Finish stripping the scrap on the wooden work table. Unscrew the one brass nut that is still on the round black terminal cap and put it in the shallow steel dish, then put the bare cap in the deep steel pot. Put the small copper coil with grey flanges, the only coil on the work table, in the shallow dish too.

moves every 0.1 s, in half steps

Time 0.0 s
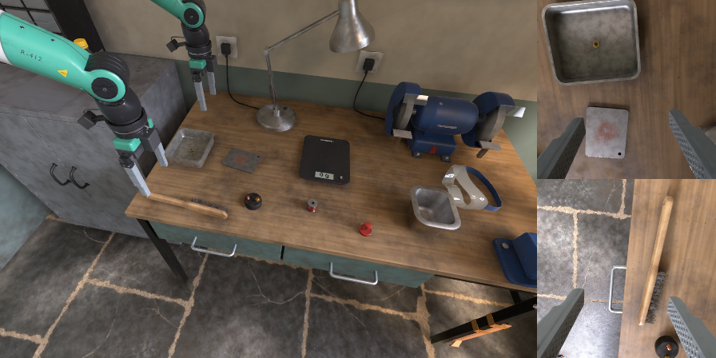C550 R437619348500600500519500598080e395515337 L456621431500600500519500598080e412517427

L500500500500500500460
L498504489500510500460
L494510474502528498460
L481518447505548497460
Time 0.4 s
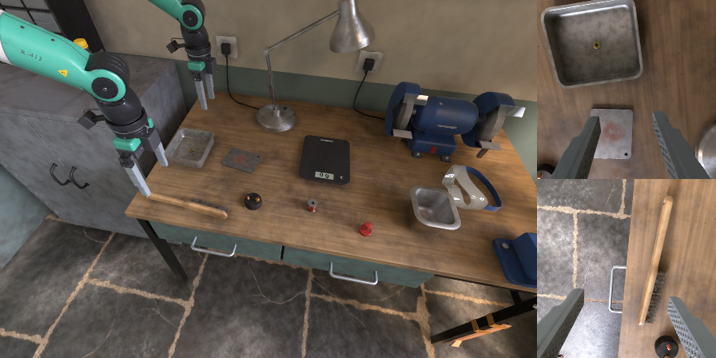C550 R437619348500600500519500598080e395515337 L455622428501600501528499596042e413517426

L469528421505562495473
L454534404505568495500
L445534399504570493500
L434532401502570492500
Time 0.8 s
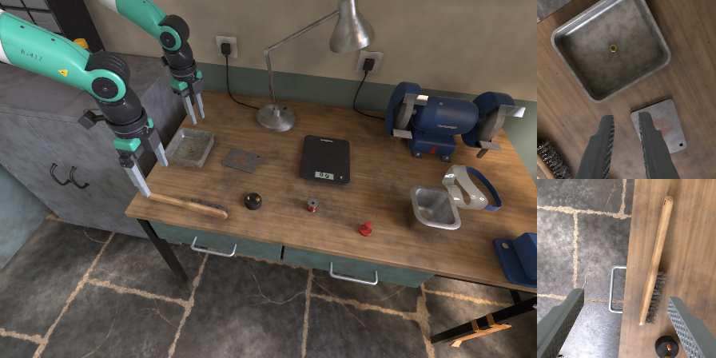C550 R437619348500600500519500598080e395514337 L447628413505600503563495578023e403523418

L421530406500568490500
L411524414498568489500
L400518424496566489500
L394512435496566491500
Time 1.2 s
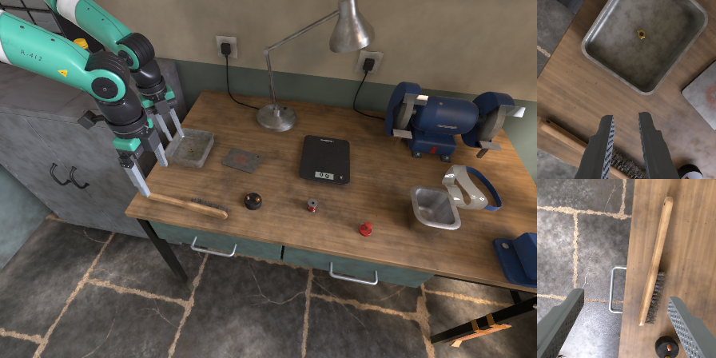C550 R437619348500600500519500598080e395514337 L432632398511599500588490546023e385530415

L388508444498566491500
L381502455497568493500
L377498464499572496500
L375498474498576498500
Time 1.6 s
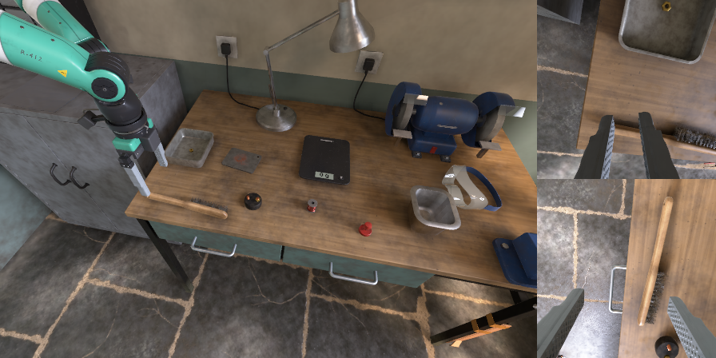C550 R437619348500600500519500598080e395514337 L412632390514599495599486507023e367533421

L373502480500582498500
L374506486502586500500
L379512493505590503500
L385518499509590506500
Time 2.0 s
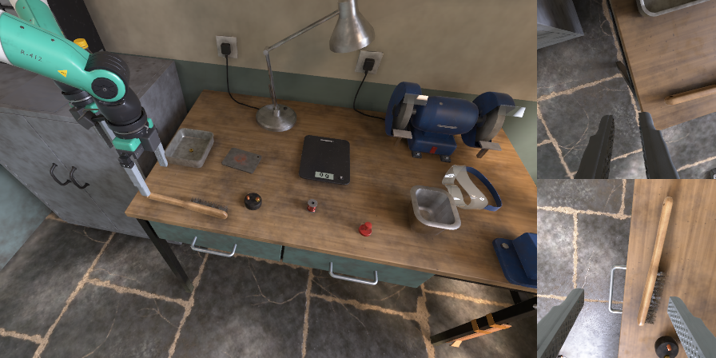C550 R437619348500600500519500598080e395514337 L391633388511599491589486457023e359532432

L392526504510590509500
L405536503514580511500
L420544498517566514500
L446538492516542512500
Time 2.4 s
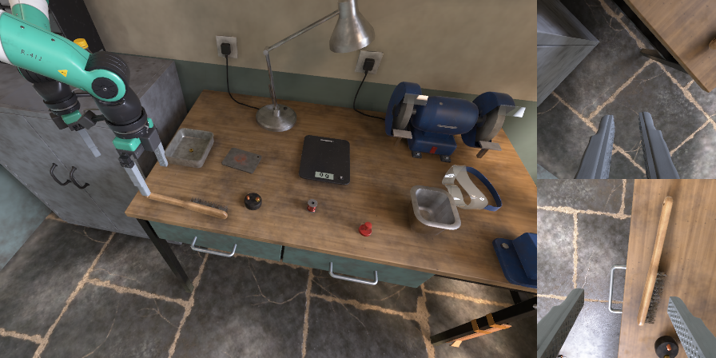C550 R437619348500600500519500598080e395514337 L375639388502600497561496421023e364532432

L471522493511522507500
hold
hold
hold
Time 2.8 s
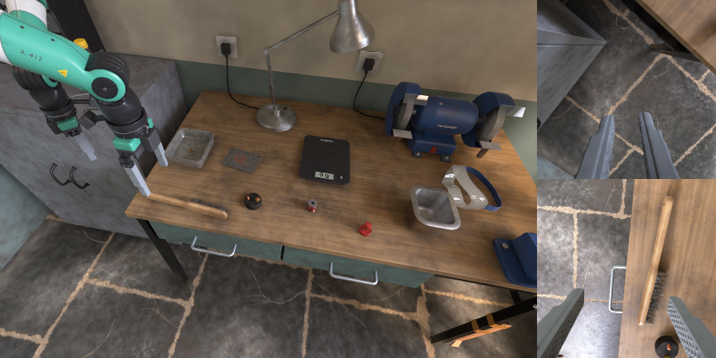C550 R437619348500600500519500598080e395514337 L373641388501600500557500418023e365533427

hold
hold
B501499502
B505496508
B511492516
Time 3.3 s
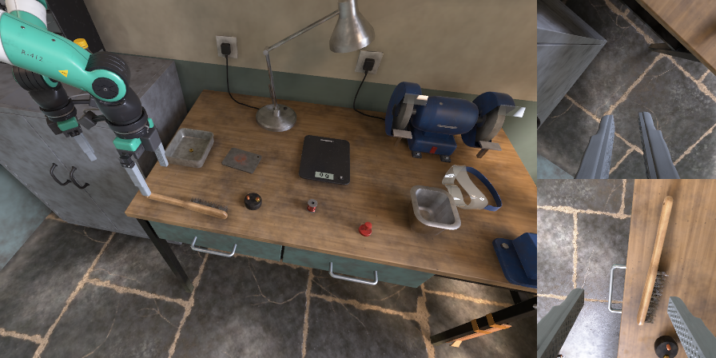C550 R437619348500600500518500598080e396515337 L373641388500600500557500418023e365533426

B518487525
B524483534
B530479542
B536476550
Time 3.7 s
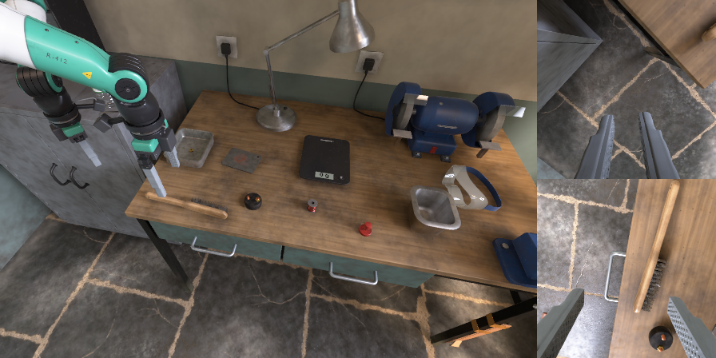C550 R447619348500600500510500600080e406515333 L379641381500600500564500423023e368533419

B541472557
B546469563
B550467569
B554465575
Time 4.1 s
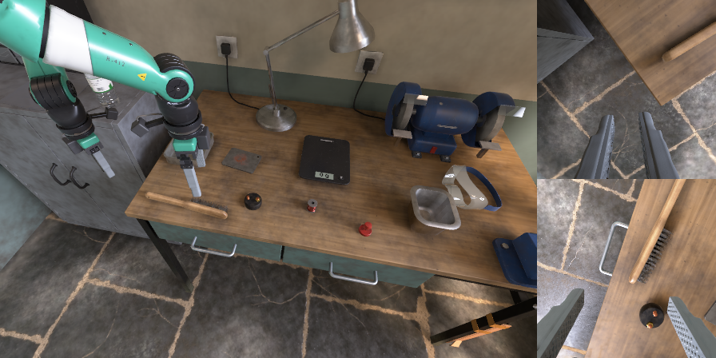C550 R465619349500600500493500600080e428514327 L393641370500600500576500435023e376533406

B557463580
B560461583
B563460586
B565459589
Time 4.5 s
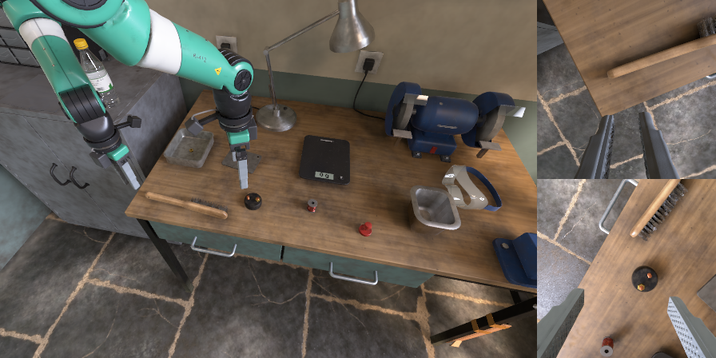C550 R489619355500600500470500595080e458514326 L414641360500600500589500454023e389533391

B566459591
B566458591
B566458590
L500500500 B565459589
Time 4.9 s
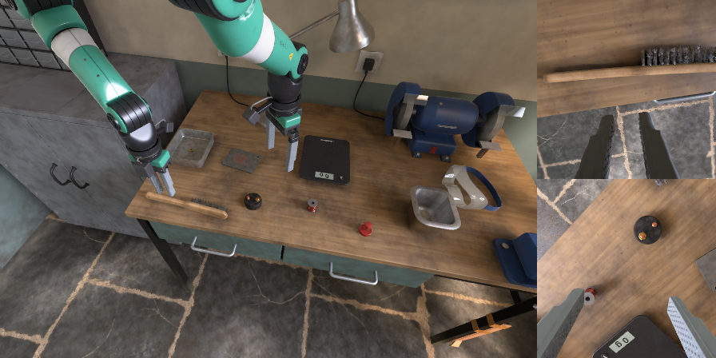C550 R513619369500600500447500585080e490514332 L439641354500600500598500478023e407533378

B564460588
B562461585
B559462581
B555464577
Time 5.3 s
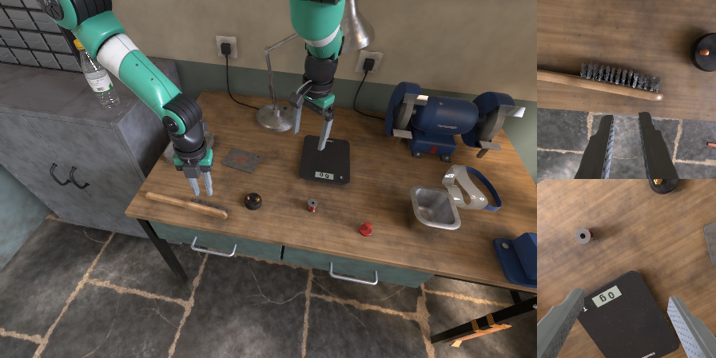C550 R532619386500600500429500570080e518514346 L463641355500600500600500502023e427533370

B552466572
B547469566
B543471559
B537475552
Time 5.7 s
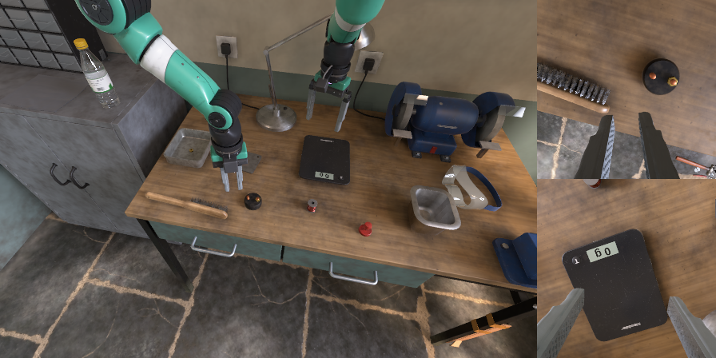C550 R543619403500600500417500556080e537514361 L482641360500600501598500520023e443533368

B532478545
B526482537
B520485529
B514490521
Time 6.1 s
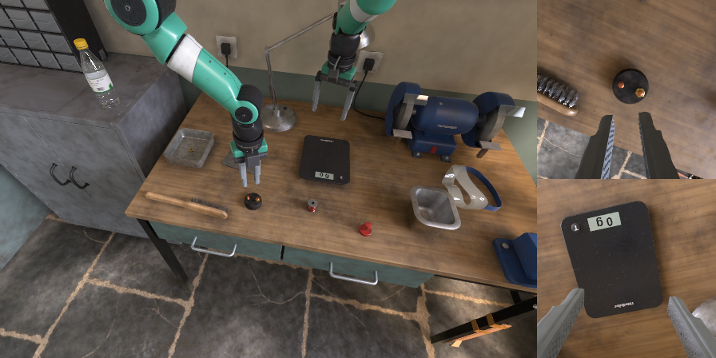C550 R549619414500600500411500546080e547514371 L492641364500600500595500531023e453533368

B508494512
hold
hold
hold
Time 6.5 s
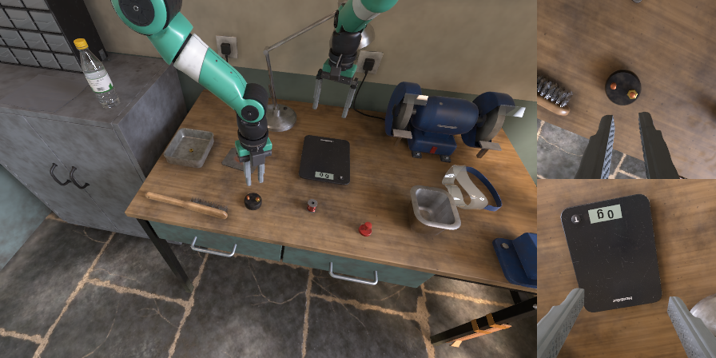C550 R549619416500600500410500544080e549514373 L494641365500600500594500533023e455533368

hold
hold
R500504500e500504500 L500504500
R500516500e500516500 L500516500e500516500
R500534500e499530504 L500534500e500534500
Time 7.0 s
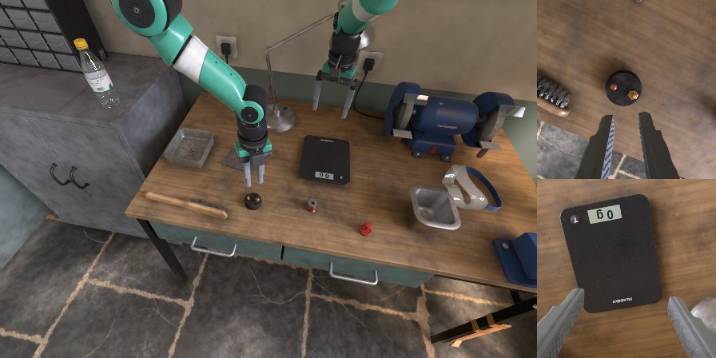C550 R549620416500600500410500544080e549515373 L494642365500600500594500533023e455533368

R500552500e501534515 L500552500e506548499
R500562502e500540516 L500562500e508554500
R500564502e500546510 L500564500e508556500
R500558502e500556500 L500556500e500556500
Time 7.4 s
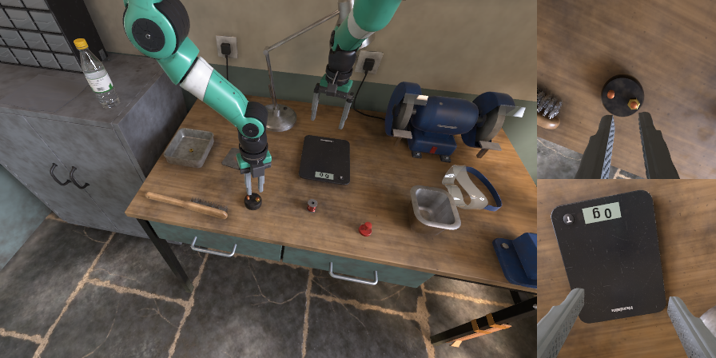C550 R549631416500600501410500544080e549522375 L494653365500600500594500533023e456542368

R500542502e500564484 L498540500e489548502
Re500544484 L500520500
hold
hold
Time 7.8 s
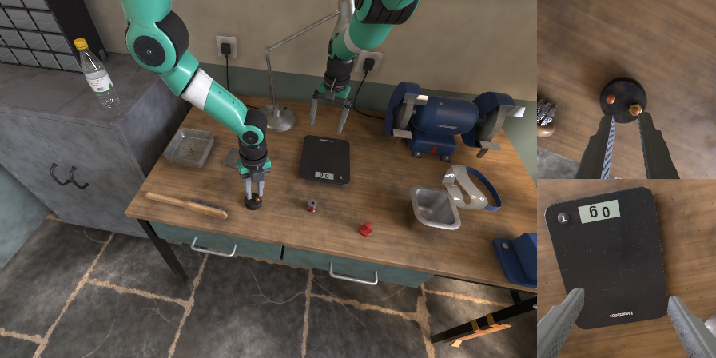C550 R549634416500600500410500544080e549530373 L494656365500600500594500533023e454549368

hold
R500502498
hold
L500500500500514500500
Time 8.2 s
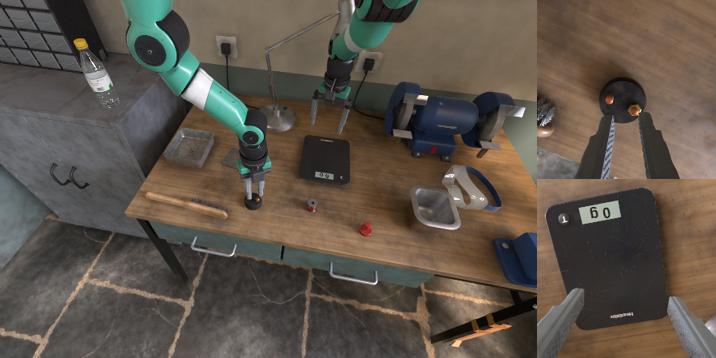C550 R549635416500600500410500544080e549530373 L494657365500600500595500533023e455548368

L500500500500554500500
L500500500500596500500
L500500500500624500500
L500502500500630500500
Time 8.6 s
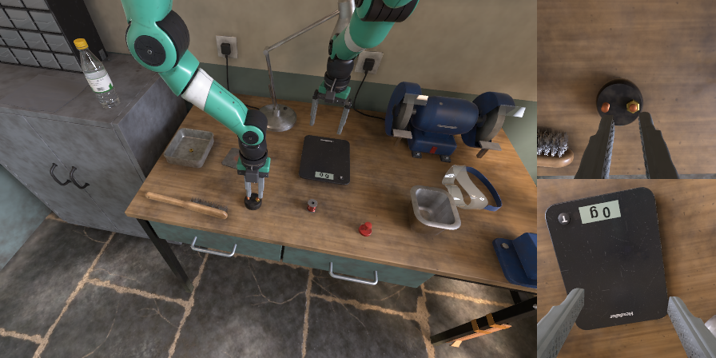C550 R549635416500600500410500544080e549530373 L494656365500600500598500479023e455548368

L503508503500630500500
L507516504500630500500
L511518505500630500500
L511520505500616500500
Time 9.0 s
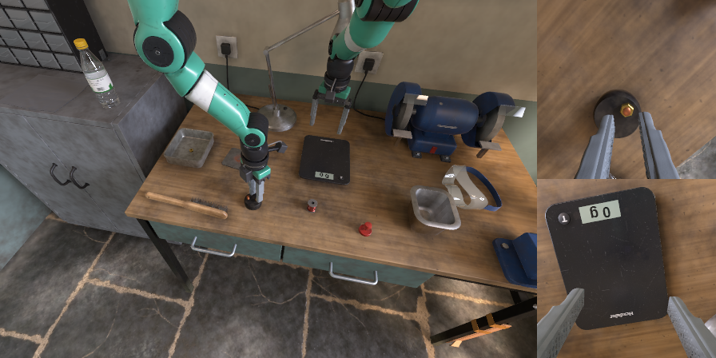C550 R549635416500600500410500544080e549530374 L495659365500600500555500417023e458548368

L509522504500578500500
L503526503
L500520502
L500512502500500500485
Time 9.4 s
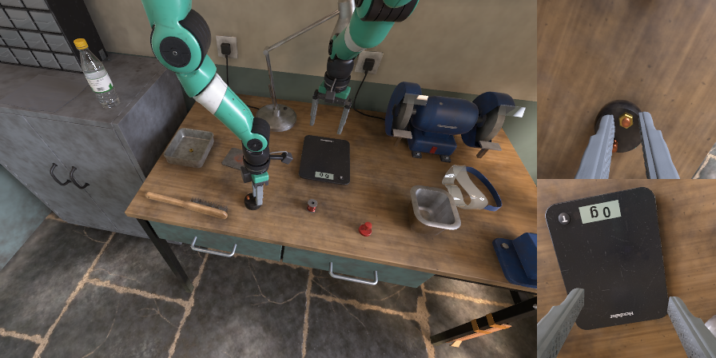C550 R549635416500600500410500544080e549530374 L496663366500600500533500406023e465548367

L500506500
hold
hold
hold
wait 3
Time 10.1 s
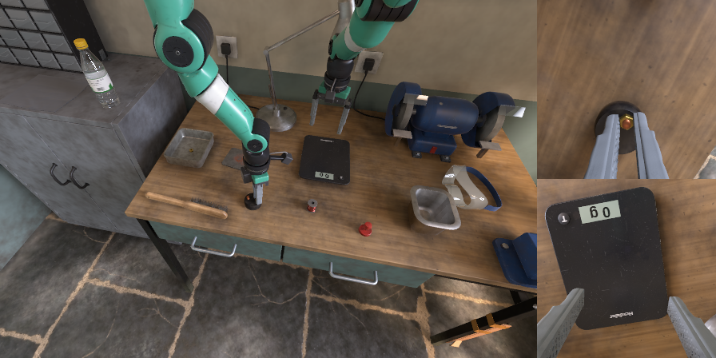C550 R549635416500600500410500544080e549530374 L496663366500600500533500406013e466548367

L500502500500492500500
L500504500500478500500
L500504500500438500500
L500504500500398500500
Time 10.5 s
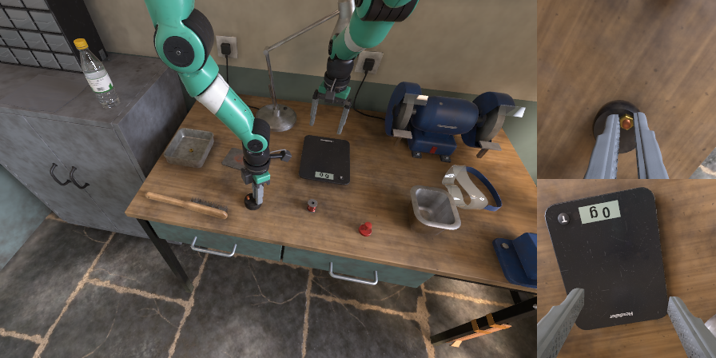C550 R549635416500600500410500544080e549529374 L496663366500600500551500414013e466548367

L500502500500366500500
L498502500500356500500
L498502500500354500500
L498504500500354500500
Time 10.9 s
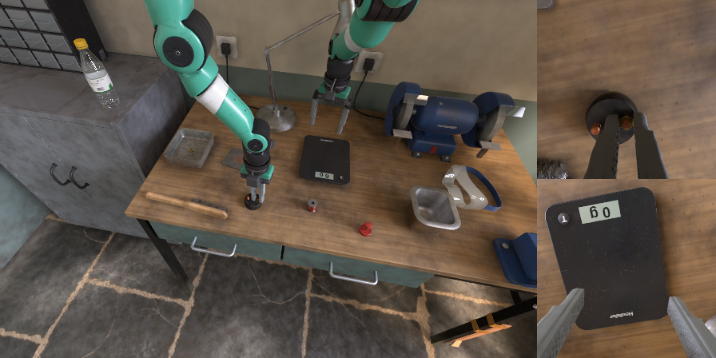C550 R549635416500600500410500544080e549530374 L496663366500600500598500480013e466548367

L500504500500352500500
L500502500500352500500
L500502500500352500500
L500502500500354500500
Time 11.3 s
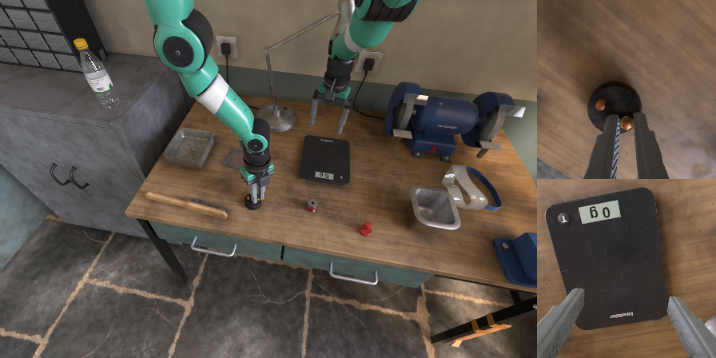C550 R549635416500600500410500544080e549530374 L496663366500600500578500562013e466548367

L500502500500354500500
L500502500500354500500
L500502500500352500500
L500502500500352500500
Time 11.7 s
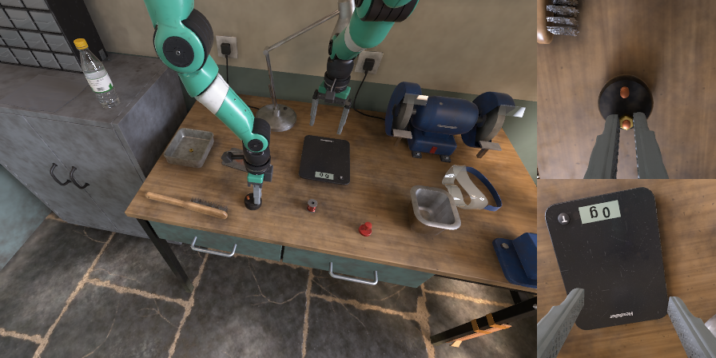C550 R549635416500600500410500544080e549530374 L496663366500600500503500600013e466548367

L500502500500354500500
L500502500500354500500
L500502500500354500500
L500502500500352500500
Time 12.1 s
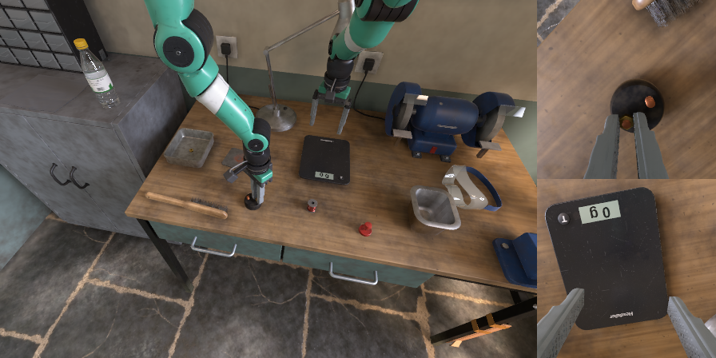C550 R549635416500600500410500544080e549530374 L496663366500600500426500568013e466548367

L500502500500352500500
L500502500500352500500
L500502500500354500500
L500502500500354500500
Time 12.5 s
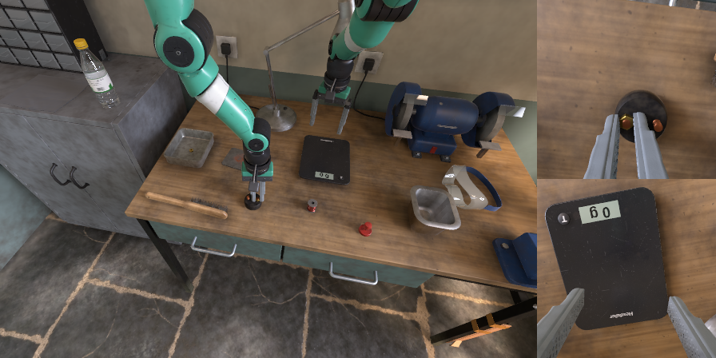C550 R549635416500600500410500544080e549530374 L496663366499600500401499487013e466548367

L500502500500354500500
L500502500500352500500
L500502500502352500500
L500502500502360500500
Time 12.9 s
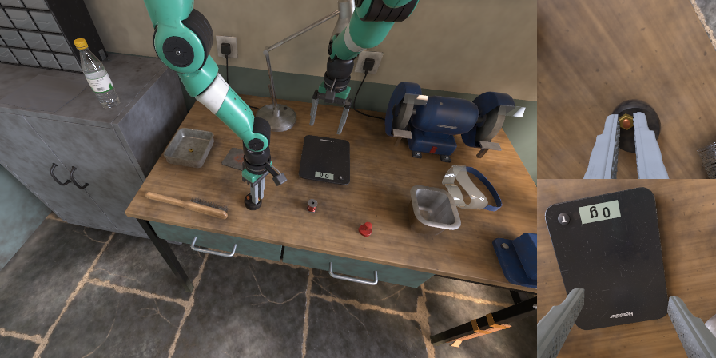C550 R549635416500600500410500544080e549530374 L496663366499600500446500416013e466548367

L500502500502402500500
L500502500500448498500
hold
hold
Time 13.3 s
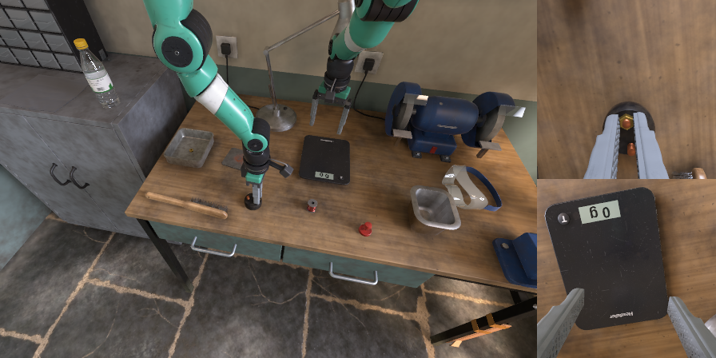C550 R549635416500600500410500544080e549530374 L496663366500600500475500403013e465548367

hold
L500502500500508500515
L500500500500522500508
L500500500500562500500
L500498500500602500500
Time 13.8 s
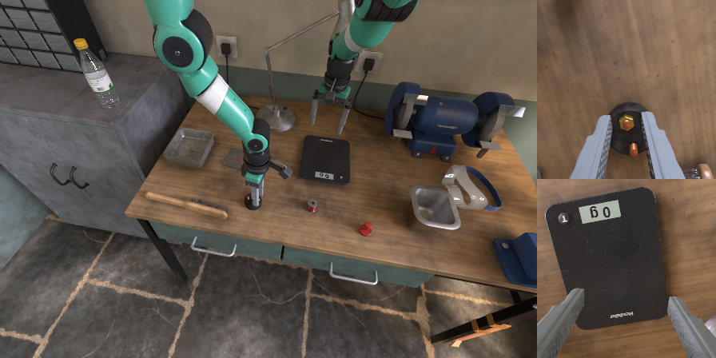C550 R549635416500600500410500544080e549530374 L496663366500600500463500407022e466548367

L498500500500632500500
L498500500500644500500
L498500500500646500500
L500500500500646500500
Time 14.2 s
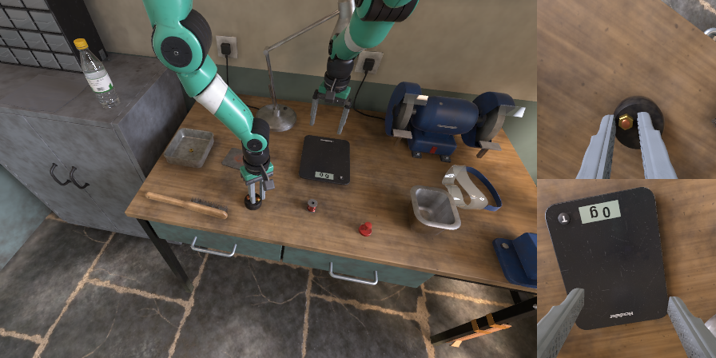C550 R549635416500600500410500544080e549530374 L496663366500600500407500463021e465548367

L500500500500646502500
L500500500500646502500
L500500500500646500500
L500500500500646500500
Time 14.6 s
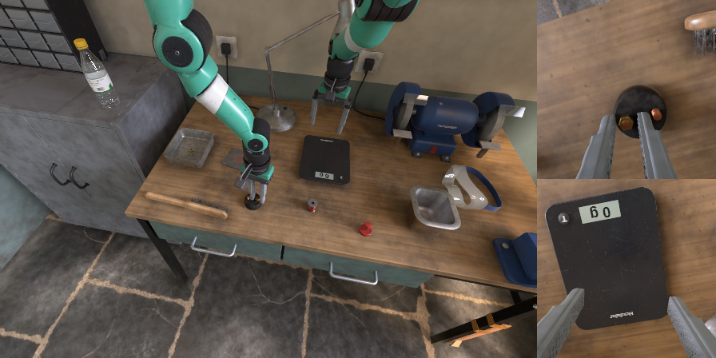C550 R549635416500600500410500544080e549530374 L496663366500600500412500547021e465548367

L500500500500646500500
L500500500500646500500
L500500500500646500500
L500502502500646500500
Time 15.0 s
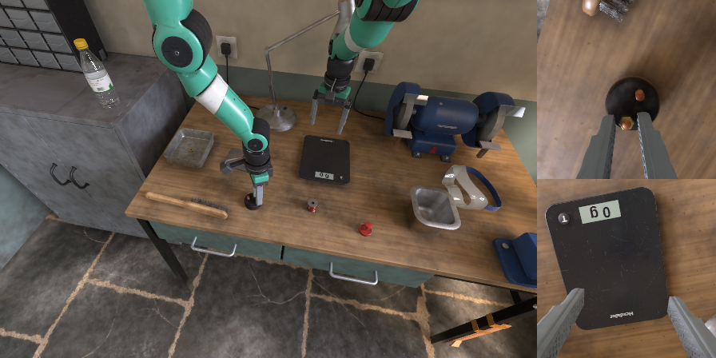C550 R549635416500600500410500544080e549530374 L496663366500600500479500598021e465548367

L500502502500646500500
L500500502500646500500
L500500500500646500500
L500500500500646500500
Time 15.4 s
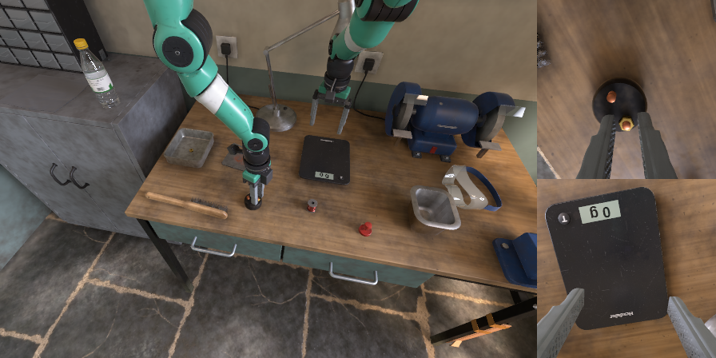C550 R549635416500600500410500544080e549530374 L496663366500600500561500579021e465548367

L500500500500646500500
L500500500500644500500
L500500500500644500500
L500500500500646500500
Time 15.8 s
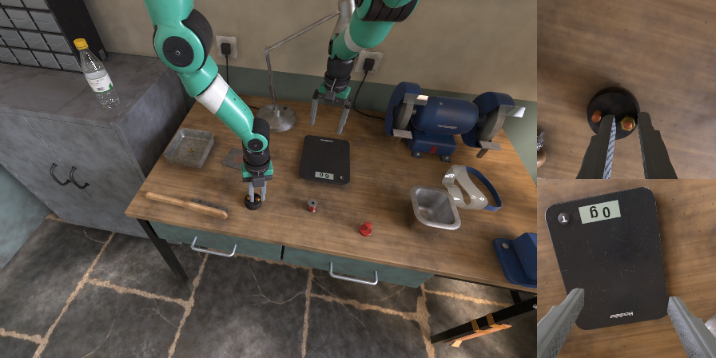C550 R549635416500600500410500544080e549530374 L496663366500600500600500505021e466548367

L502498500500646500500
L500498500500640500500
L500500500500604500500
L500500500500560500487
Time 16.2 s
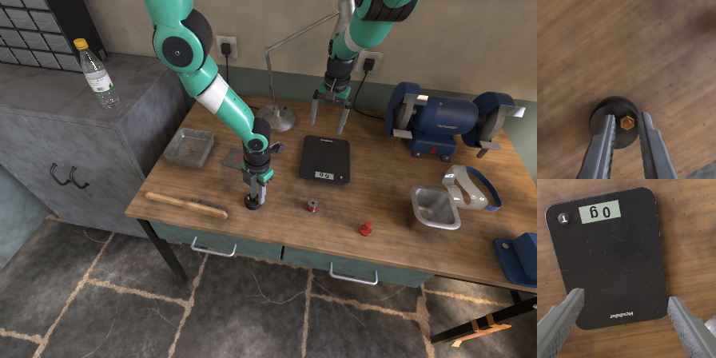C550 R549635416500600500410500544080e549530374 L496663366500600500572500430021e466548367

L500500500500516500500
L500500500500486500500
L500502500500440500500
L500502498500396500500
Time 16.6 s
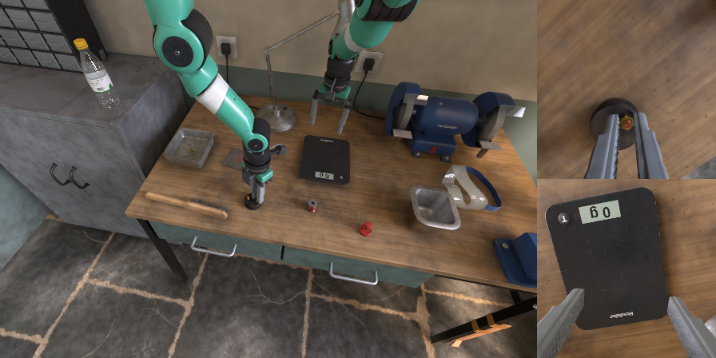C550 R549635416500600500410500544080e549530374 L496663366500600500573500431013e466548367

L500504498500364498500
L500504498500354498500
L500504500500352498500
L500504500500350500500
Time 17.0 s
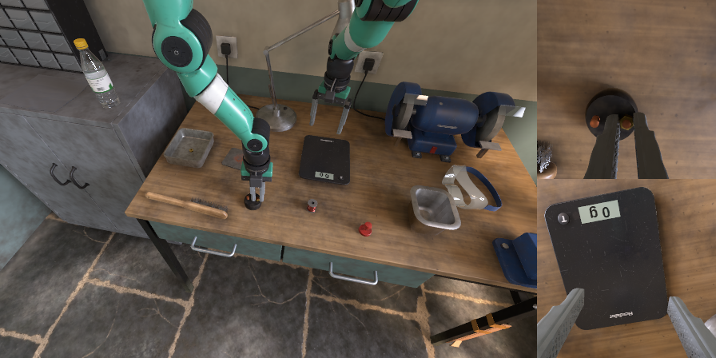C550 R549635416500600500410500544080e549529374 L496663366500600500600500506013e465548367

L500504500500350500500
L500504500500350500500
L500504500500352500500
L500502500500350500500
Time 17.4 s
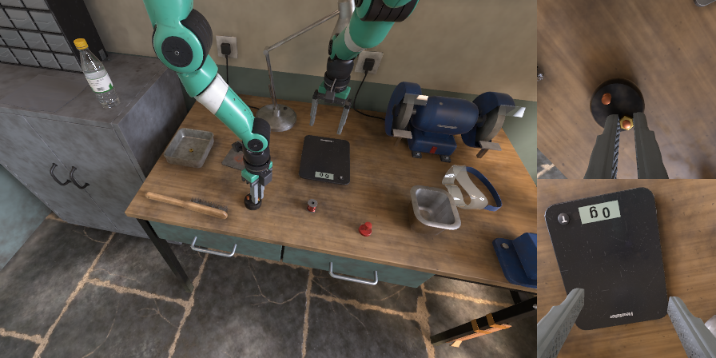C550 R549635416500600500410500544080e549530374 L496663366500600500559500581013e466548367

L500502500500350500500
L500502500500350498500
L500502500500352498500
L500502500500352500500
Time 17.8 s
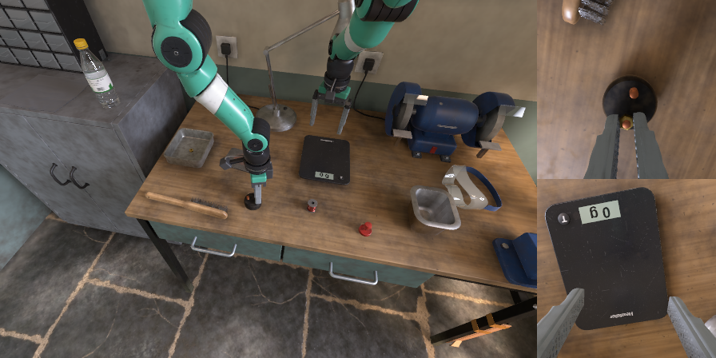C550 R549635416500600500410500544080e549530374 L496663366500600500475500597013e465548367

L500502500500352500500
L500502500500350500500
L500502500500350498500
L500502500500350500500
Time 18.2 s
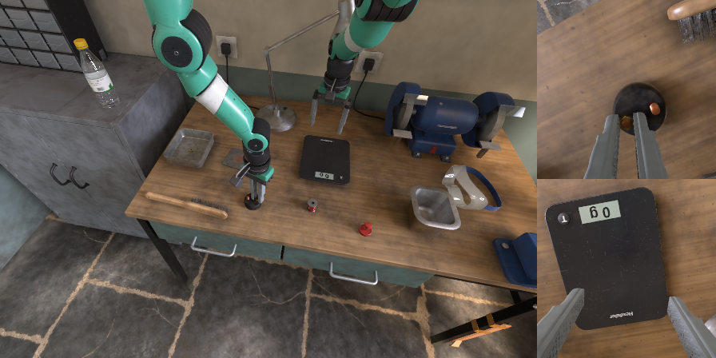C550 R549635416500600500410500544080e549530374 L496663366500600500409500542013e465548367

L500502500500352500500
L500502500500352500500
L500502500500352498500
L500502500500350498500
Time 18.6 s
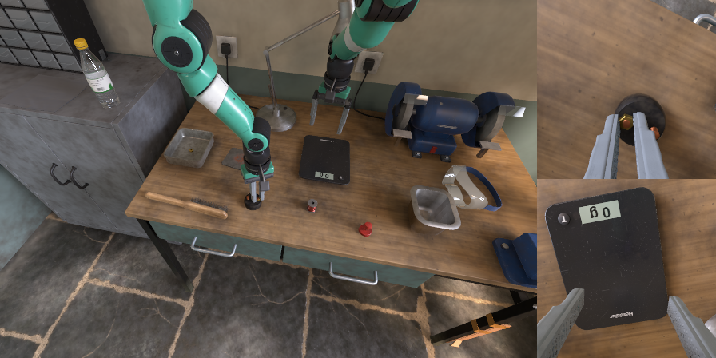C550 R549635416500600500410500544080e549530374 L496663366500600500410500457013e465548367

L500502500500350500500
L500502500500358500500
L500502500500400500500
L500502500500446500500
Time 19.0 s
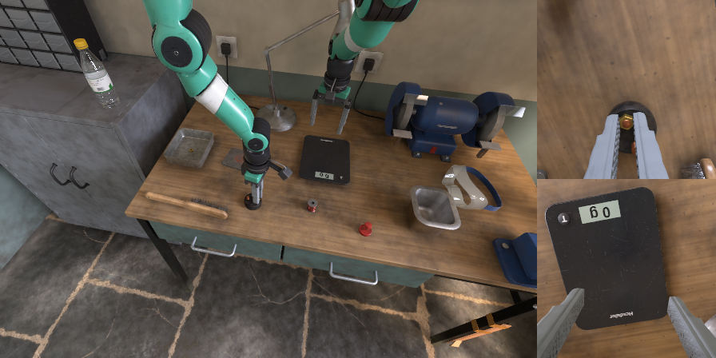C550 R549635416500600500410500544080e549530374 L496663366500600500469500405013e465548367

hold
L500502500500496500500
hold
L500502500500502500515
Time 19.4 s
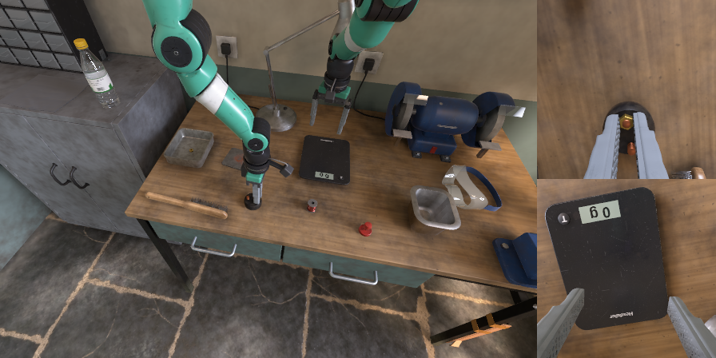C550 R549635416500600500410500544080e549530374 L496663366500600500476500403013e465548367

L500500500500508500508
L500500500500522500500
L500500500500560500500
L500500500500602500500
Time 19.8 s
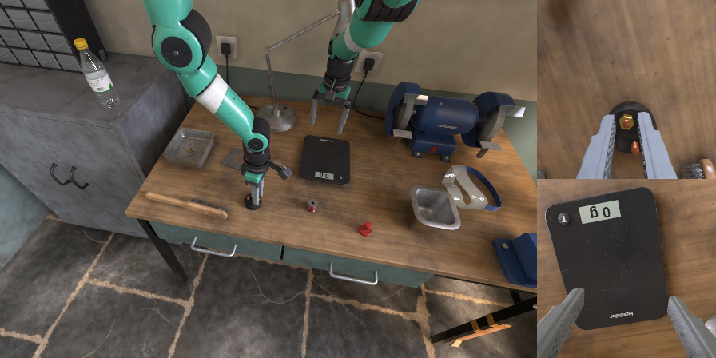C550 R549635416500600500410500544080e549530374 L496663366500600500457500410021e465548367

L500500500500632500500
L500500500500644500500
L500500500500646500500
L500500500500646500500
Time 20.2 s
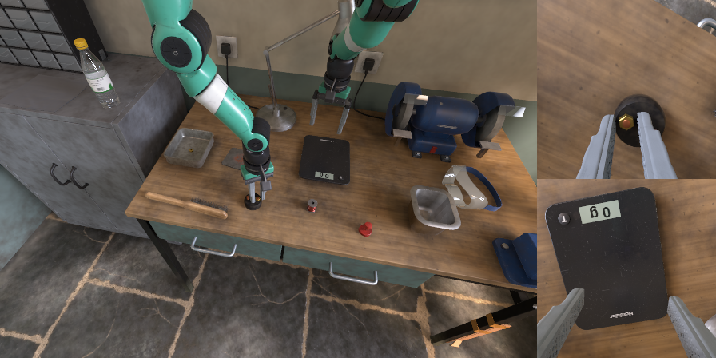C550 R549635416500600500410500544080e549530374 L496663366500600500404500473021e465548367

L500500500500646500500
L500500500500646500500
L500500500500646500500
L502500500500646502500
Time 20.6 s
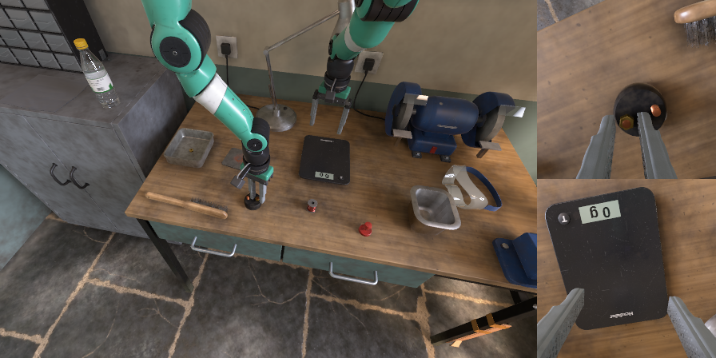C550 R549635416500600500410500544080e549530374 L496663366500600500417500556021e465548367

L500500500500646502500
L500500500500646502500
L498500500500644500500
L498500500500644500500
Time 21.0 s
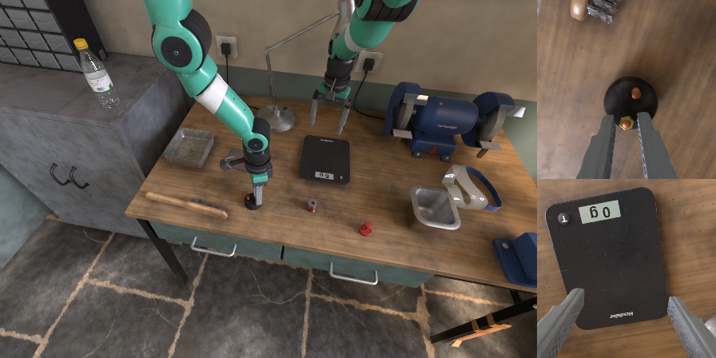C550 R549635416500600500410500544080e549530374 L496663366500600500489500599021e465548367

L500500500500646500500
L500500500500646500500
L502500500500646500500
L500500500500646500500
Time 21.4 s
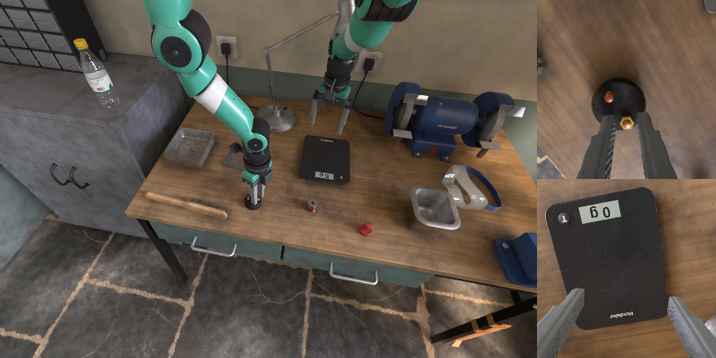C550 R549635416500600500410500544080e549530374 L496663366500600500569500573021e465548367

L500500500500646500500
L500500500500646500500
L500500500500646500500
L500500500500646500500
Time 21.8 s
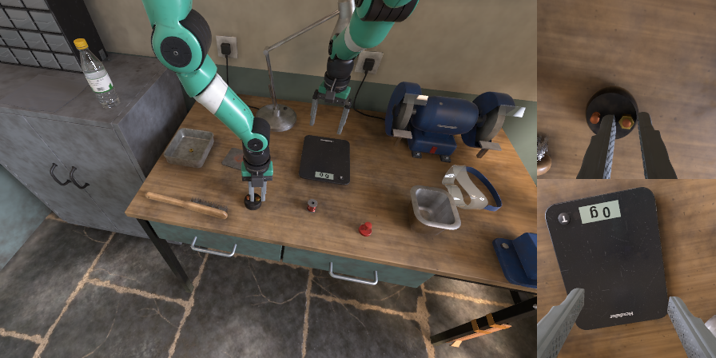C550 R549635416500600500410500544080e549530374 L496663366500600500600500494021e465548367

L500500500500646500500
L500500502500638500500
L500500502500604500500
L500500500500560500488
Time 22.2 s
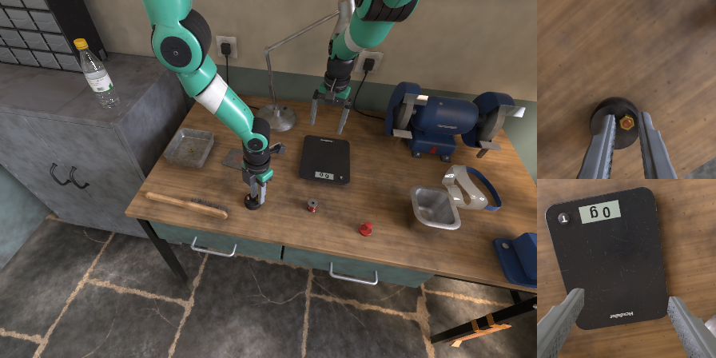C550 R549635416500600500410500544080e549530374 L496663366500600500569500428021e465548367

L500500500500518500500
L500500500500486500500
L500502500500440500500
L500502500500396500500
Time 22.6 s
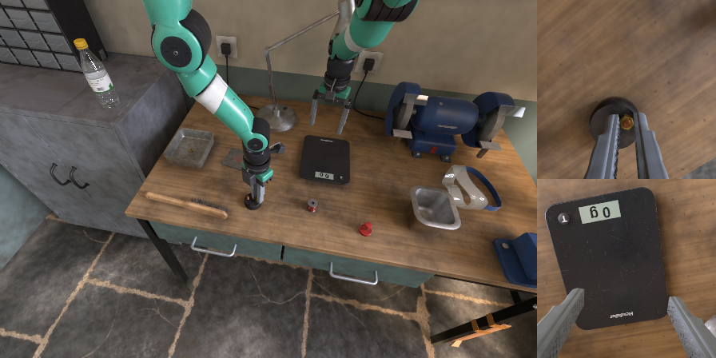C550 R549635416500600500410500544080e549530374 L496663366500600500578500438013e465548367

L500502500500364500500
L500504500500352500490
L500504500500350500500
L500504500500352500500
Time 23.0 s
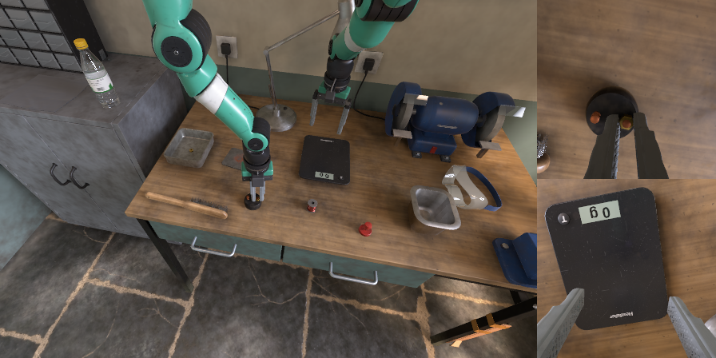C550 R549635416500600500410500544080e549529374 L496663366500600500598500519012e465548367

L500504500500352500500
L500502500500352500500
L500502500500350500500
L500502500500350500500
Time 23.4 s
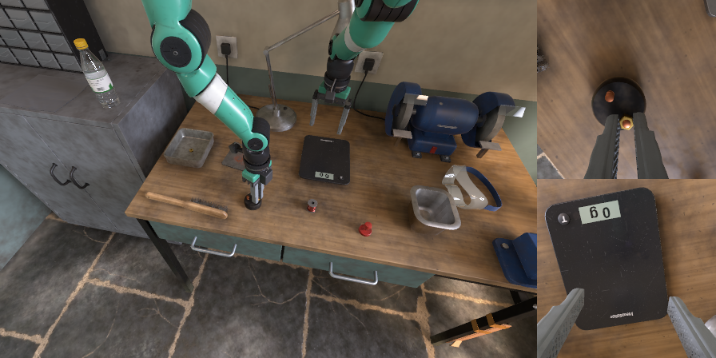C550 R549635416500600500410500544080e549530374 L496663366500600500548500587012e465548367

L500502500500350500500
L500502500500352500500
L500502500500352500500
L500502500500352500500
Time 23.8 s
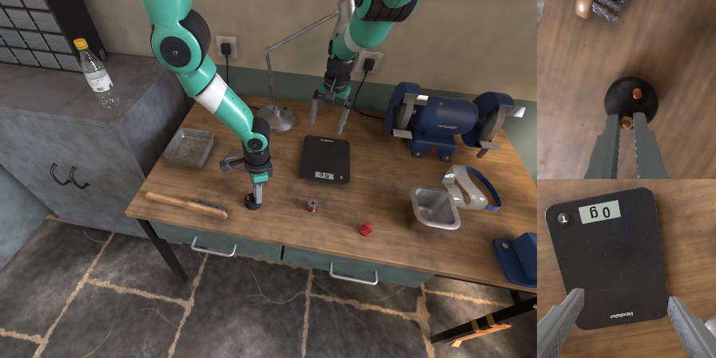C550 R549635416500600500410500544080e549530374 L496663366500600500464500593012e465548367

L500502500500350500500
L500502500500350500500
L500502500500352500500
L500502500500352500500
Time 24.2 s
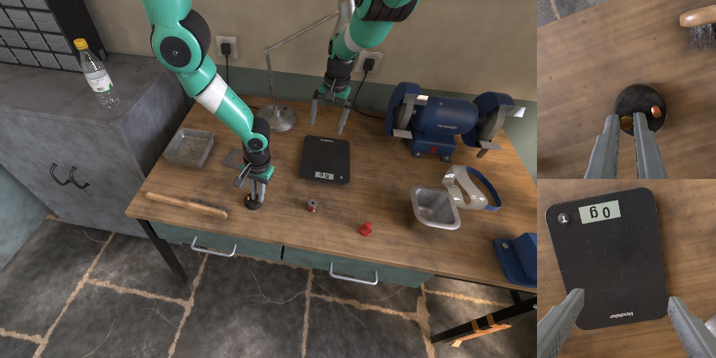C550 R549635416500600500410500544080e549530374 L496662366500600500405500531012e465548367

L500502500500352500500
L500502500500350500500
L500502500500350500500
L500502500500350500500
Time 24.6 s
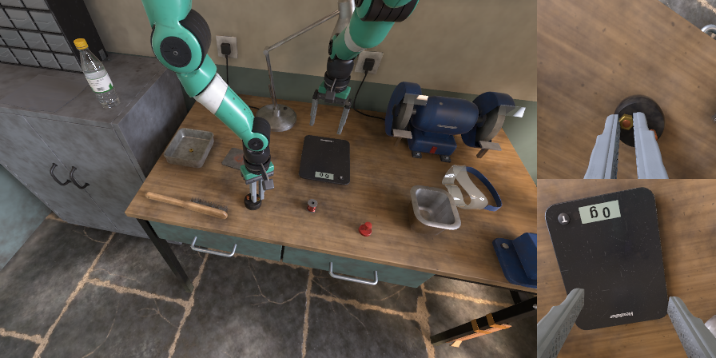C550 R549635416500600500410500544080e549530374 L496662366500600500415500447012e465548367

L500502500500352500500
L502502500500360500500
L502502500500400500500
hold
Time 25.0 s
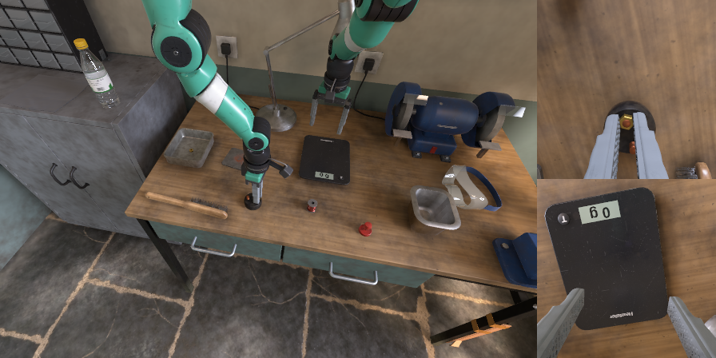C550 R549635416500600500410500544080e549530374 L496662366499600500473499404012e465548367

hold
L500502500500496498500
hold
hold
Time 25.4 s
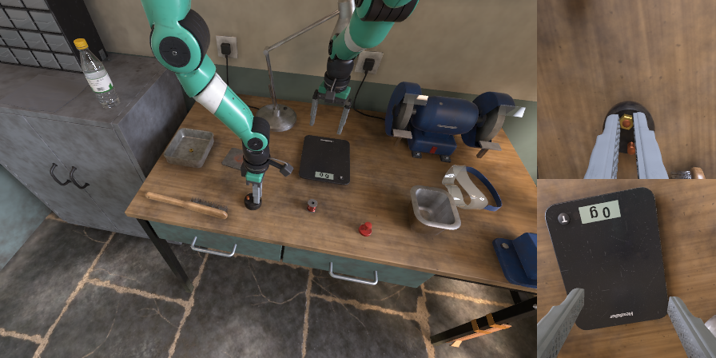C550 R549635416500600500410500544080e549530374 L496662366500600500477500403012e464548367

hold
L500500500500508500514
L500500500500522500508
L500500500500562500500
L500500500500602500500
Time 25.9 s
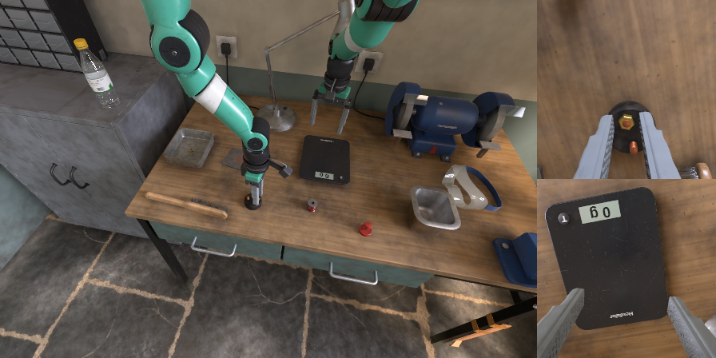C550 R549635416500600500410500544080e549530374 L496662366500600500464500407020e464548367

L500500498500632500500
L500500498500644500500
L500498500500646500500
L500498500500646500500
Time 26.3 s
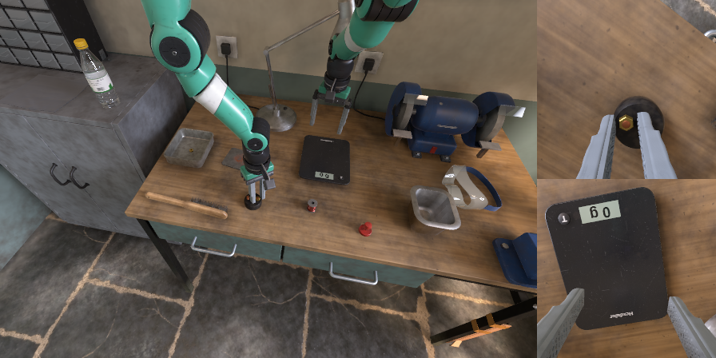C550 R549635416500600500410500544080e549530374 L496662366500600500408500462020e464548367

L500498502500646500500
L500500500500646500500
L500500500500646500500
L500502500500646500500
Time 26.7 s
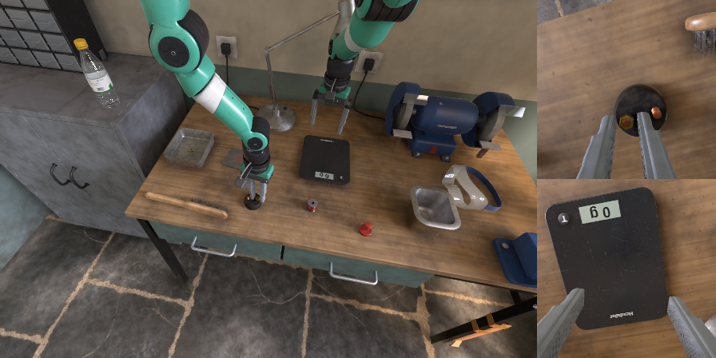C550 R549635416500600500410500544080e549530374 L496662366500600500411500546020e464548367

L500502500500646500500
L500502500500646500500
L500500500502646500500
L500500500502646500500
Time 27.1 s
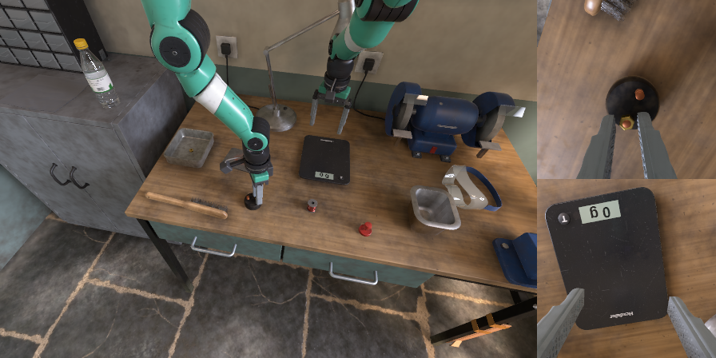C550 R549635416500600500410500544080e549530374 L496662366500600500478500598020e464548367

L500500500500646500500
L500500502500644500500
L500498500500644500500
L500498500500646500500
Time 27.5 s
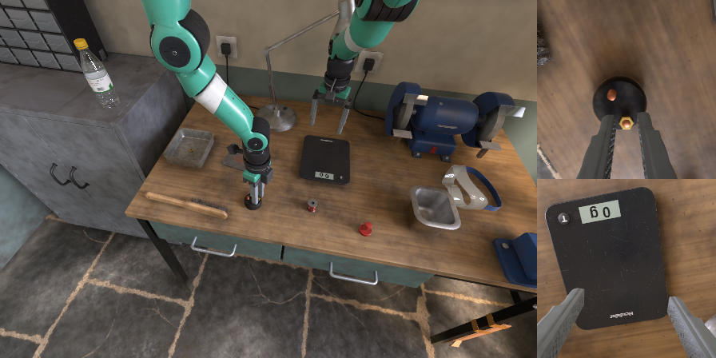C550 R549635416500600500410500544080e549530374 L496662366500600500560500580020e464548367

L500500500500646500500
L500502502500646500500
L500502500500646500500
L500500500500646500500
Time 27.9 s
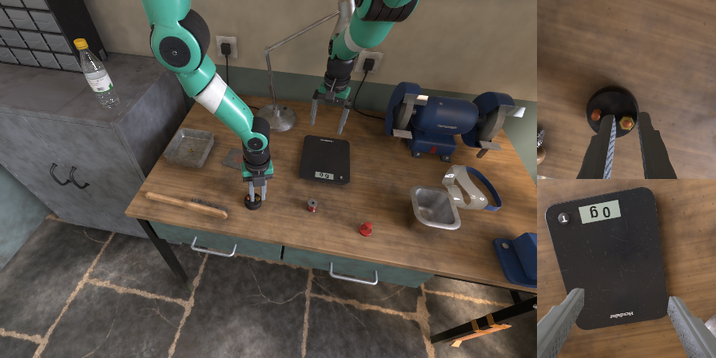C550 R549635416500600500410500544080e549530374 L496662366500600500600500506020e464548367

L500500500500646500500
L500498500500638500500
L498500500500604500500
L500500500500560500488
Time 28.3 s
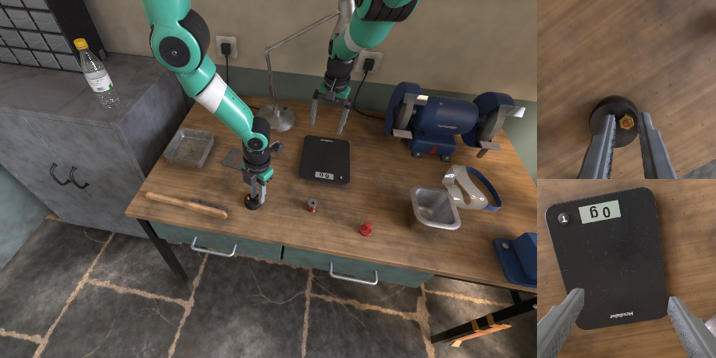C550 R549635416500600500410500544080e549530374 L496662366500600500573500432020e464548367

L500500500500518500500
L500500500500486500500
L500500500500440500500
L500500500500396500500
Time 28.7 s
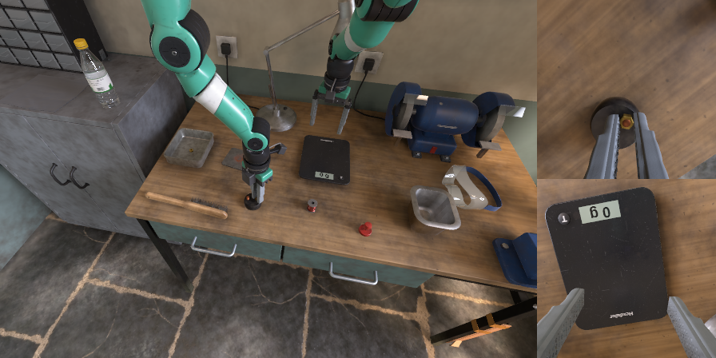C550 R549635416500600500410500544080e549530374 L496662366500600500574500433013e464548367

L500502500500364500500
L500502500500354500500
L500502500500352500490
L500502500500352500500
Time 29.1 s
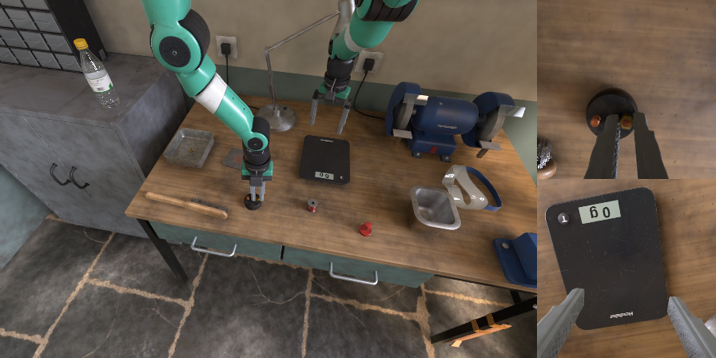C550 R549635416500600500410500544080e549530374 L496662366500600500600500509012e464548367

L500502500500352500500
L500502500500354500500
L500502500500354500500
L500502500500354500500
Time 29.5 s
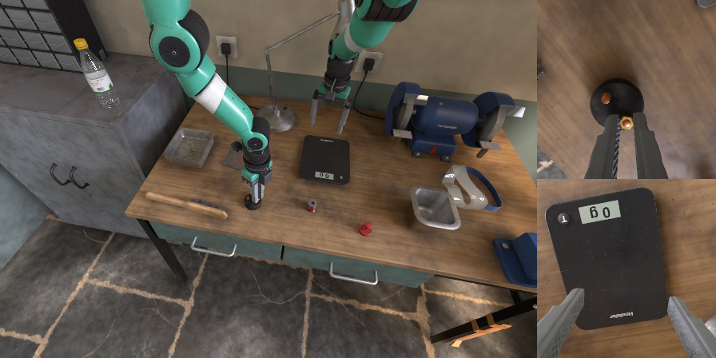C550 R549635416500600500410500544080e549530374 L496662366500600500557500582012e464548367

L500502500500352500500
L500502500500352500500
L500502500500352500500
L500502500500352500500
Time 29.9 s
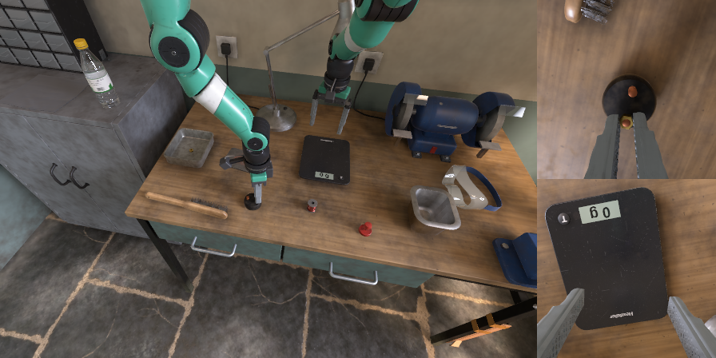C550 R549635416500600500410500544080e549530374 L496662366500600500473500596012e464548367

L500502500500354500500
L500502500500354500500
L500502500500354500500
L500502500500352500500
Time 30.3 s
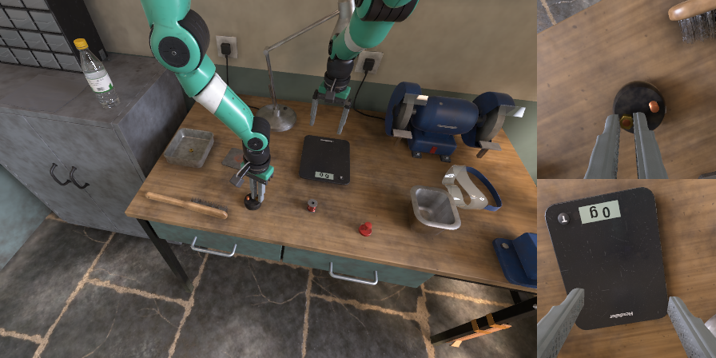C550 R549635416500600500410500544080e549530374 L496662366500600500409500541012e464548367

L500502500500352500500
L500502500500352500500
L500502500500352500500
L500502498500352500500
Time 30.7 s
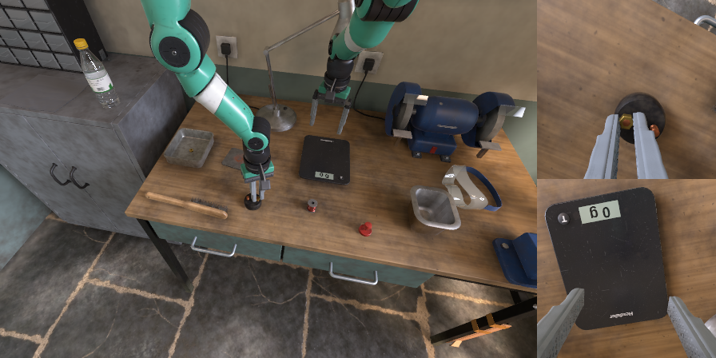C550 R549635416500600500410500544080e549530374 L496662366499600500410499455012e464548367

L500502498500352498500
L500500498500362498500
L500500498500402500500
L500502498500448500500
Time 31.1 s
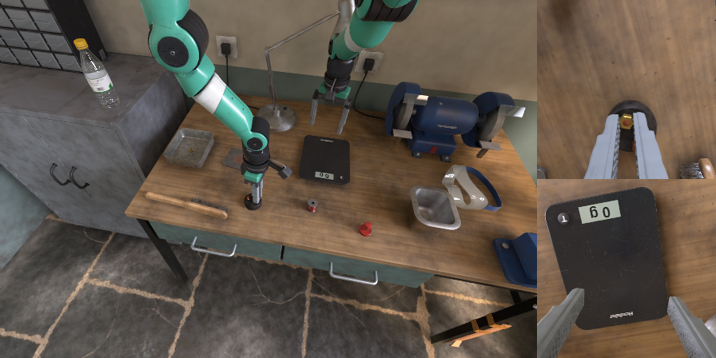C550 R549635416500600500410500544080e549530374 L496662366500600500470500404012e464548367

hold
hold
hold
L500500500500510500515
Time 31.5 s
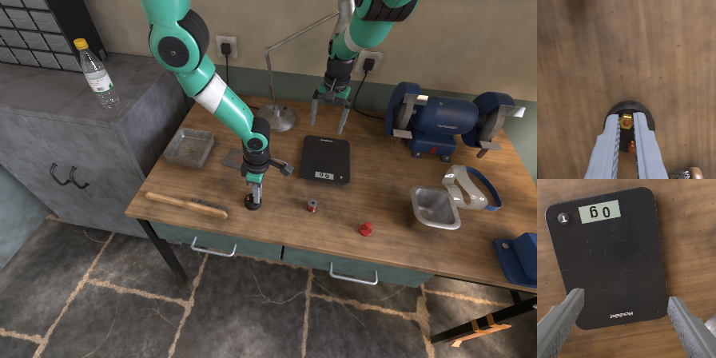C550 R549635416500600500410500544080e549530374 L496662366500600500478500403012e464548367

L500498500500524500508
L500498500500564500500
L500498500500604500500
L500500500500634500500
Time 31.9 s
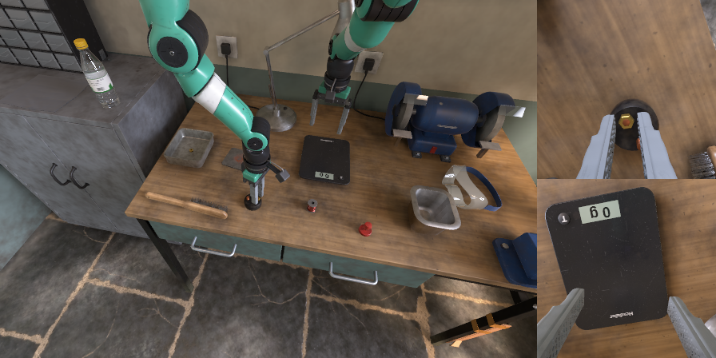C550 R549635416500600500410500544080e549530374 L496662366500600500441500419020e463548367

L500500500500644500500
L500500500500646500500
L500500500500646502500
L500500500500646502500
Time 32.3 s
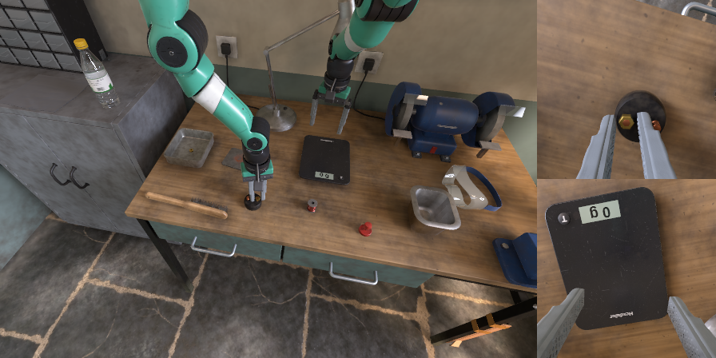C550 R549635416500600500410500544080e549530374 L496662366500600500400500493020e463548367

L500500500500644502500
L500500500500646500500
L500500500500646500500
L500500500500646500500
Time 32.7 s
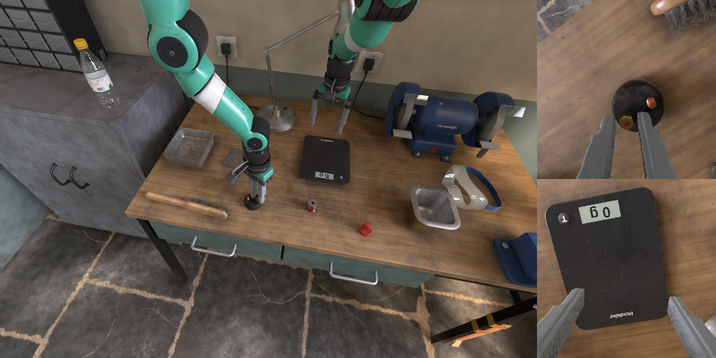C550 R549635416500600500410500544080e549530374 L496662366500600501430500572020e463548367

L500500502500646500500
L500500502500646500500
L498500500500646500500
L500500500500646502500
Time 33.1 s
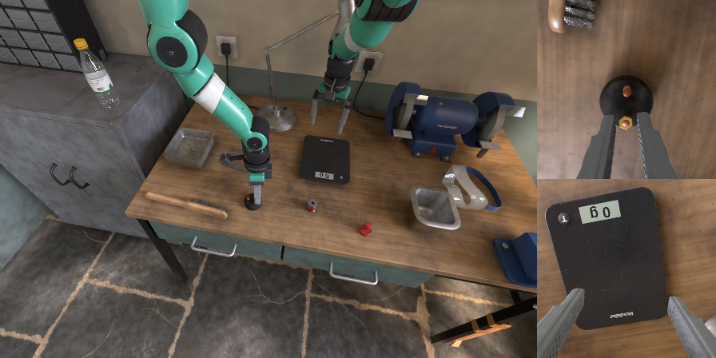C550 R549635416500600500410500544080e549530374 L496662366500600500510500600020e463548367

L500500498500646502500
L500500500500646500500
L500500500500646500500
L500500502500646500500
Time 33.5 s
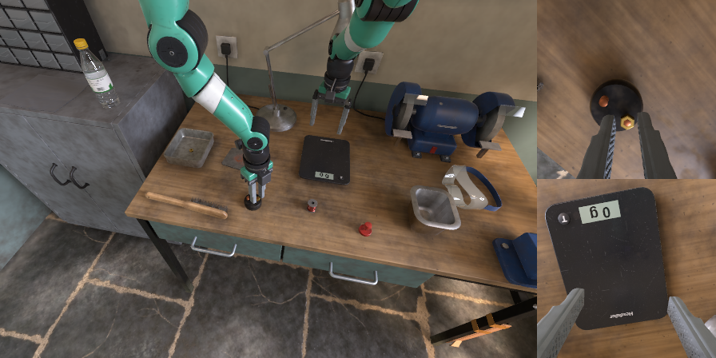C550 R549635416500600500410500544080e549530374 L496662366500600500583500557020e463548367

L502500500500646500500
L500500500500646500500
L500500500500646500500
L500500500500646500500
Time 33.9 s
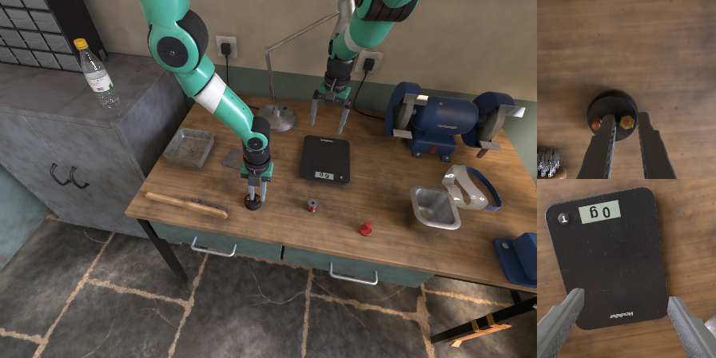C550 R549635416500600500410500544080e549530374 L496662366500600500596500473020e464548367

L500500500500638500500
L500500500500602500500
L500500500500560500488
L500500500500518500500
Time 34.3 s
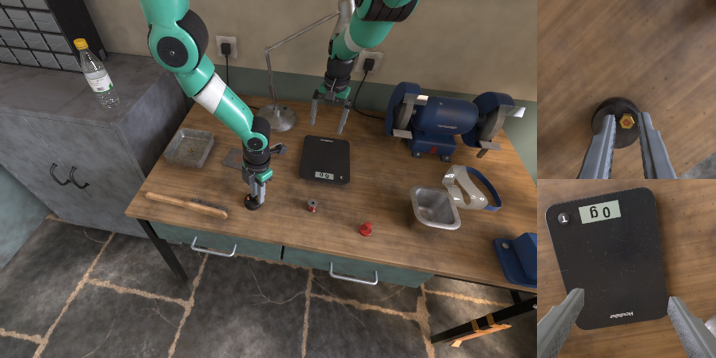C550 R549635416500600500410500544080e549530374 L496662366500600500567500425020e464548367

L500500500500486500500
L500500500500438500500
L500502500500396500500
L500502500500366500500
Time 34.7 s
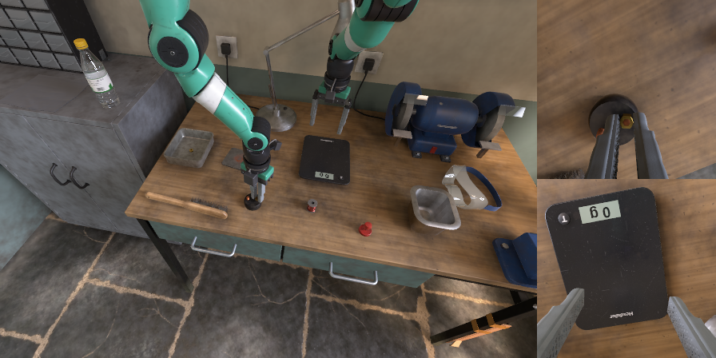C550 R549635416500600500410500544080e549530374 L496662366500600500590500456012e464548367

L500504500500356500495
L500504500500352500500
L500504500500352500500
L500504500500352500500
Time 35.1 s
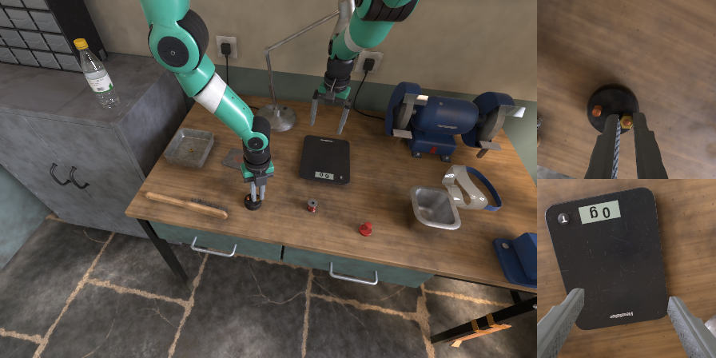C550 R549635416500600500410500544080e549529374 L496662366500600500592500540012e464548367

L500504500500354500500
L500504500500354500500
L500504500500354500500
L500504500500352500500
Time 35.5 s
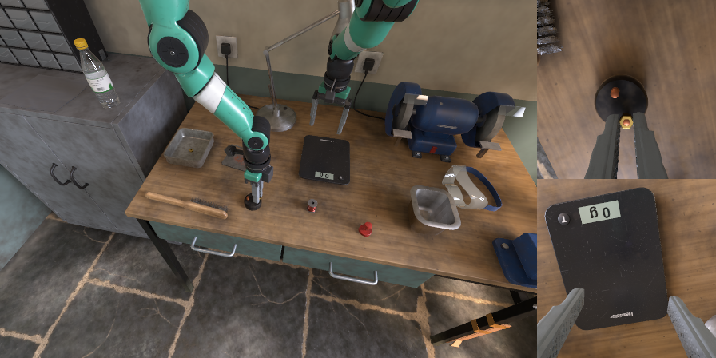C550 R549635416500600500410500544080e549530374 L496662366500600500528500596012e464548367

L500504500500352500500
L500504500500352500500
L500504500500354500500
L500504500500354500500
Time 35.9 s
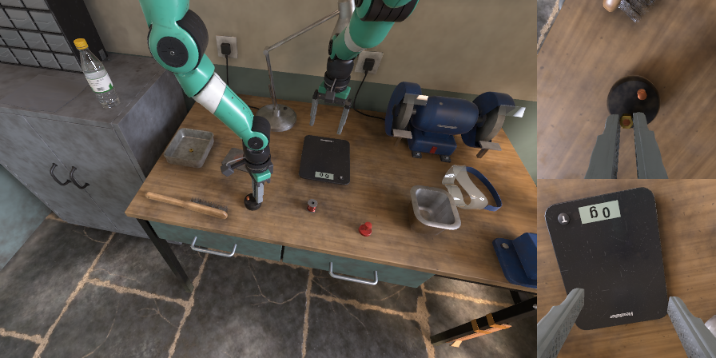C550 R549635416500600500410500544080e549530374 L496662366500600500445500583012e463548367

L500502500500354500500
L500502500500352500500
L500502500500352500500
L500502500500352500500
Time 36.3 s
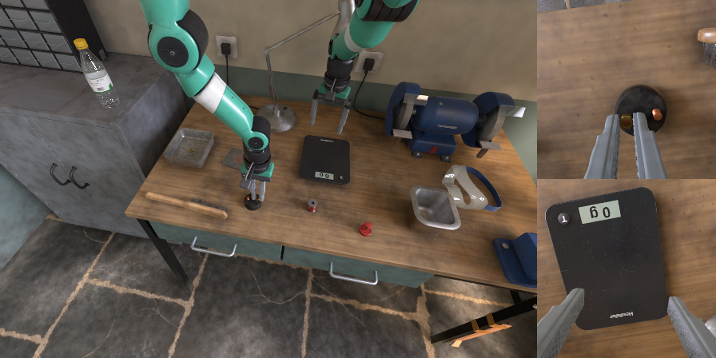C550 R549635416500600500410500544080e549530374 L496662366500600500401500511012e463548367

L500502500500354500500
L500502500500354500500
L500502500500352500500
L500502500500352500500
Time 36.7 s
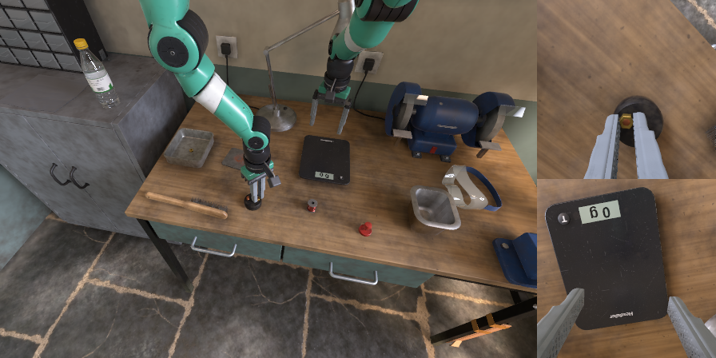C550 R549635416500600500410500544080e549530374 L496662366500600500428499431012e464548367

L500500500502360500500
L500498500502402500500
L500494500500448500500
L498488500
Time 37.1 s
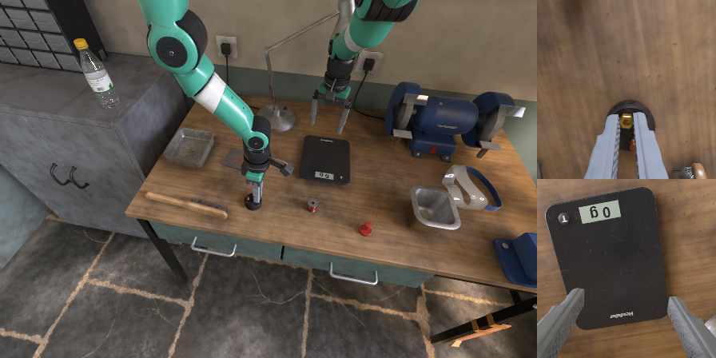C550 R549635416500600500410500544080e549530374 L496661366500600500474500403012e463548367

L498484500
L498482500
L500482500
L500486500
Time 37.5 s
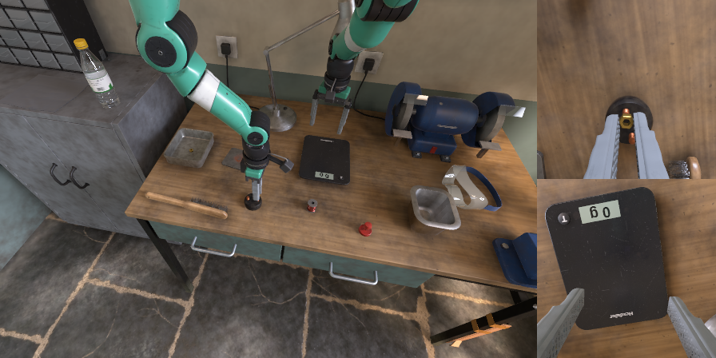C550 R549635416500600500410500544080e549530374 L496658366500600500475500403013e459548368

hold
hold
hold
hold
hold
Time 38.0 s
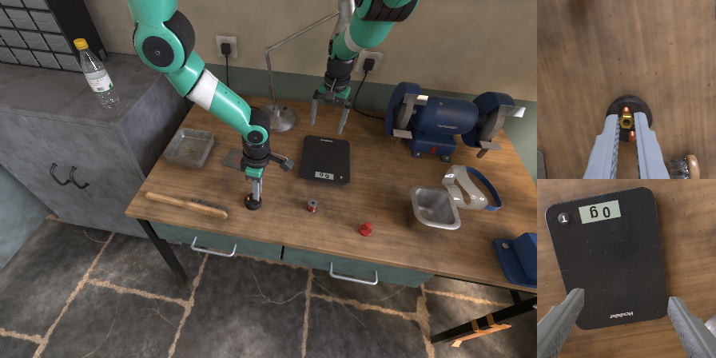C550 R549635416500600500410500544080e549530374 L496657366500600500475499403014e457548368

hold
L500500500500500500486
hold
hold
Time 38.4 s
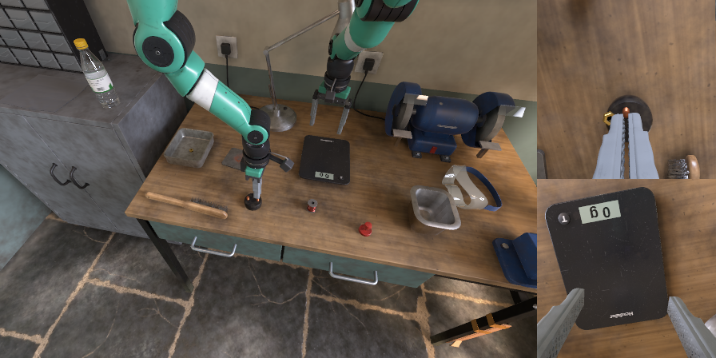C550 R549635416500600500410500544080e549530374 L496657366500600500475499403000e457548368

hold
hold
L501502504500538500526
L502502511500576500500
L501502515500606500500
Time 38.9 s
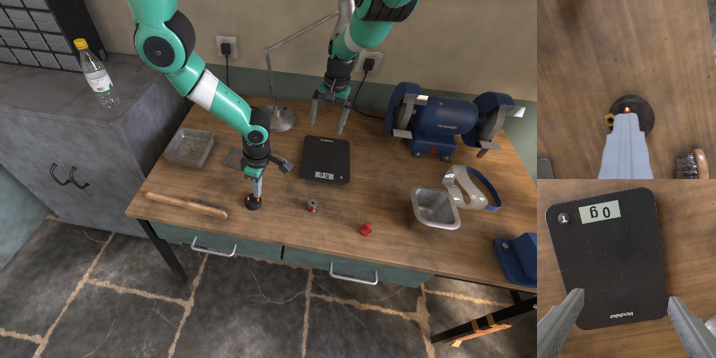C550 R549635416500600500410500544080e549530374 L496658366500600500458500409005e458548368

L501502515500612500500
L499504514500614500500
L501504515500614500500
L500504516500614500500
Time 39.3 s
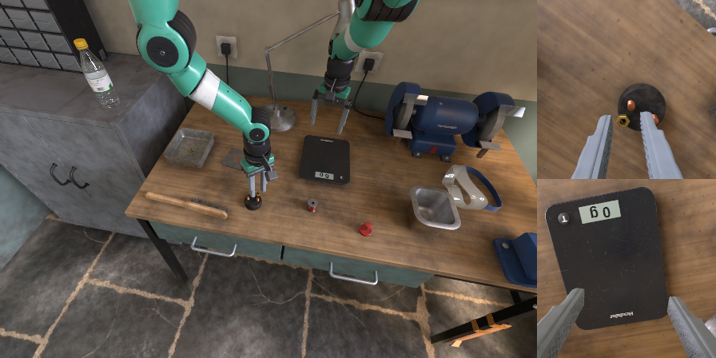C550 R549635416500600500410500544080e549530374 L496658369500600500410500455026e459548368

L501504515500606500500
L500502510500576500500
hold
L502500502
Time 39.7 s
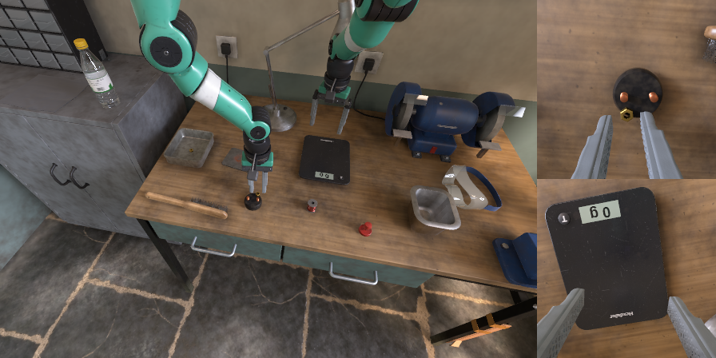C550 R549635416500600500410500544080e549530374 L496659371500600500400500504026e459548368

hold
hold
L500508500500496500500
L498516500500492500500
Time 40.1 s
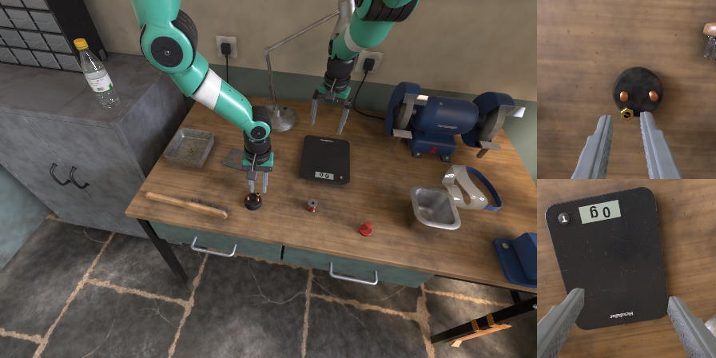C550 R549635416500600500410500544080e549530374 L496659371500600500400500504026e460548368

L500520500
L500520500
L502514500
L500510500
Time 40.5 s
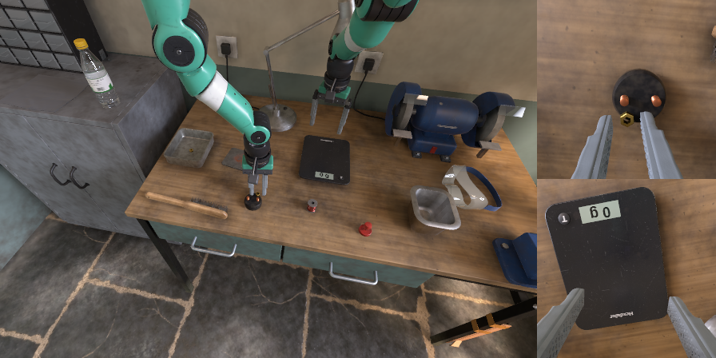C550 R549635416500600500410500544080e549530374 L496662371500600500400500501026e465548368

hold
hold
hold
L500500500500500500474
hold
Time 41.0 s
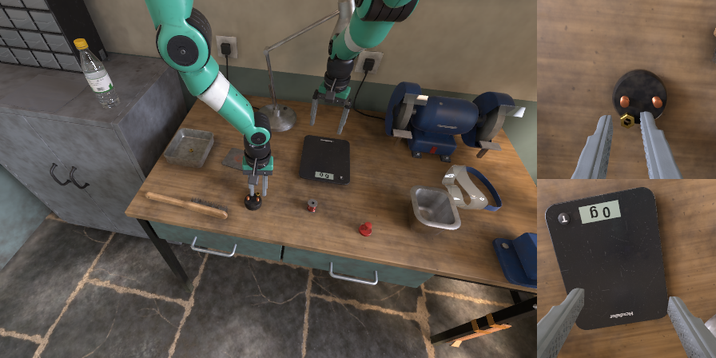C550 R549635416500600500410500544080e549530374 L496663371500600500400500501026e466548368

hold
hold
hold
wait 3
R483502502504492499496 L500484500
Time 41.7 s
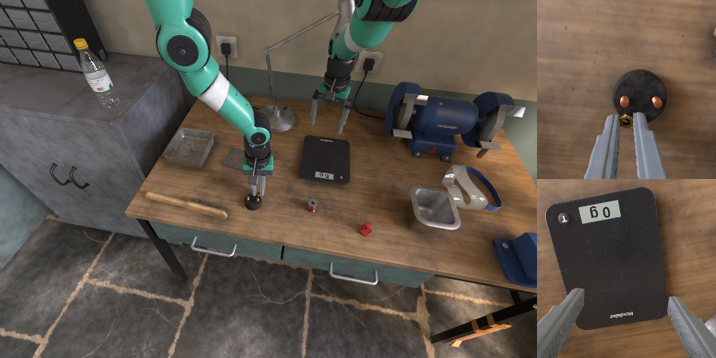C550 R549635416500600500410500544080e549530374 L496663371500600500400500501012e466548368

R462506504506482499500 L500468500
R433514497511470498500 L498452502501498496500
R416520489513462499500 L491446510504496493500
R405522476516456500500 L473450539510484490500
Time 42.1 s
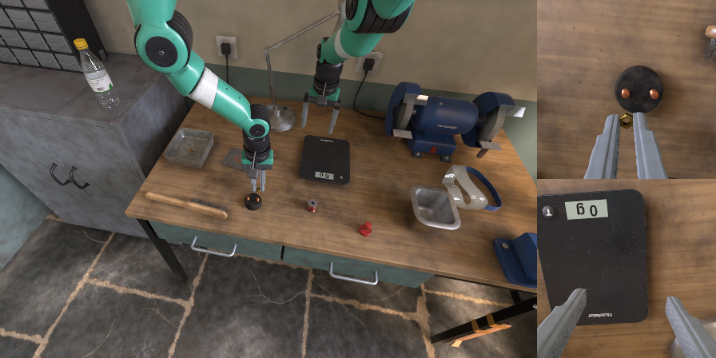C550 R540636416501600505405499531076e544534368 L496656372501600500400501500012e455548367

R401518467518452502500 L449458571519472490500
R403514459520452502500 L431470597524464495500
R406510452522452503500 L422480608528460502500
R410508443522452503500 L420486609528458511500
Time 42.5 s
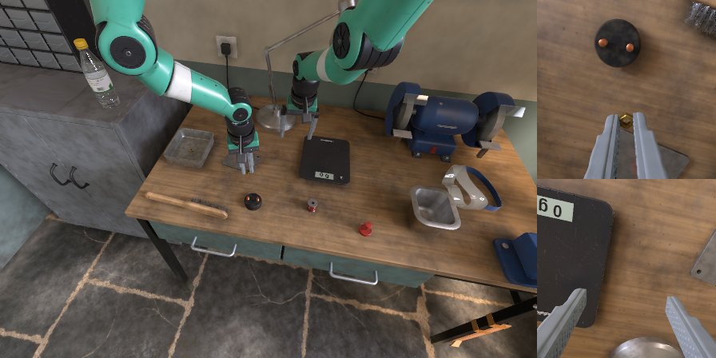C550 R523639410497599516400497503076e539542353 L486650385504599511402506482012e443547361

R415504432520452504500 L420490611529456515500
R423500425515452505500 L414490608529456517500
R430496419513452505500 L410492607529458517500
R435494414512452503500 L404494599525458518500
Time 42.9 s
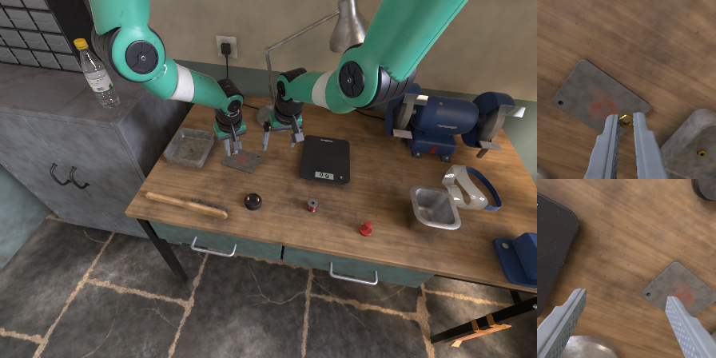C550 R509639397489596524404496474076e541547338 L472648403492596526409503458012e447547355

R437494408510450502500 L399496594522460519500
R440496404508450502500 L396498587520460521500
R444496401506448501500 L393500582518462520500
R452498403506450501500 L394500579514464518500
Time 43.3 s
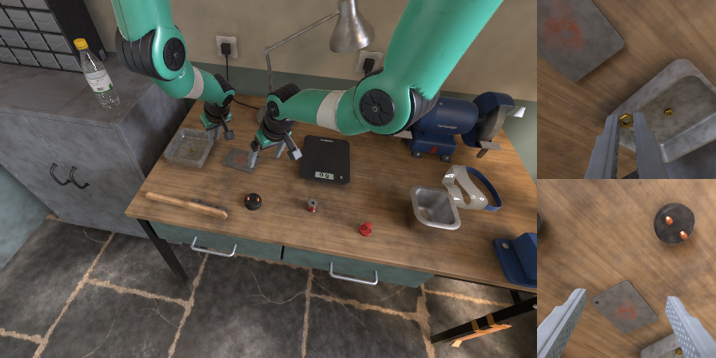C550 R499638381482595526416498446076e545548327 L455648419475591533421501438012e456548359

R459500411506452501500 L395500573511468515500
R465506428504460501500 L408500563510474510500
R473510447502470502500 L425502551506480508500
R482508469500482502500 L452502530503488503500
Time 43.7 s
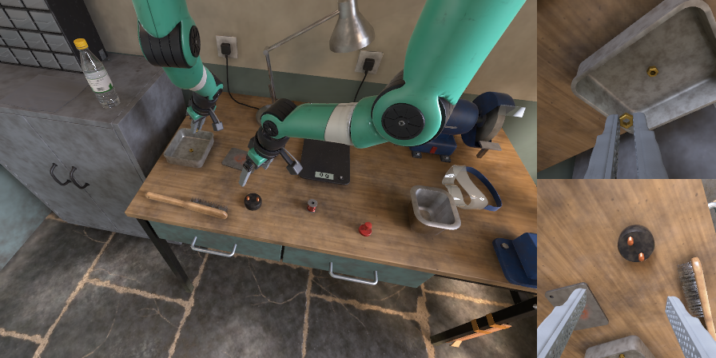C550 R492638368475594524432501427076e549548323 L439649430464587533432500426012e459548370

L476502515502494502500
hold
hold
hold
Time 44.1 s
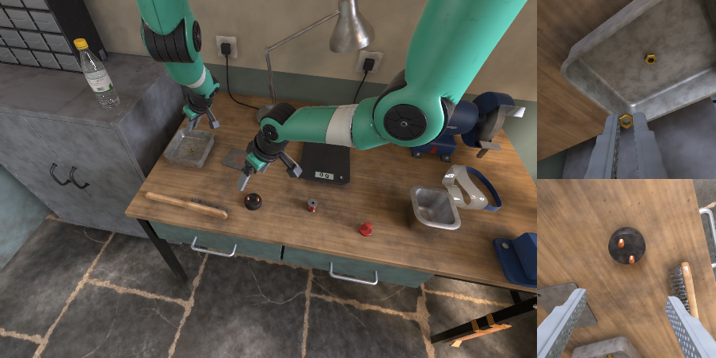C550 R492639366474594522434500425076e550548322 L436649432462586533434500425012e459548372

R500502500
R500510500e500510500 L500510500e500510498
R500526500e500526500 L500526500e500528498
R500546500e498544502 L500546500e500544502
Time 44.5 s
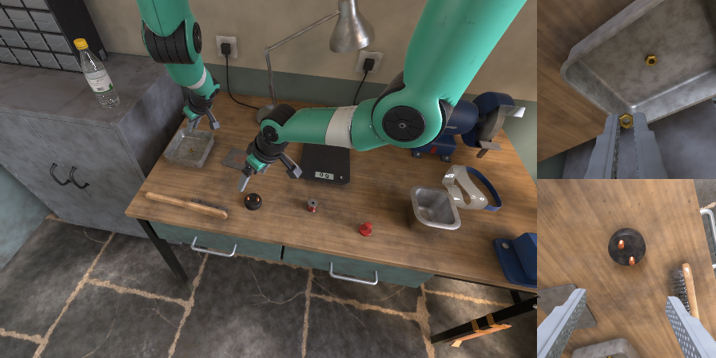C550 R492641366474594522434500425076e550550323 L436650432462586533434500425012e459550373

R500560500e495552503 L500560500e500552510
R500564500e495554503 L500564500e501552515
R500560500e495552503 L502560500e500552510
R500550500e500552500 L502552500e500552500
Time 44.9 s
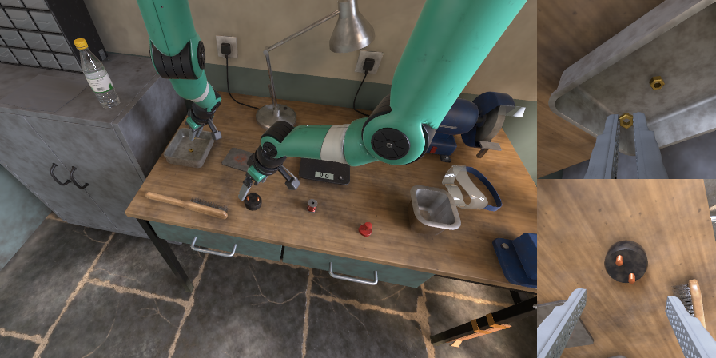C550 R492651366474594522434500425076e549559323 L436661432462586533434500425012e459559375

R498536500e507550495 L500538500e500552482
R500520500
hold
hold
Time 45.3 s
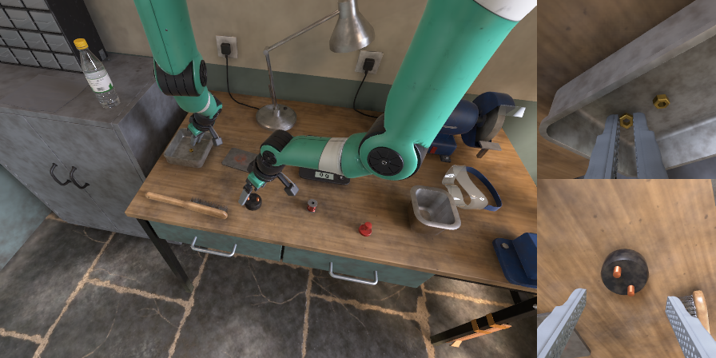C550 R492656366474594522434500425076e550566322 L436666432462587533434500425012e459565372

hold
hold
L500500500500500500515
L500500500500500500510
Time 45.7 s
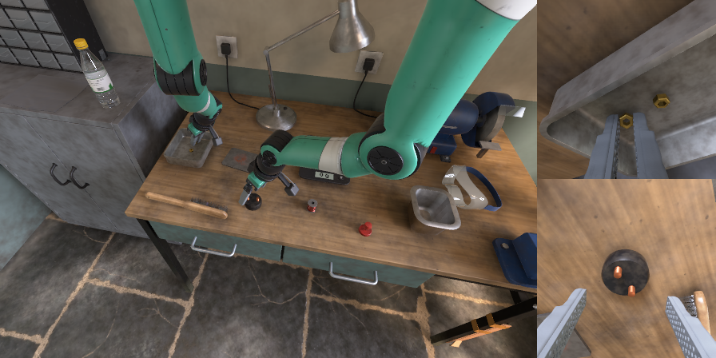C550 R492656366474594522434500425076e550565323 L436666432462586533434500425015e459565372

hold
hold
hold
hold
R499518504 L500482500
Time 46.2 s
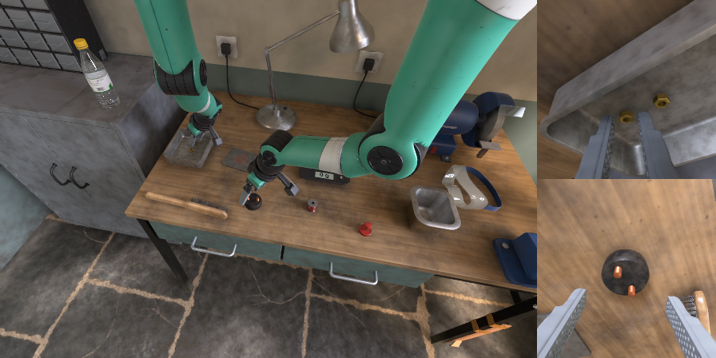C550 R492656366474594522434500425076e550565323 L436666432462586533434500425022e459565372

R501538506 L498464500502498500500
R501550506 L498444500
R502548502 L498436498
R502538500 L500432500
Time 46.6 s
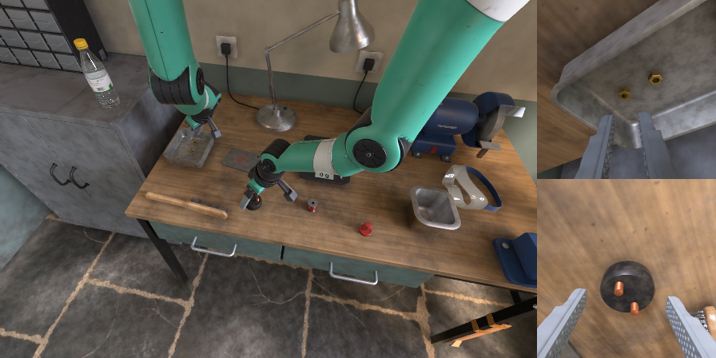C550 R492664367474594522434500425076e545565326 L436656432462586533435501424022e459565364

R502530498 L498434502503502503500
R502518498 L498454502
hold
hold
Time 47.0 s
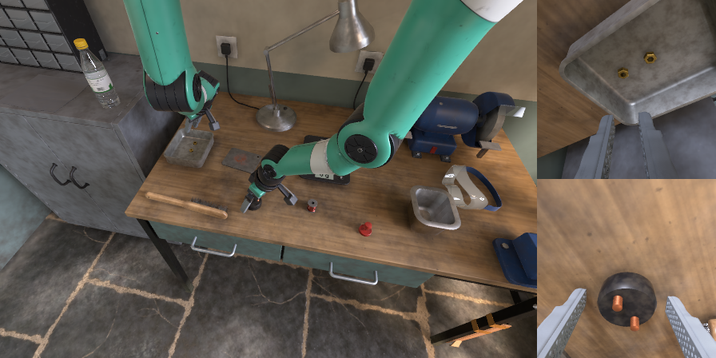C550 R492667367474594522434500425076e542565328 L436649432461585535434501425022e459565358

R500500500500498500460
R500500500500498500460
R500500500500500500460
hold
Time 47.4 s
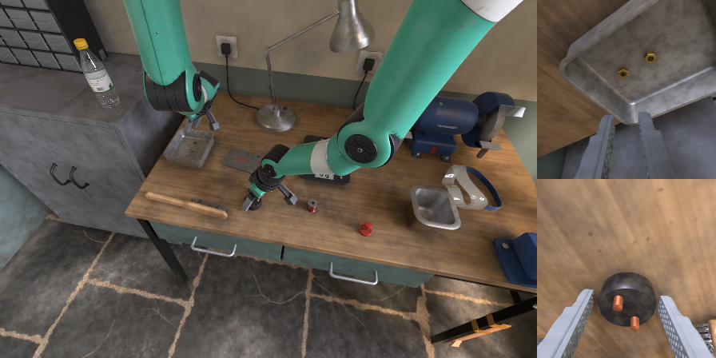C550 R492667367474594522435500424055e542565328 L436649432461585535434501425022e459565358

R500500500500500500460
R500500500500500500490
R500500500500500500490
R500500500500500500490
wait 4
R500478502 L519502498501500494531
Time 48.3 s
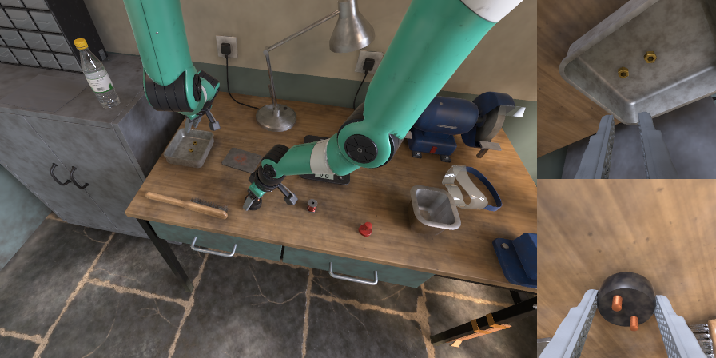C550 R492667367474594522435500424053e542565328 L436649432461585535434501425022e459565358

R500454502 L542506497503500486500
R504428501502502500500 L574506490505502479500
R514420501502508500500 L593506486506502473500
R546426506501526504500 L608506477505502468500
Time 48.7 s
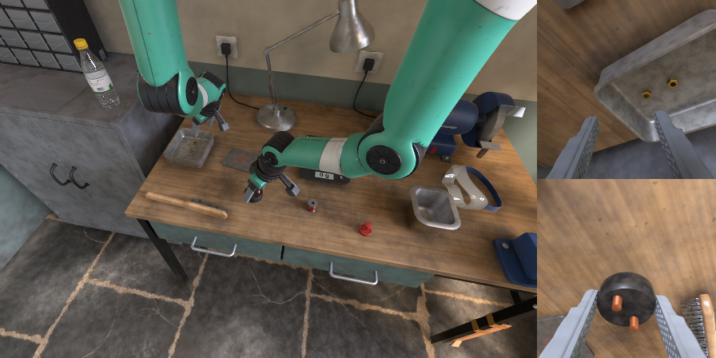C550 R493655367474594523433500426053e549565323 L448650430472588538435511425053e457564356

R581440512502544509500 L611506472504502464500
R613456515502558509500 L617508465501504461500
R626468516503564505500 L619508461499504461500
R633476518504566501500 L618508461496502462500
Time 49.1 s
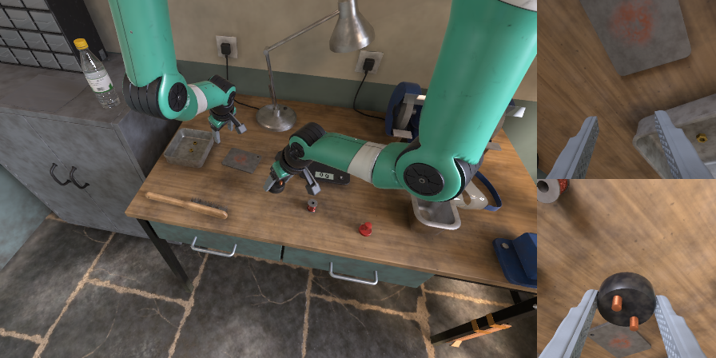C550 R511648369479593531413497451053e560564311 L468651424492592539437525426053e453564352

R637480519505568497500 L616506461492502463500
R642484516505568495500 L613506454490502465500
R641488509506570491500 L612504448486502464500
R642490506506572491500 L609504443483502465500
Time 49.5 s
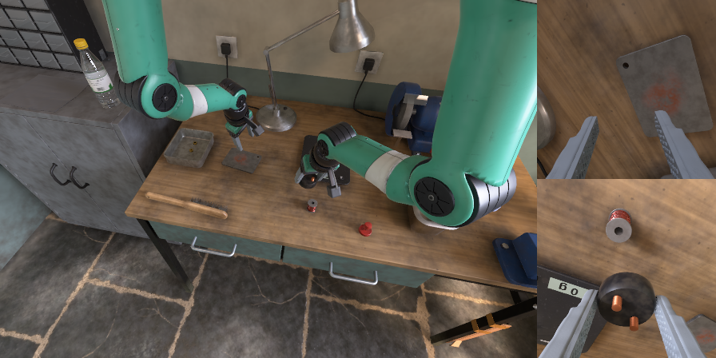C550 R535645372495592539401499489053e560561299 L487652416511594533443533425053e449563353

R640490499507574489500 L605504436481500467500
R639490493509578490500 L602504431478500470500
R635490483507580489500 L597504426476500472500
R632492477507580489500 L593502423473502473500
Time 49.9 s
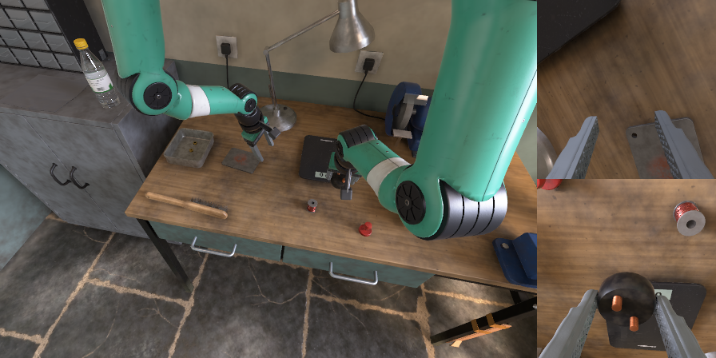C550 R558643370518590539406504534053e553559293 L504653405527594522449533421053e447564357

R631492472507580489500 L588502419473500475500
R628494468507580487500 L584502417472500477500
R629494466507580487500 L583504412469500481500
R629494466507578487500 L580502409469500483500
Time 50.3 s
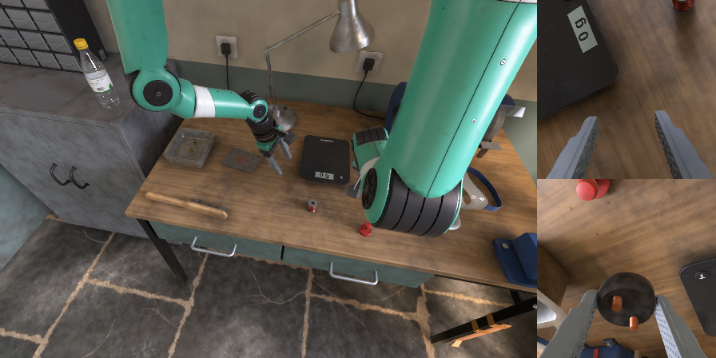C550 R580642365540587529432507573053e542559294 L518653391538592507452526416053e448564361

R633494466507578485500 L577502407466500486500
R634494463507576485500 L573504402466498488500
R634494461507574485500 L570504401467498491500
R632494458509572488500 L562506405469498493500
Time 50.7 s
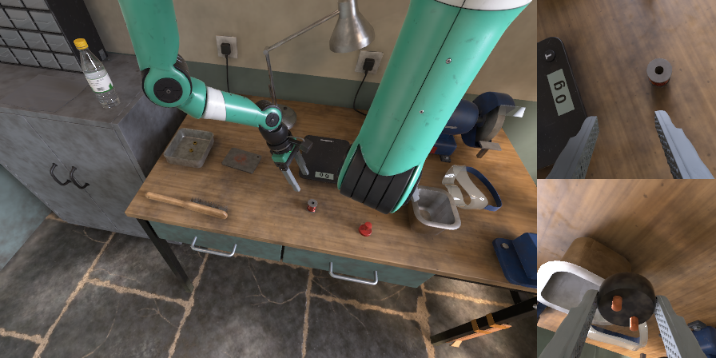C550 R602642359555583512470506595053e537562305 L531654374544589490455513412053e454565366

R626496459511568488500 L555506412472498496500
R611496462510560490500 L543508428476498499500
R589498469510548492500 L533508444482498500500
R556498478505530495500 L518506465
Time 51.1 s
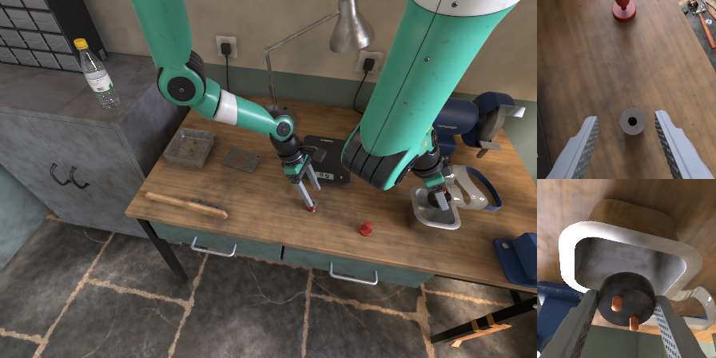C550 R620641352561579497504501600053e542565317 L538655362545587480456502410053e461565368

hold
hold
L500500500498500500500
hold
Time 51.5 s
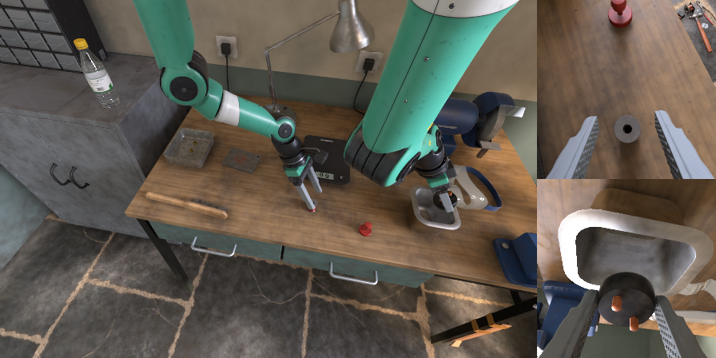C550 R622641352561579495508500600053e544565319 L539655361545587478456500410053e462565368

hold
hold
R501532504500500510500
R503564507499498520500
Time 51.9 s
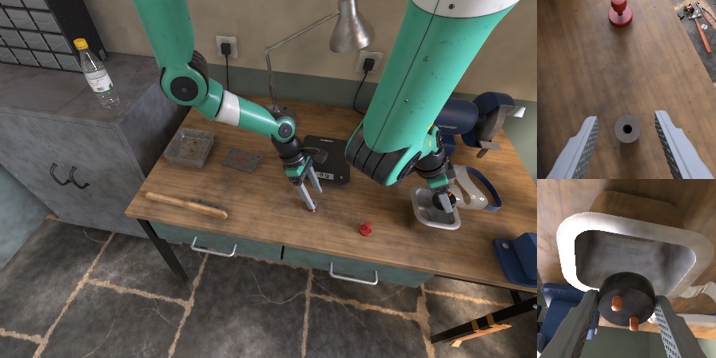C550 R622644352559580495508501600053e544565319 L538655361545586478456500410053e462565368

R501590506499498531500 L500500500
R497594503500498535500
R494584501503500533500
R496568499504502530500
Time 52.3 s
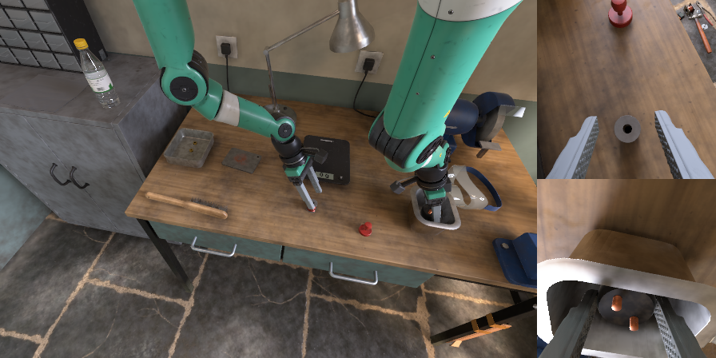C550 R622659352543590496506501600053e555565328 L539655361545586478456500410053e462565368

R498550500505502522500
R498538500505502515514
R498524500502500509504
R498512500501500504500
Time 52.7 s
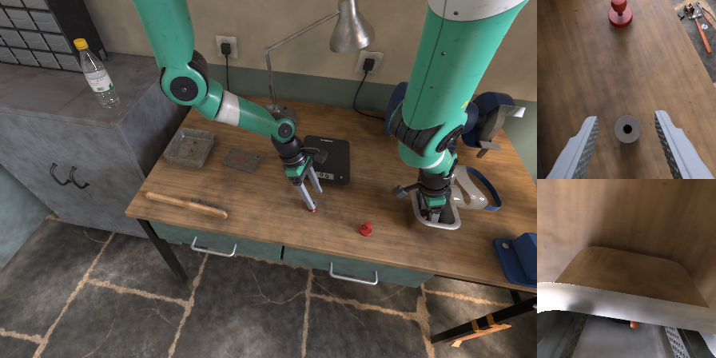C550 R622666352535594498507500600058e564563333 L539655361545586478456500410053e462565368

hold
hold
hold
R502480500497500493500 L500518500
R504458501495498485500 L498536498498502500500
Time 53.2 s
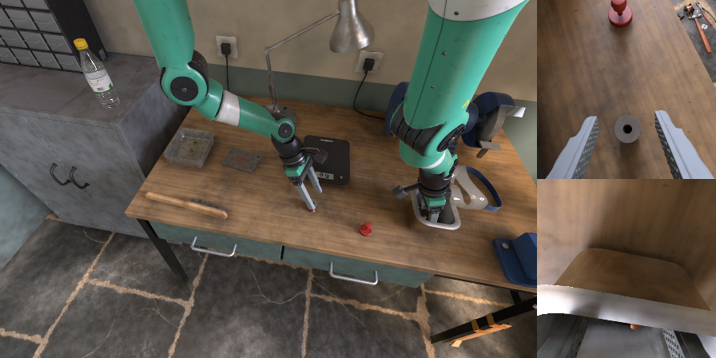C550 R622666352535594498507500600057e564563333 L539656361545586478456500410053e463565368

R502434498495498476500 L498550500
R501422496496498470500 L500548502
R501406496498500465500 L499540504502498500500
R502396498501502461500 L499530504502498500460
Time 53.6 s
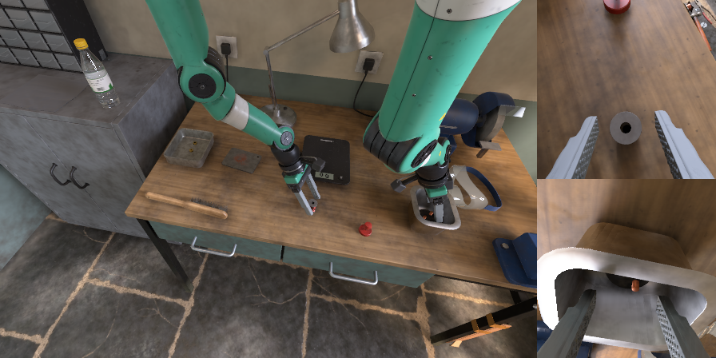C550 R622653352549587496506501600057e551565325 L539664361545586477456499410053e471564369

R506396499504502466500 L497520503502498500460
R506408499504500472500 L500510502502500500460
R506438499504498482500 L500502500502500500460
L500500500500500502465
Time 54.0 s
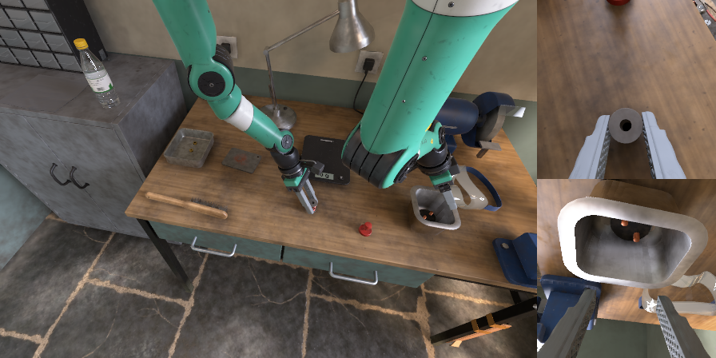C550 R623637352563578497506498600057e542565317 L538666361545586478456500410028e474564370

hold
hold
hold
hold
hold
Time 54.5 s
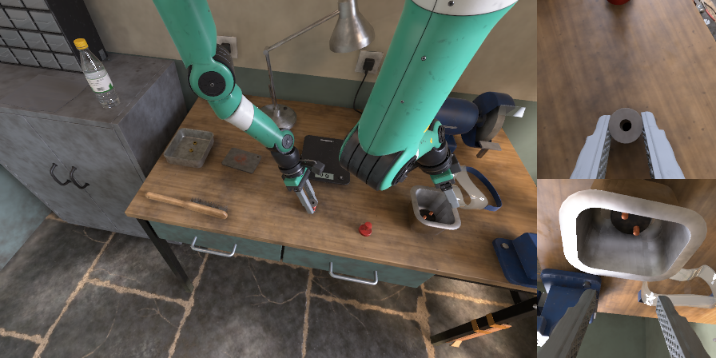C550 R623636352564577498506498600057e541565317 L538667361545587478456500410027e475564370

R502484500503500497523 L500482500500500498500
R505466497506500493500 L502462500498500498500
R507446487509504488500 L502440500
R512438474509508486500 L497430505500496500500
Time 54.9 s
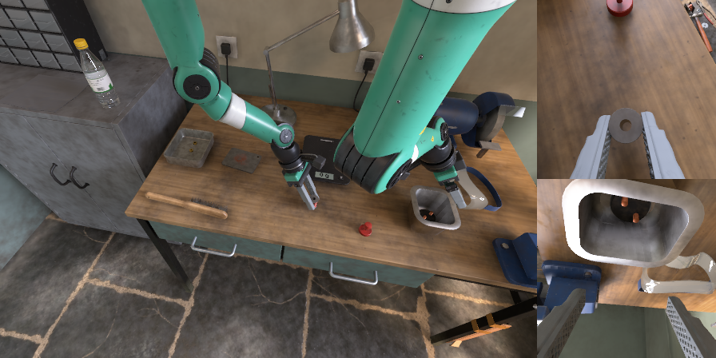C550 R624630351567574500507494600080e539564315 L539660361545586477456499410027e468565369

R514436464514514483500 L473436527496482501500
R514442458516514483500 L443448551491466502500
R510452463514514485500 L418468572487454501500
R508460473509510488500 L406482579489446502500
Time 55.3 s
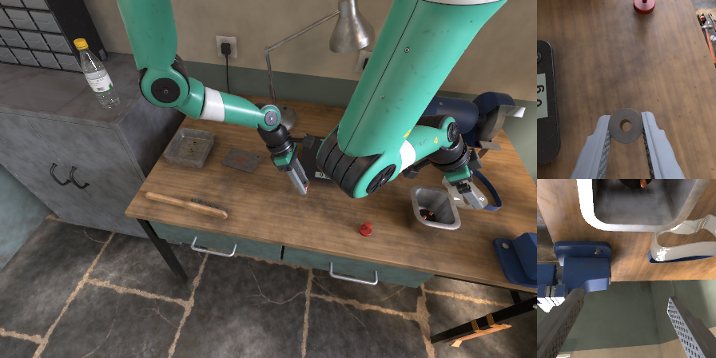C550 R626620345574567501513484598080e532563312 L529651370548586482474494404027e453565366

R507474485 L399494582493442503500
L395498583497440503500
L392500580503440505500
L393500576505438503500
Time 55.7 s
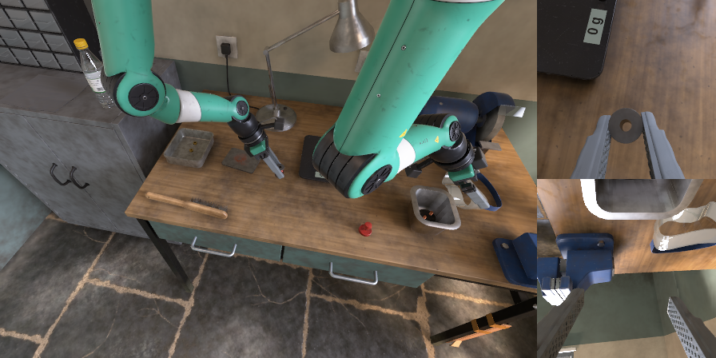C550 R627618343575566500515483597080e531562311 L511650384551586497509492401027e443562354

L398500571505438505500
L406500569505438505500
L414500571503438507500
L417502569501438506500
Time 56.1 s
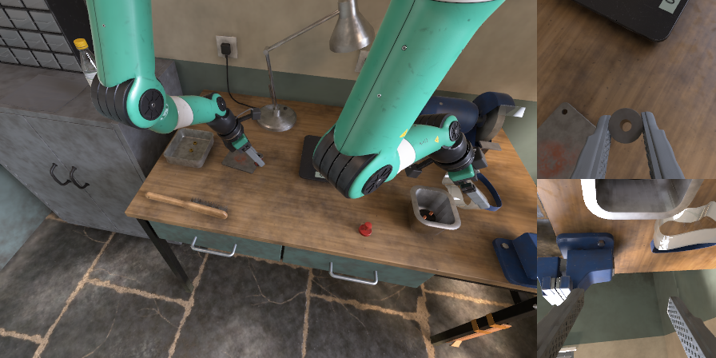C550 R627618343575566500515483597080e531562311 L496650396546587517544494410027e447560341

L416502565499438506500
L411502560499438506500
L404502552499438506500
L398502545501438506500
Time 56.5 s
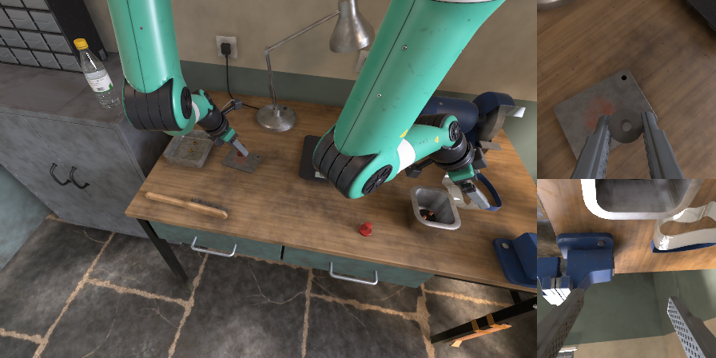C550 R627618343575566500515483597080e531562311 L481650406535589530573494432027e459559338

L391502539502438509500
L386504532504436511500
L379504526506434512500
L376504521508432510500
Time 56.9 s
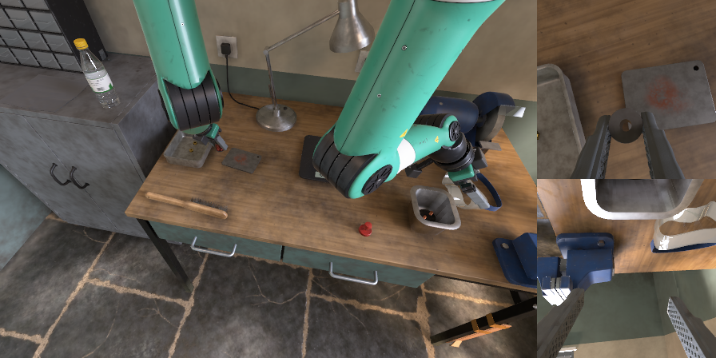C550 R627618343575566500515483597080e531562311 L461650411517589543593500463027e471559340

L371504518508430508500
L371510516509432504500
L388526516508444500500
L414544516505458495500
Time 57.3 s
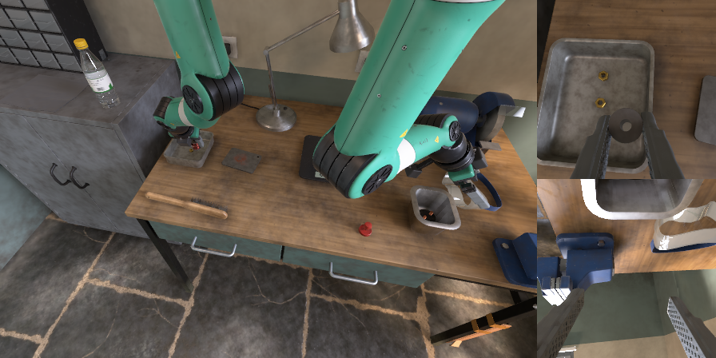C550 R627618343575566500515483597080e531562311 L441653414499586550600502500027e478561350

L449558509501476496500
L476560505
L494552501
L500540500
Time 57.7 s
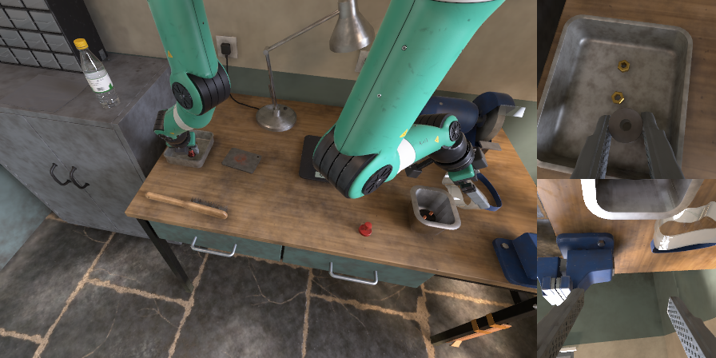C550 R627618343575566500515483597080e531562311 L437663415496586550600500507027e471564358

L500524500
hold
hold
L500500498
hold
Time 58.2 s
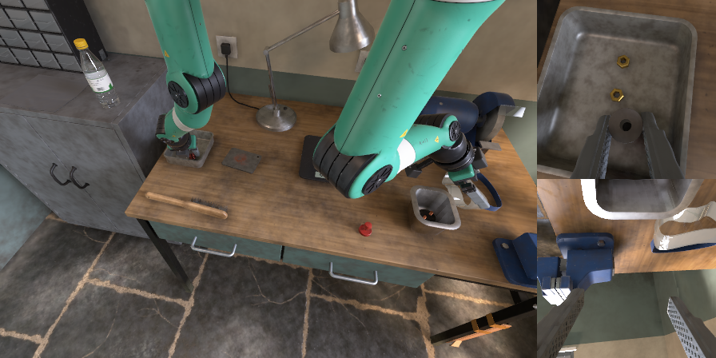C550 R627618343575566500515483597080e531562311 L437665415496587550600500507027e469564360

hold
L500500500500500498514
L500500500500500500510
hold
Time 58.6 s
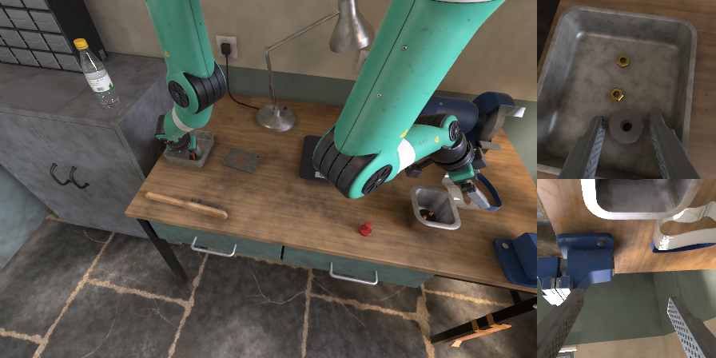C550 R627618343575566500515483597080e531562311 L437665415497586550600500507037e469564360

hold
hold
hold
L500476502
L497450503502500500500
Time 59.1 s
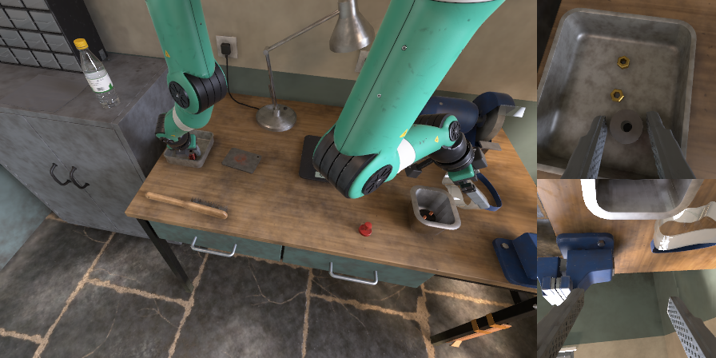C550 R627618343575566500515483597080e531562311 L437663415496586550600500507037e470564359

L497420503
L500408502504498501540
L501402504506498501540
L503410507507500504540
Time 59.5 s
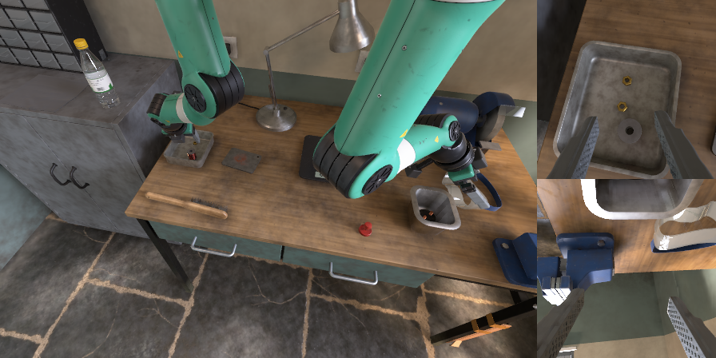C550 R627618343575566500515483597080e531562311 L437647416495585552600501508060e478561353

L503438507507500504527
hold
L502492502
hold
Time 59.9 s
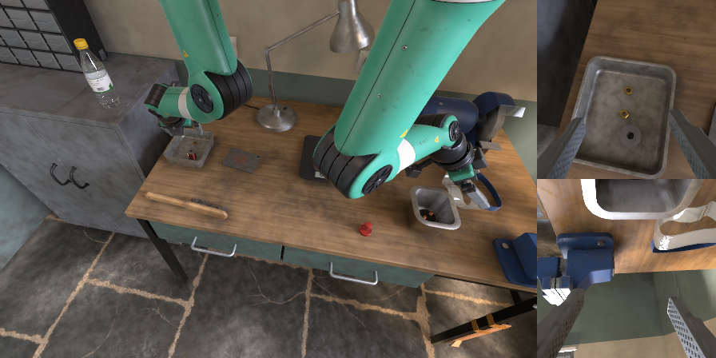C550 R627618343575566500515483597080e531562311 L437642416494584554600502508080e482560350

hold
hold
hold
hold
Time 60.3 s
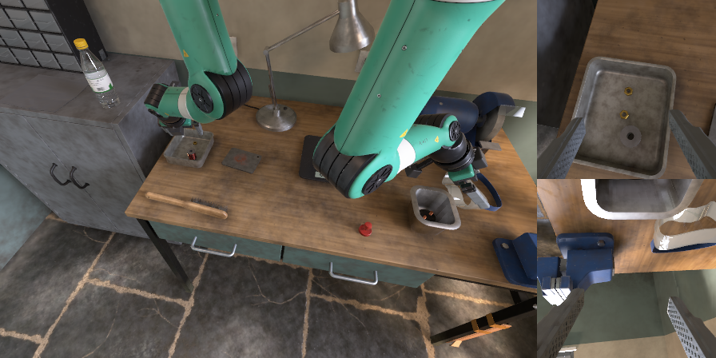C550 R627618343575566500515483597080e531562311 L437642416494584554600502508080e482560350

hold
hold
hold
hold
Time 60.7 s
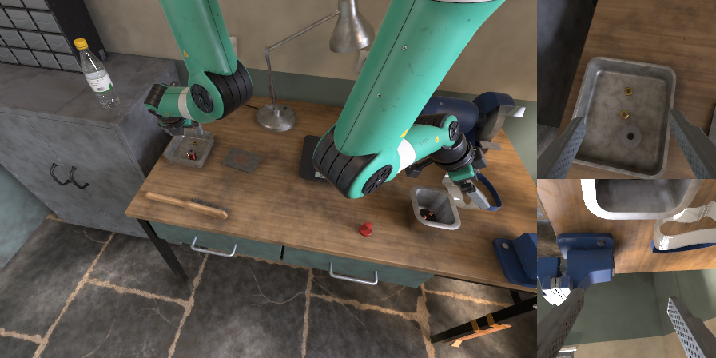C550 R627618343575566500515483597080e531562311 L437642416494584554600502508080e482560350

done
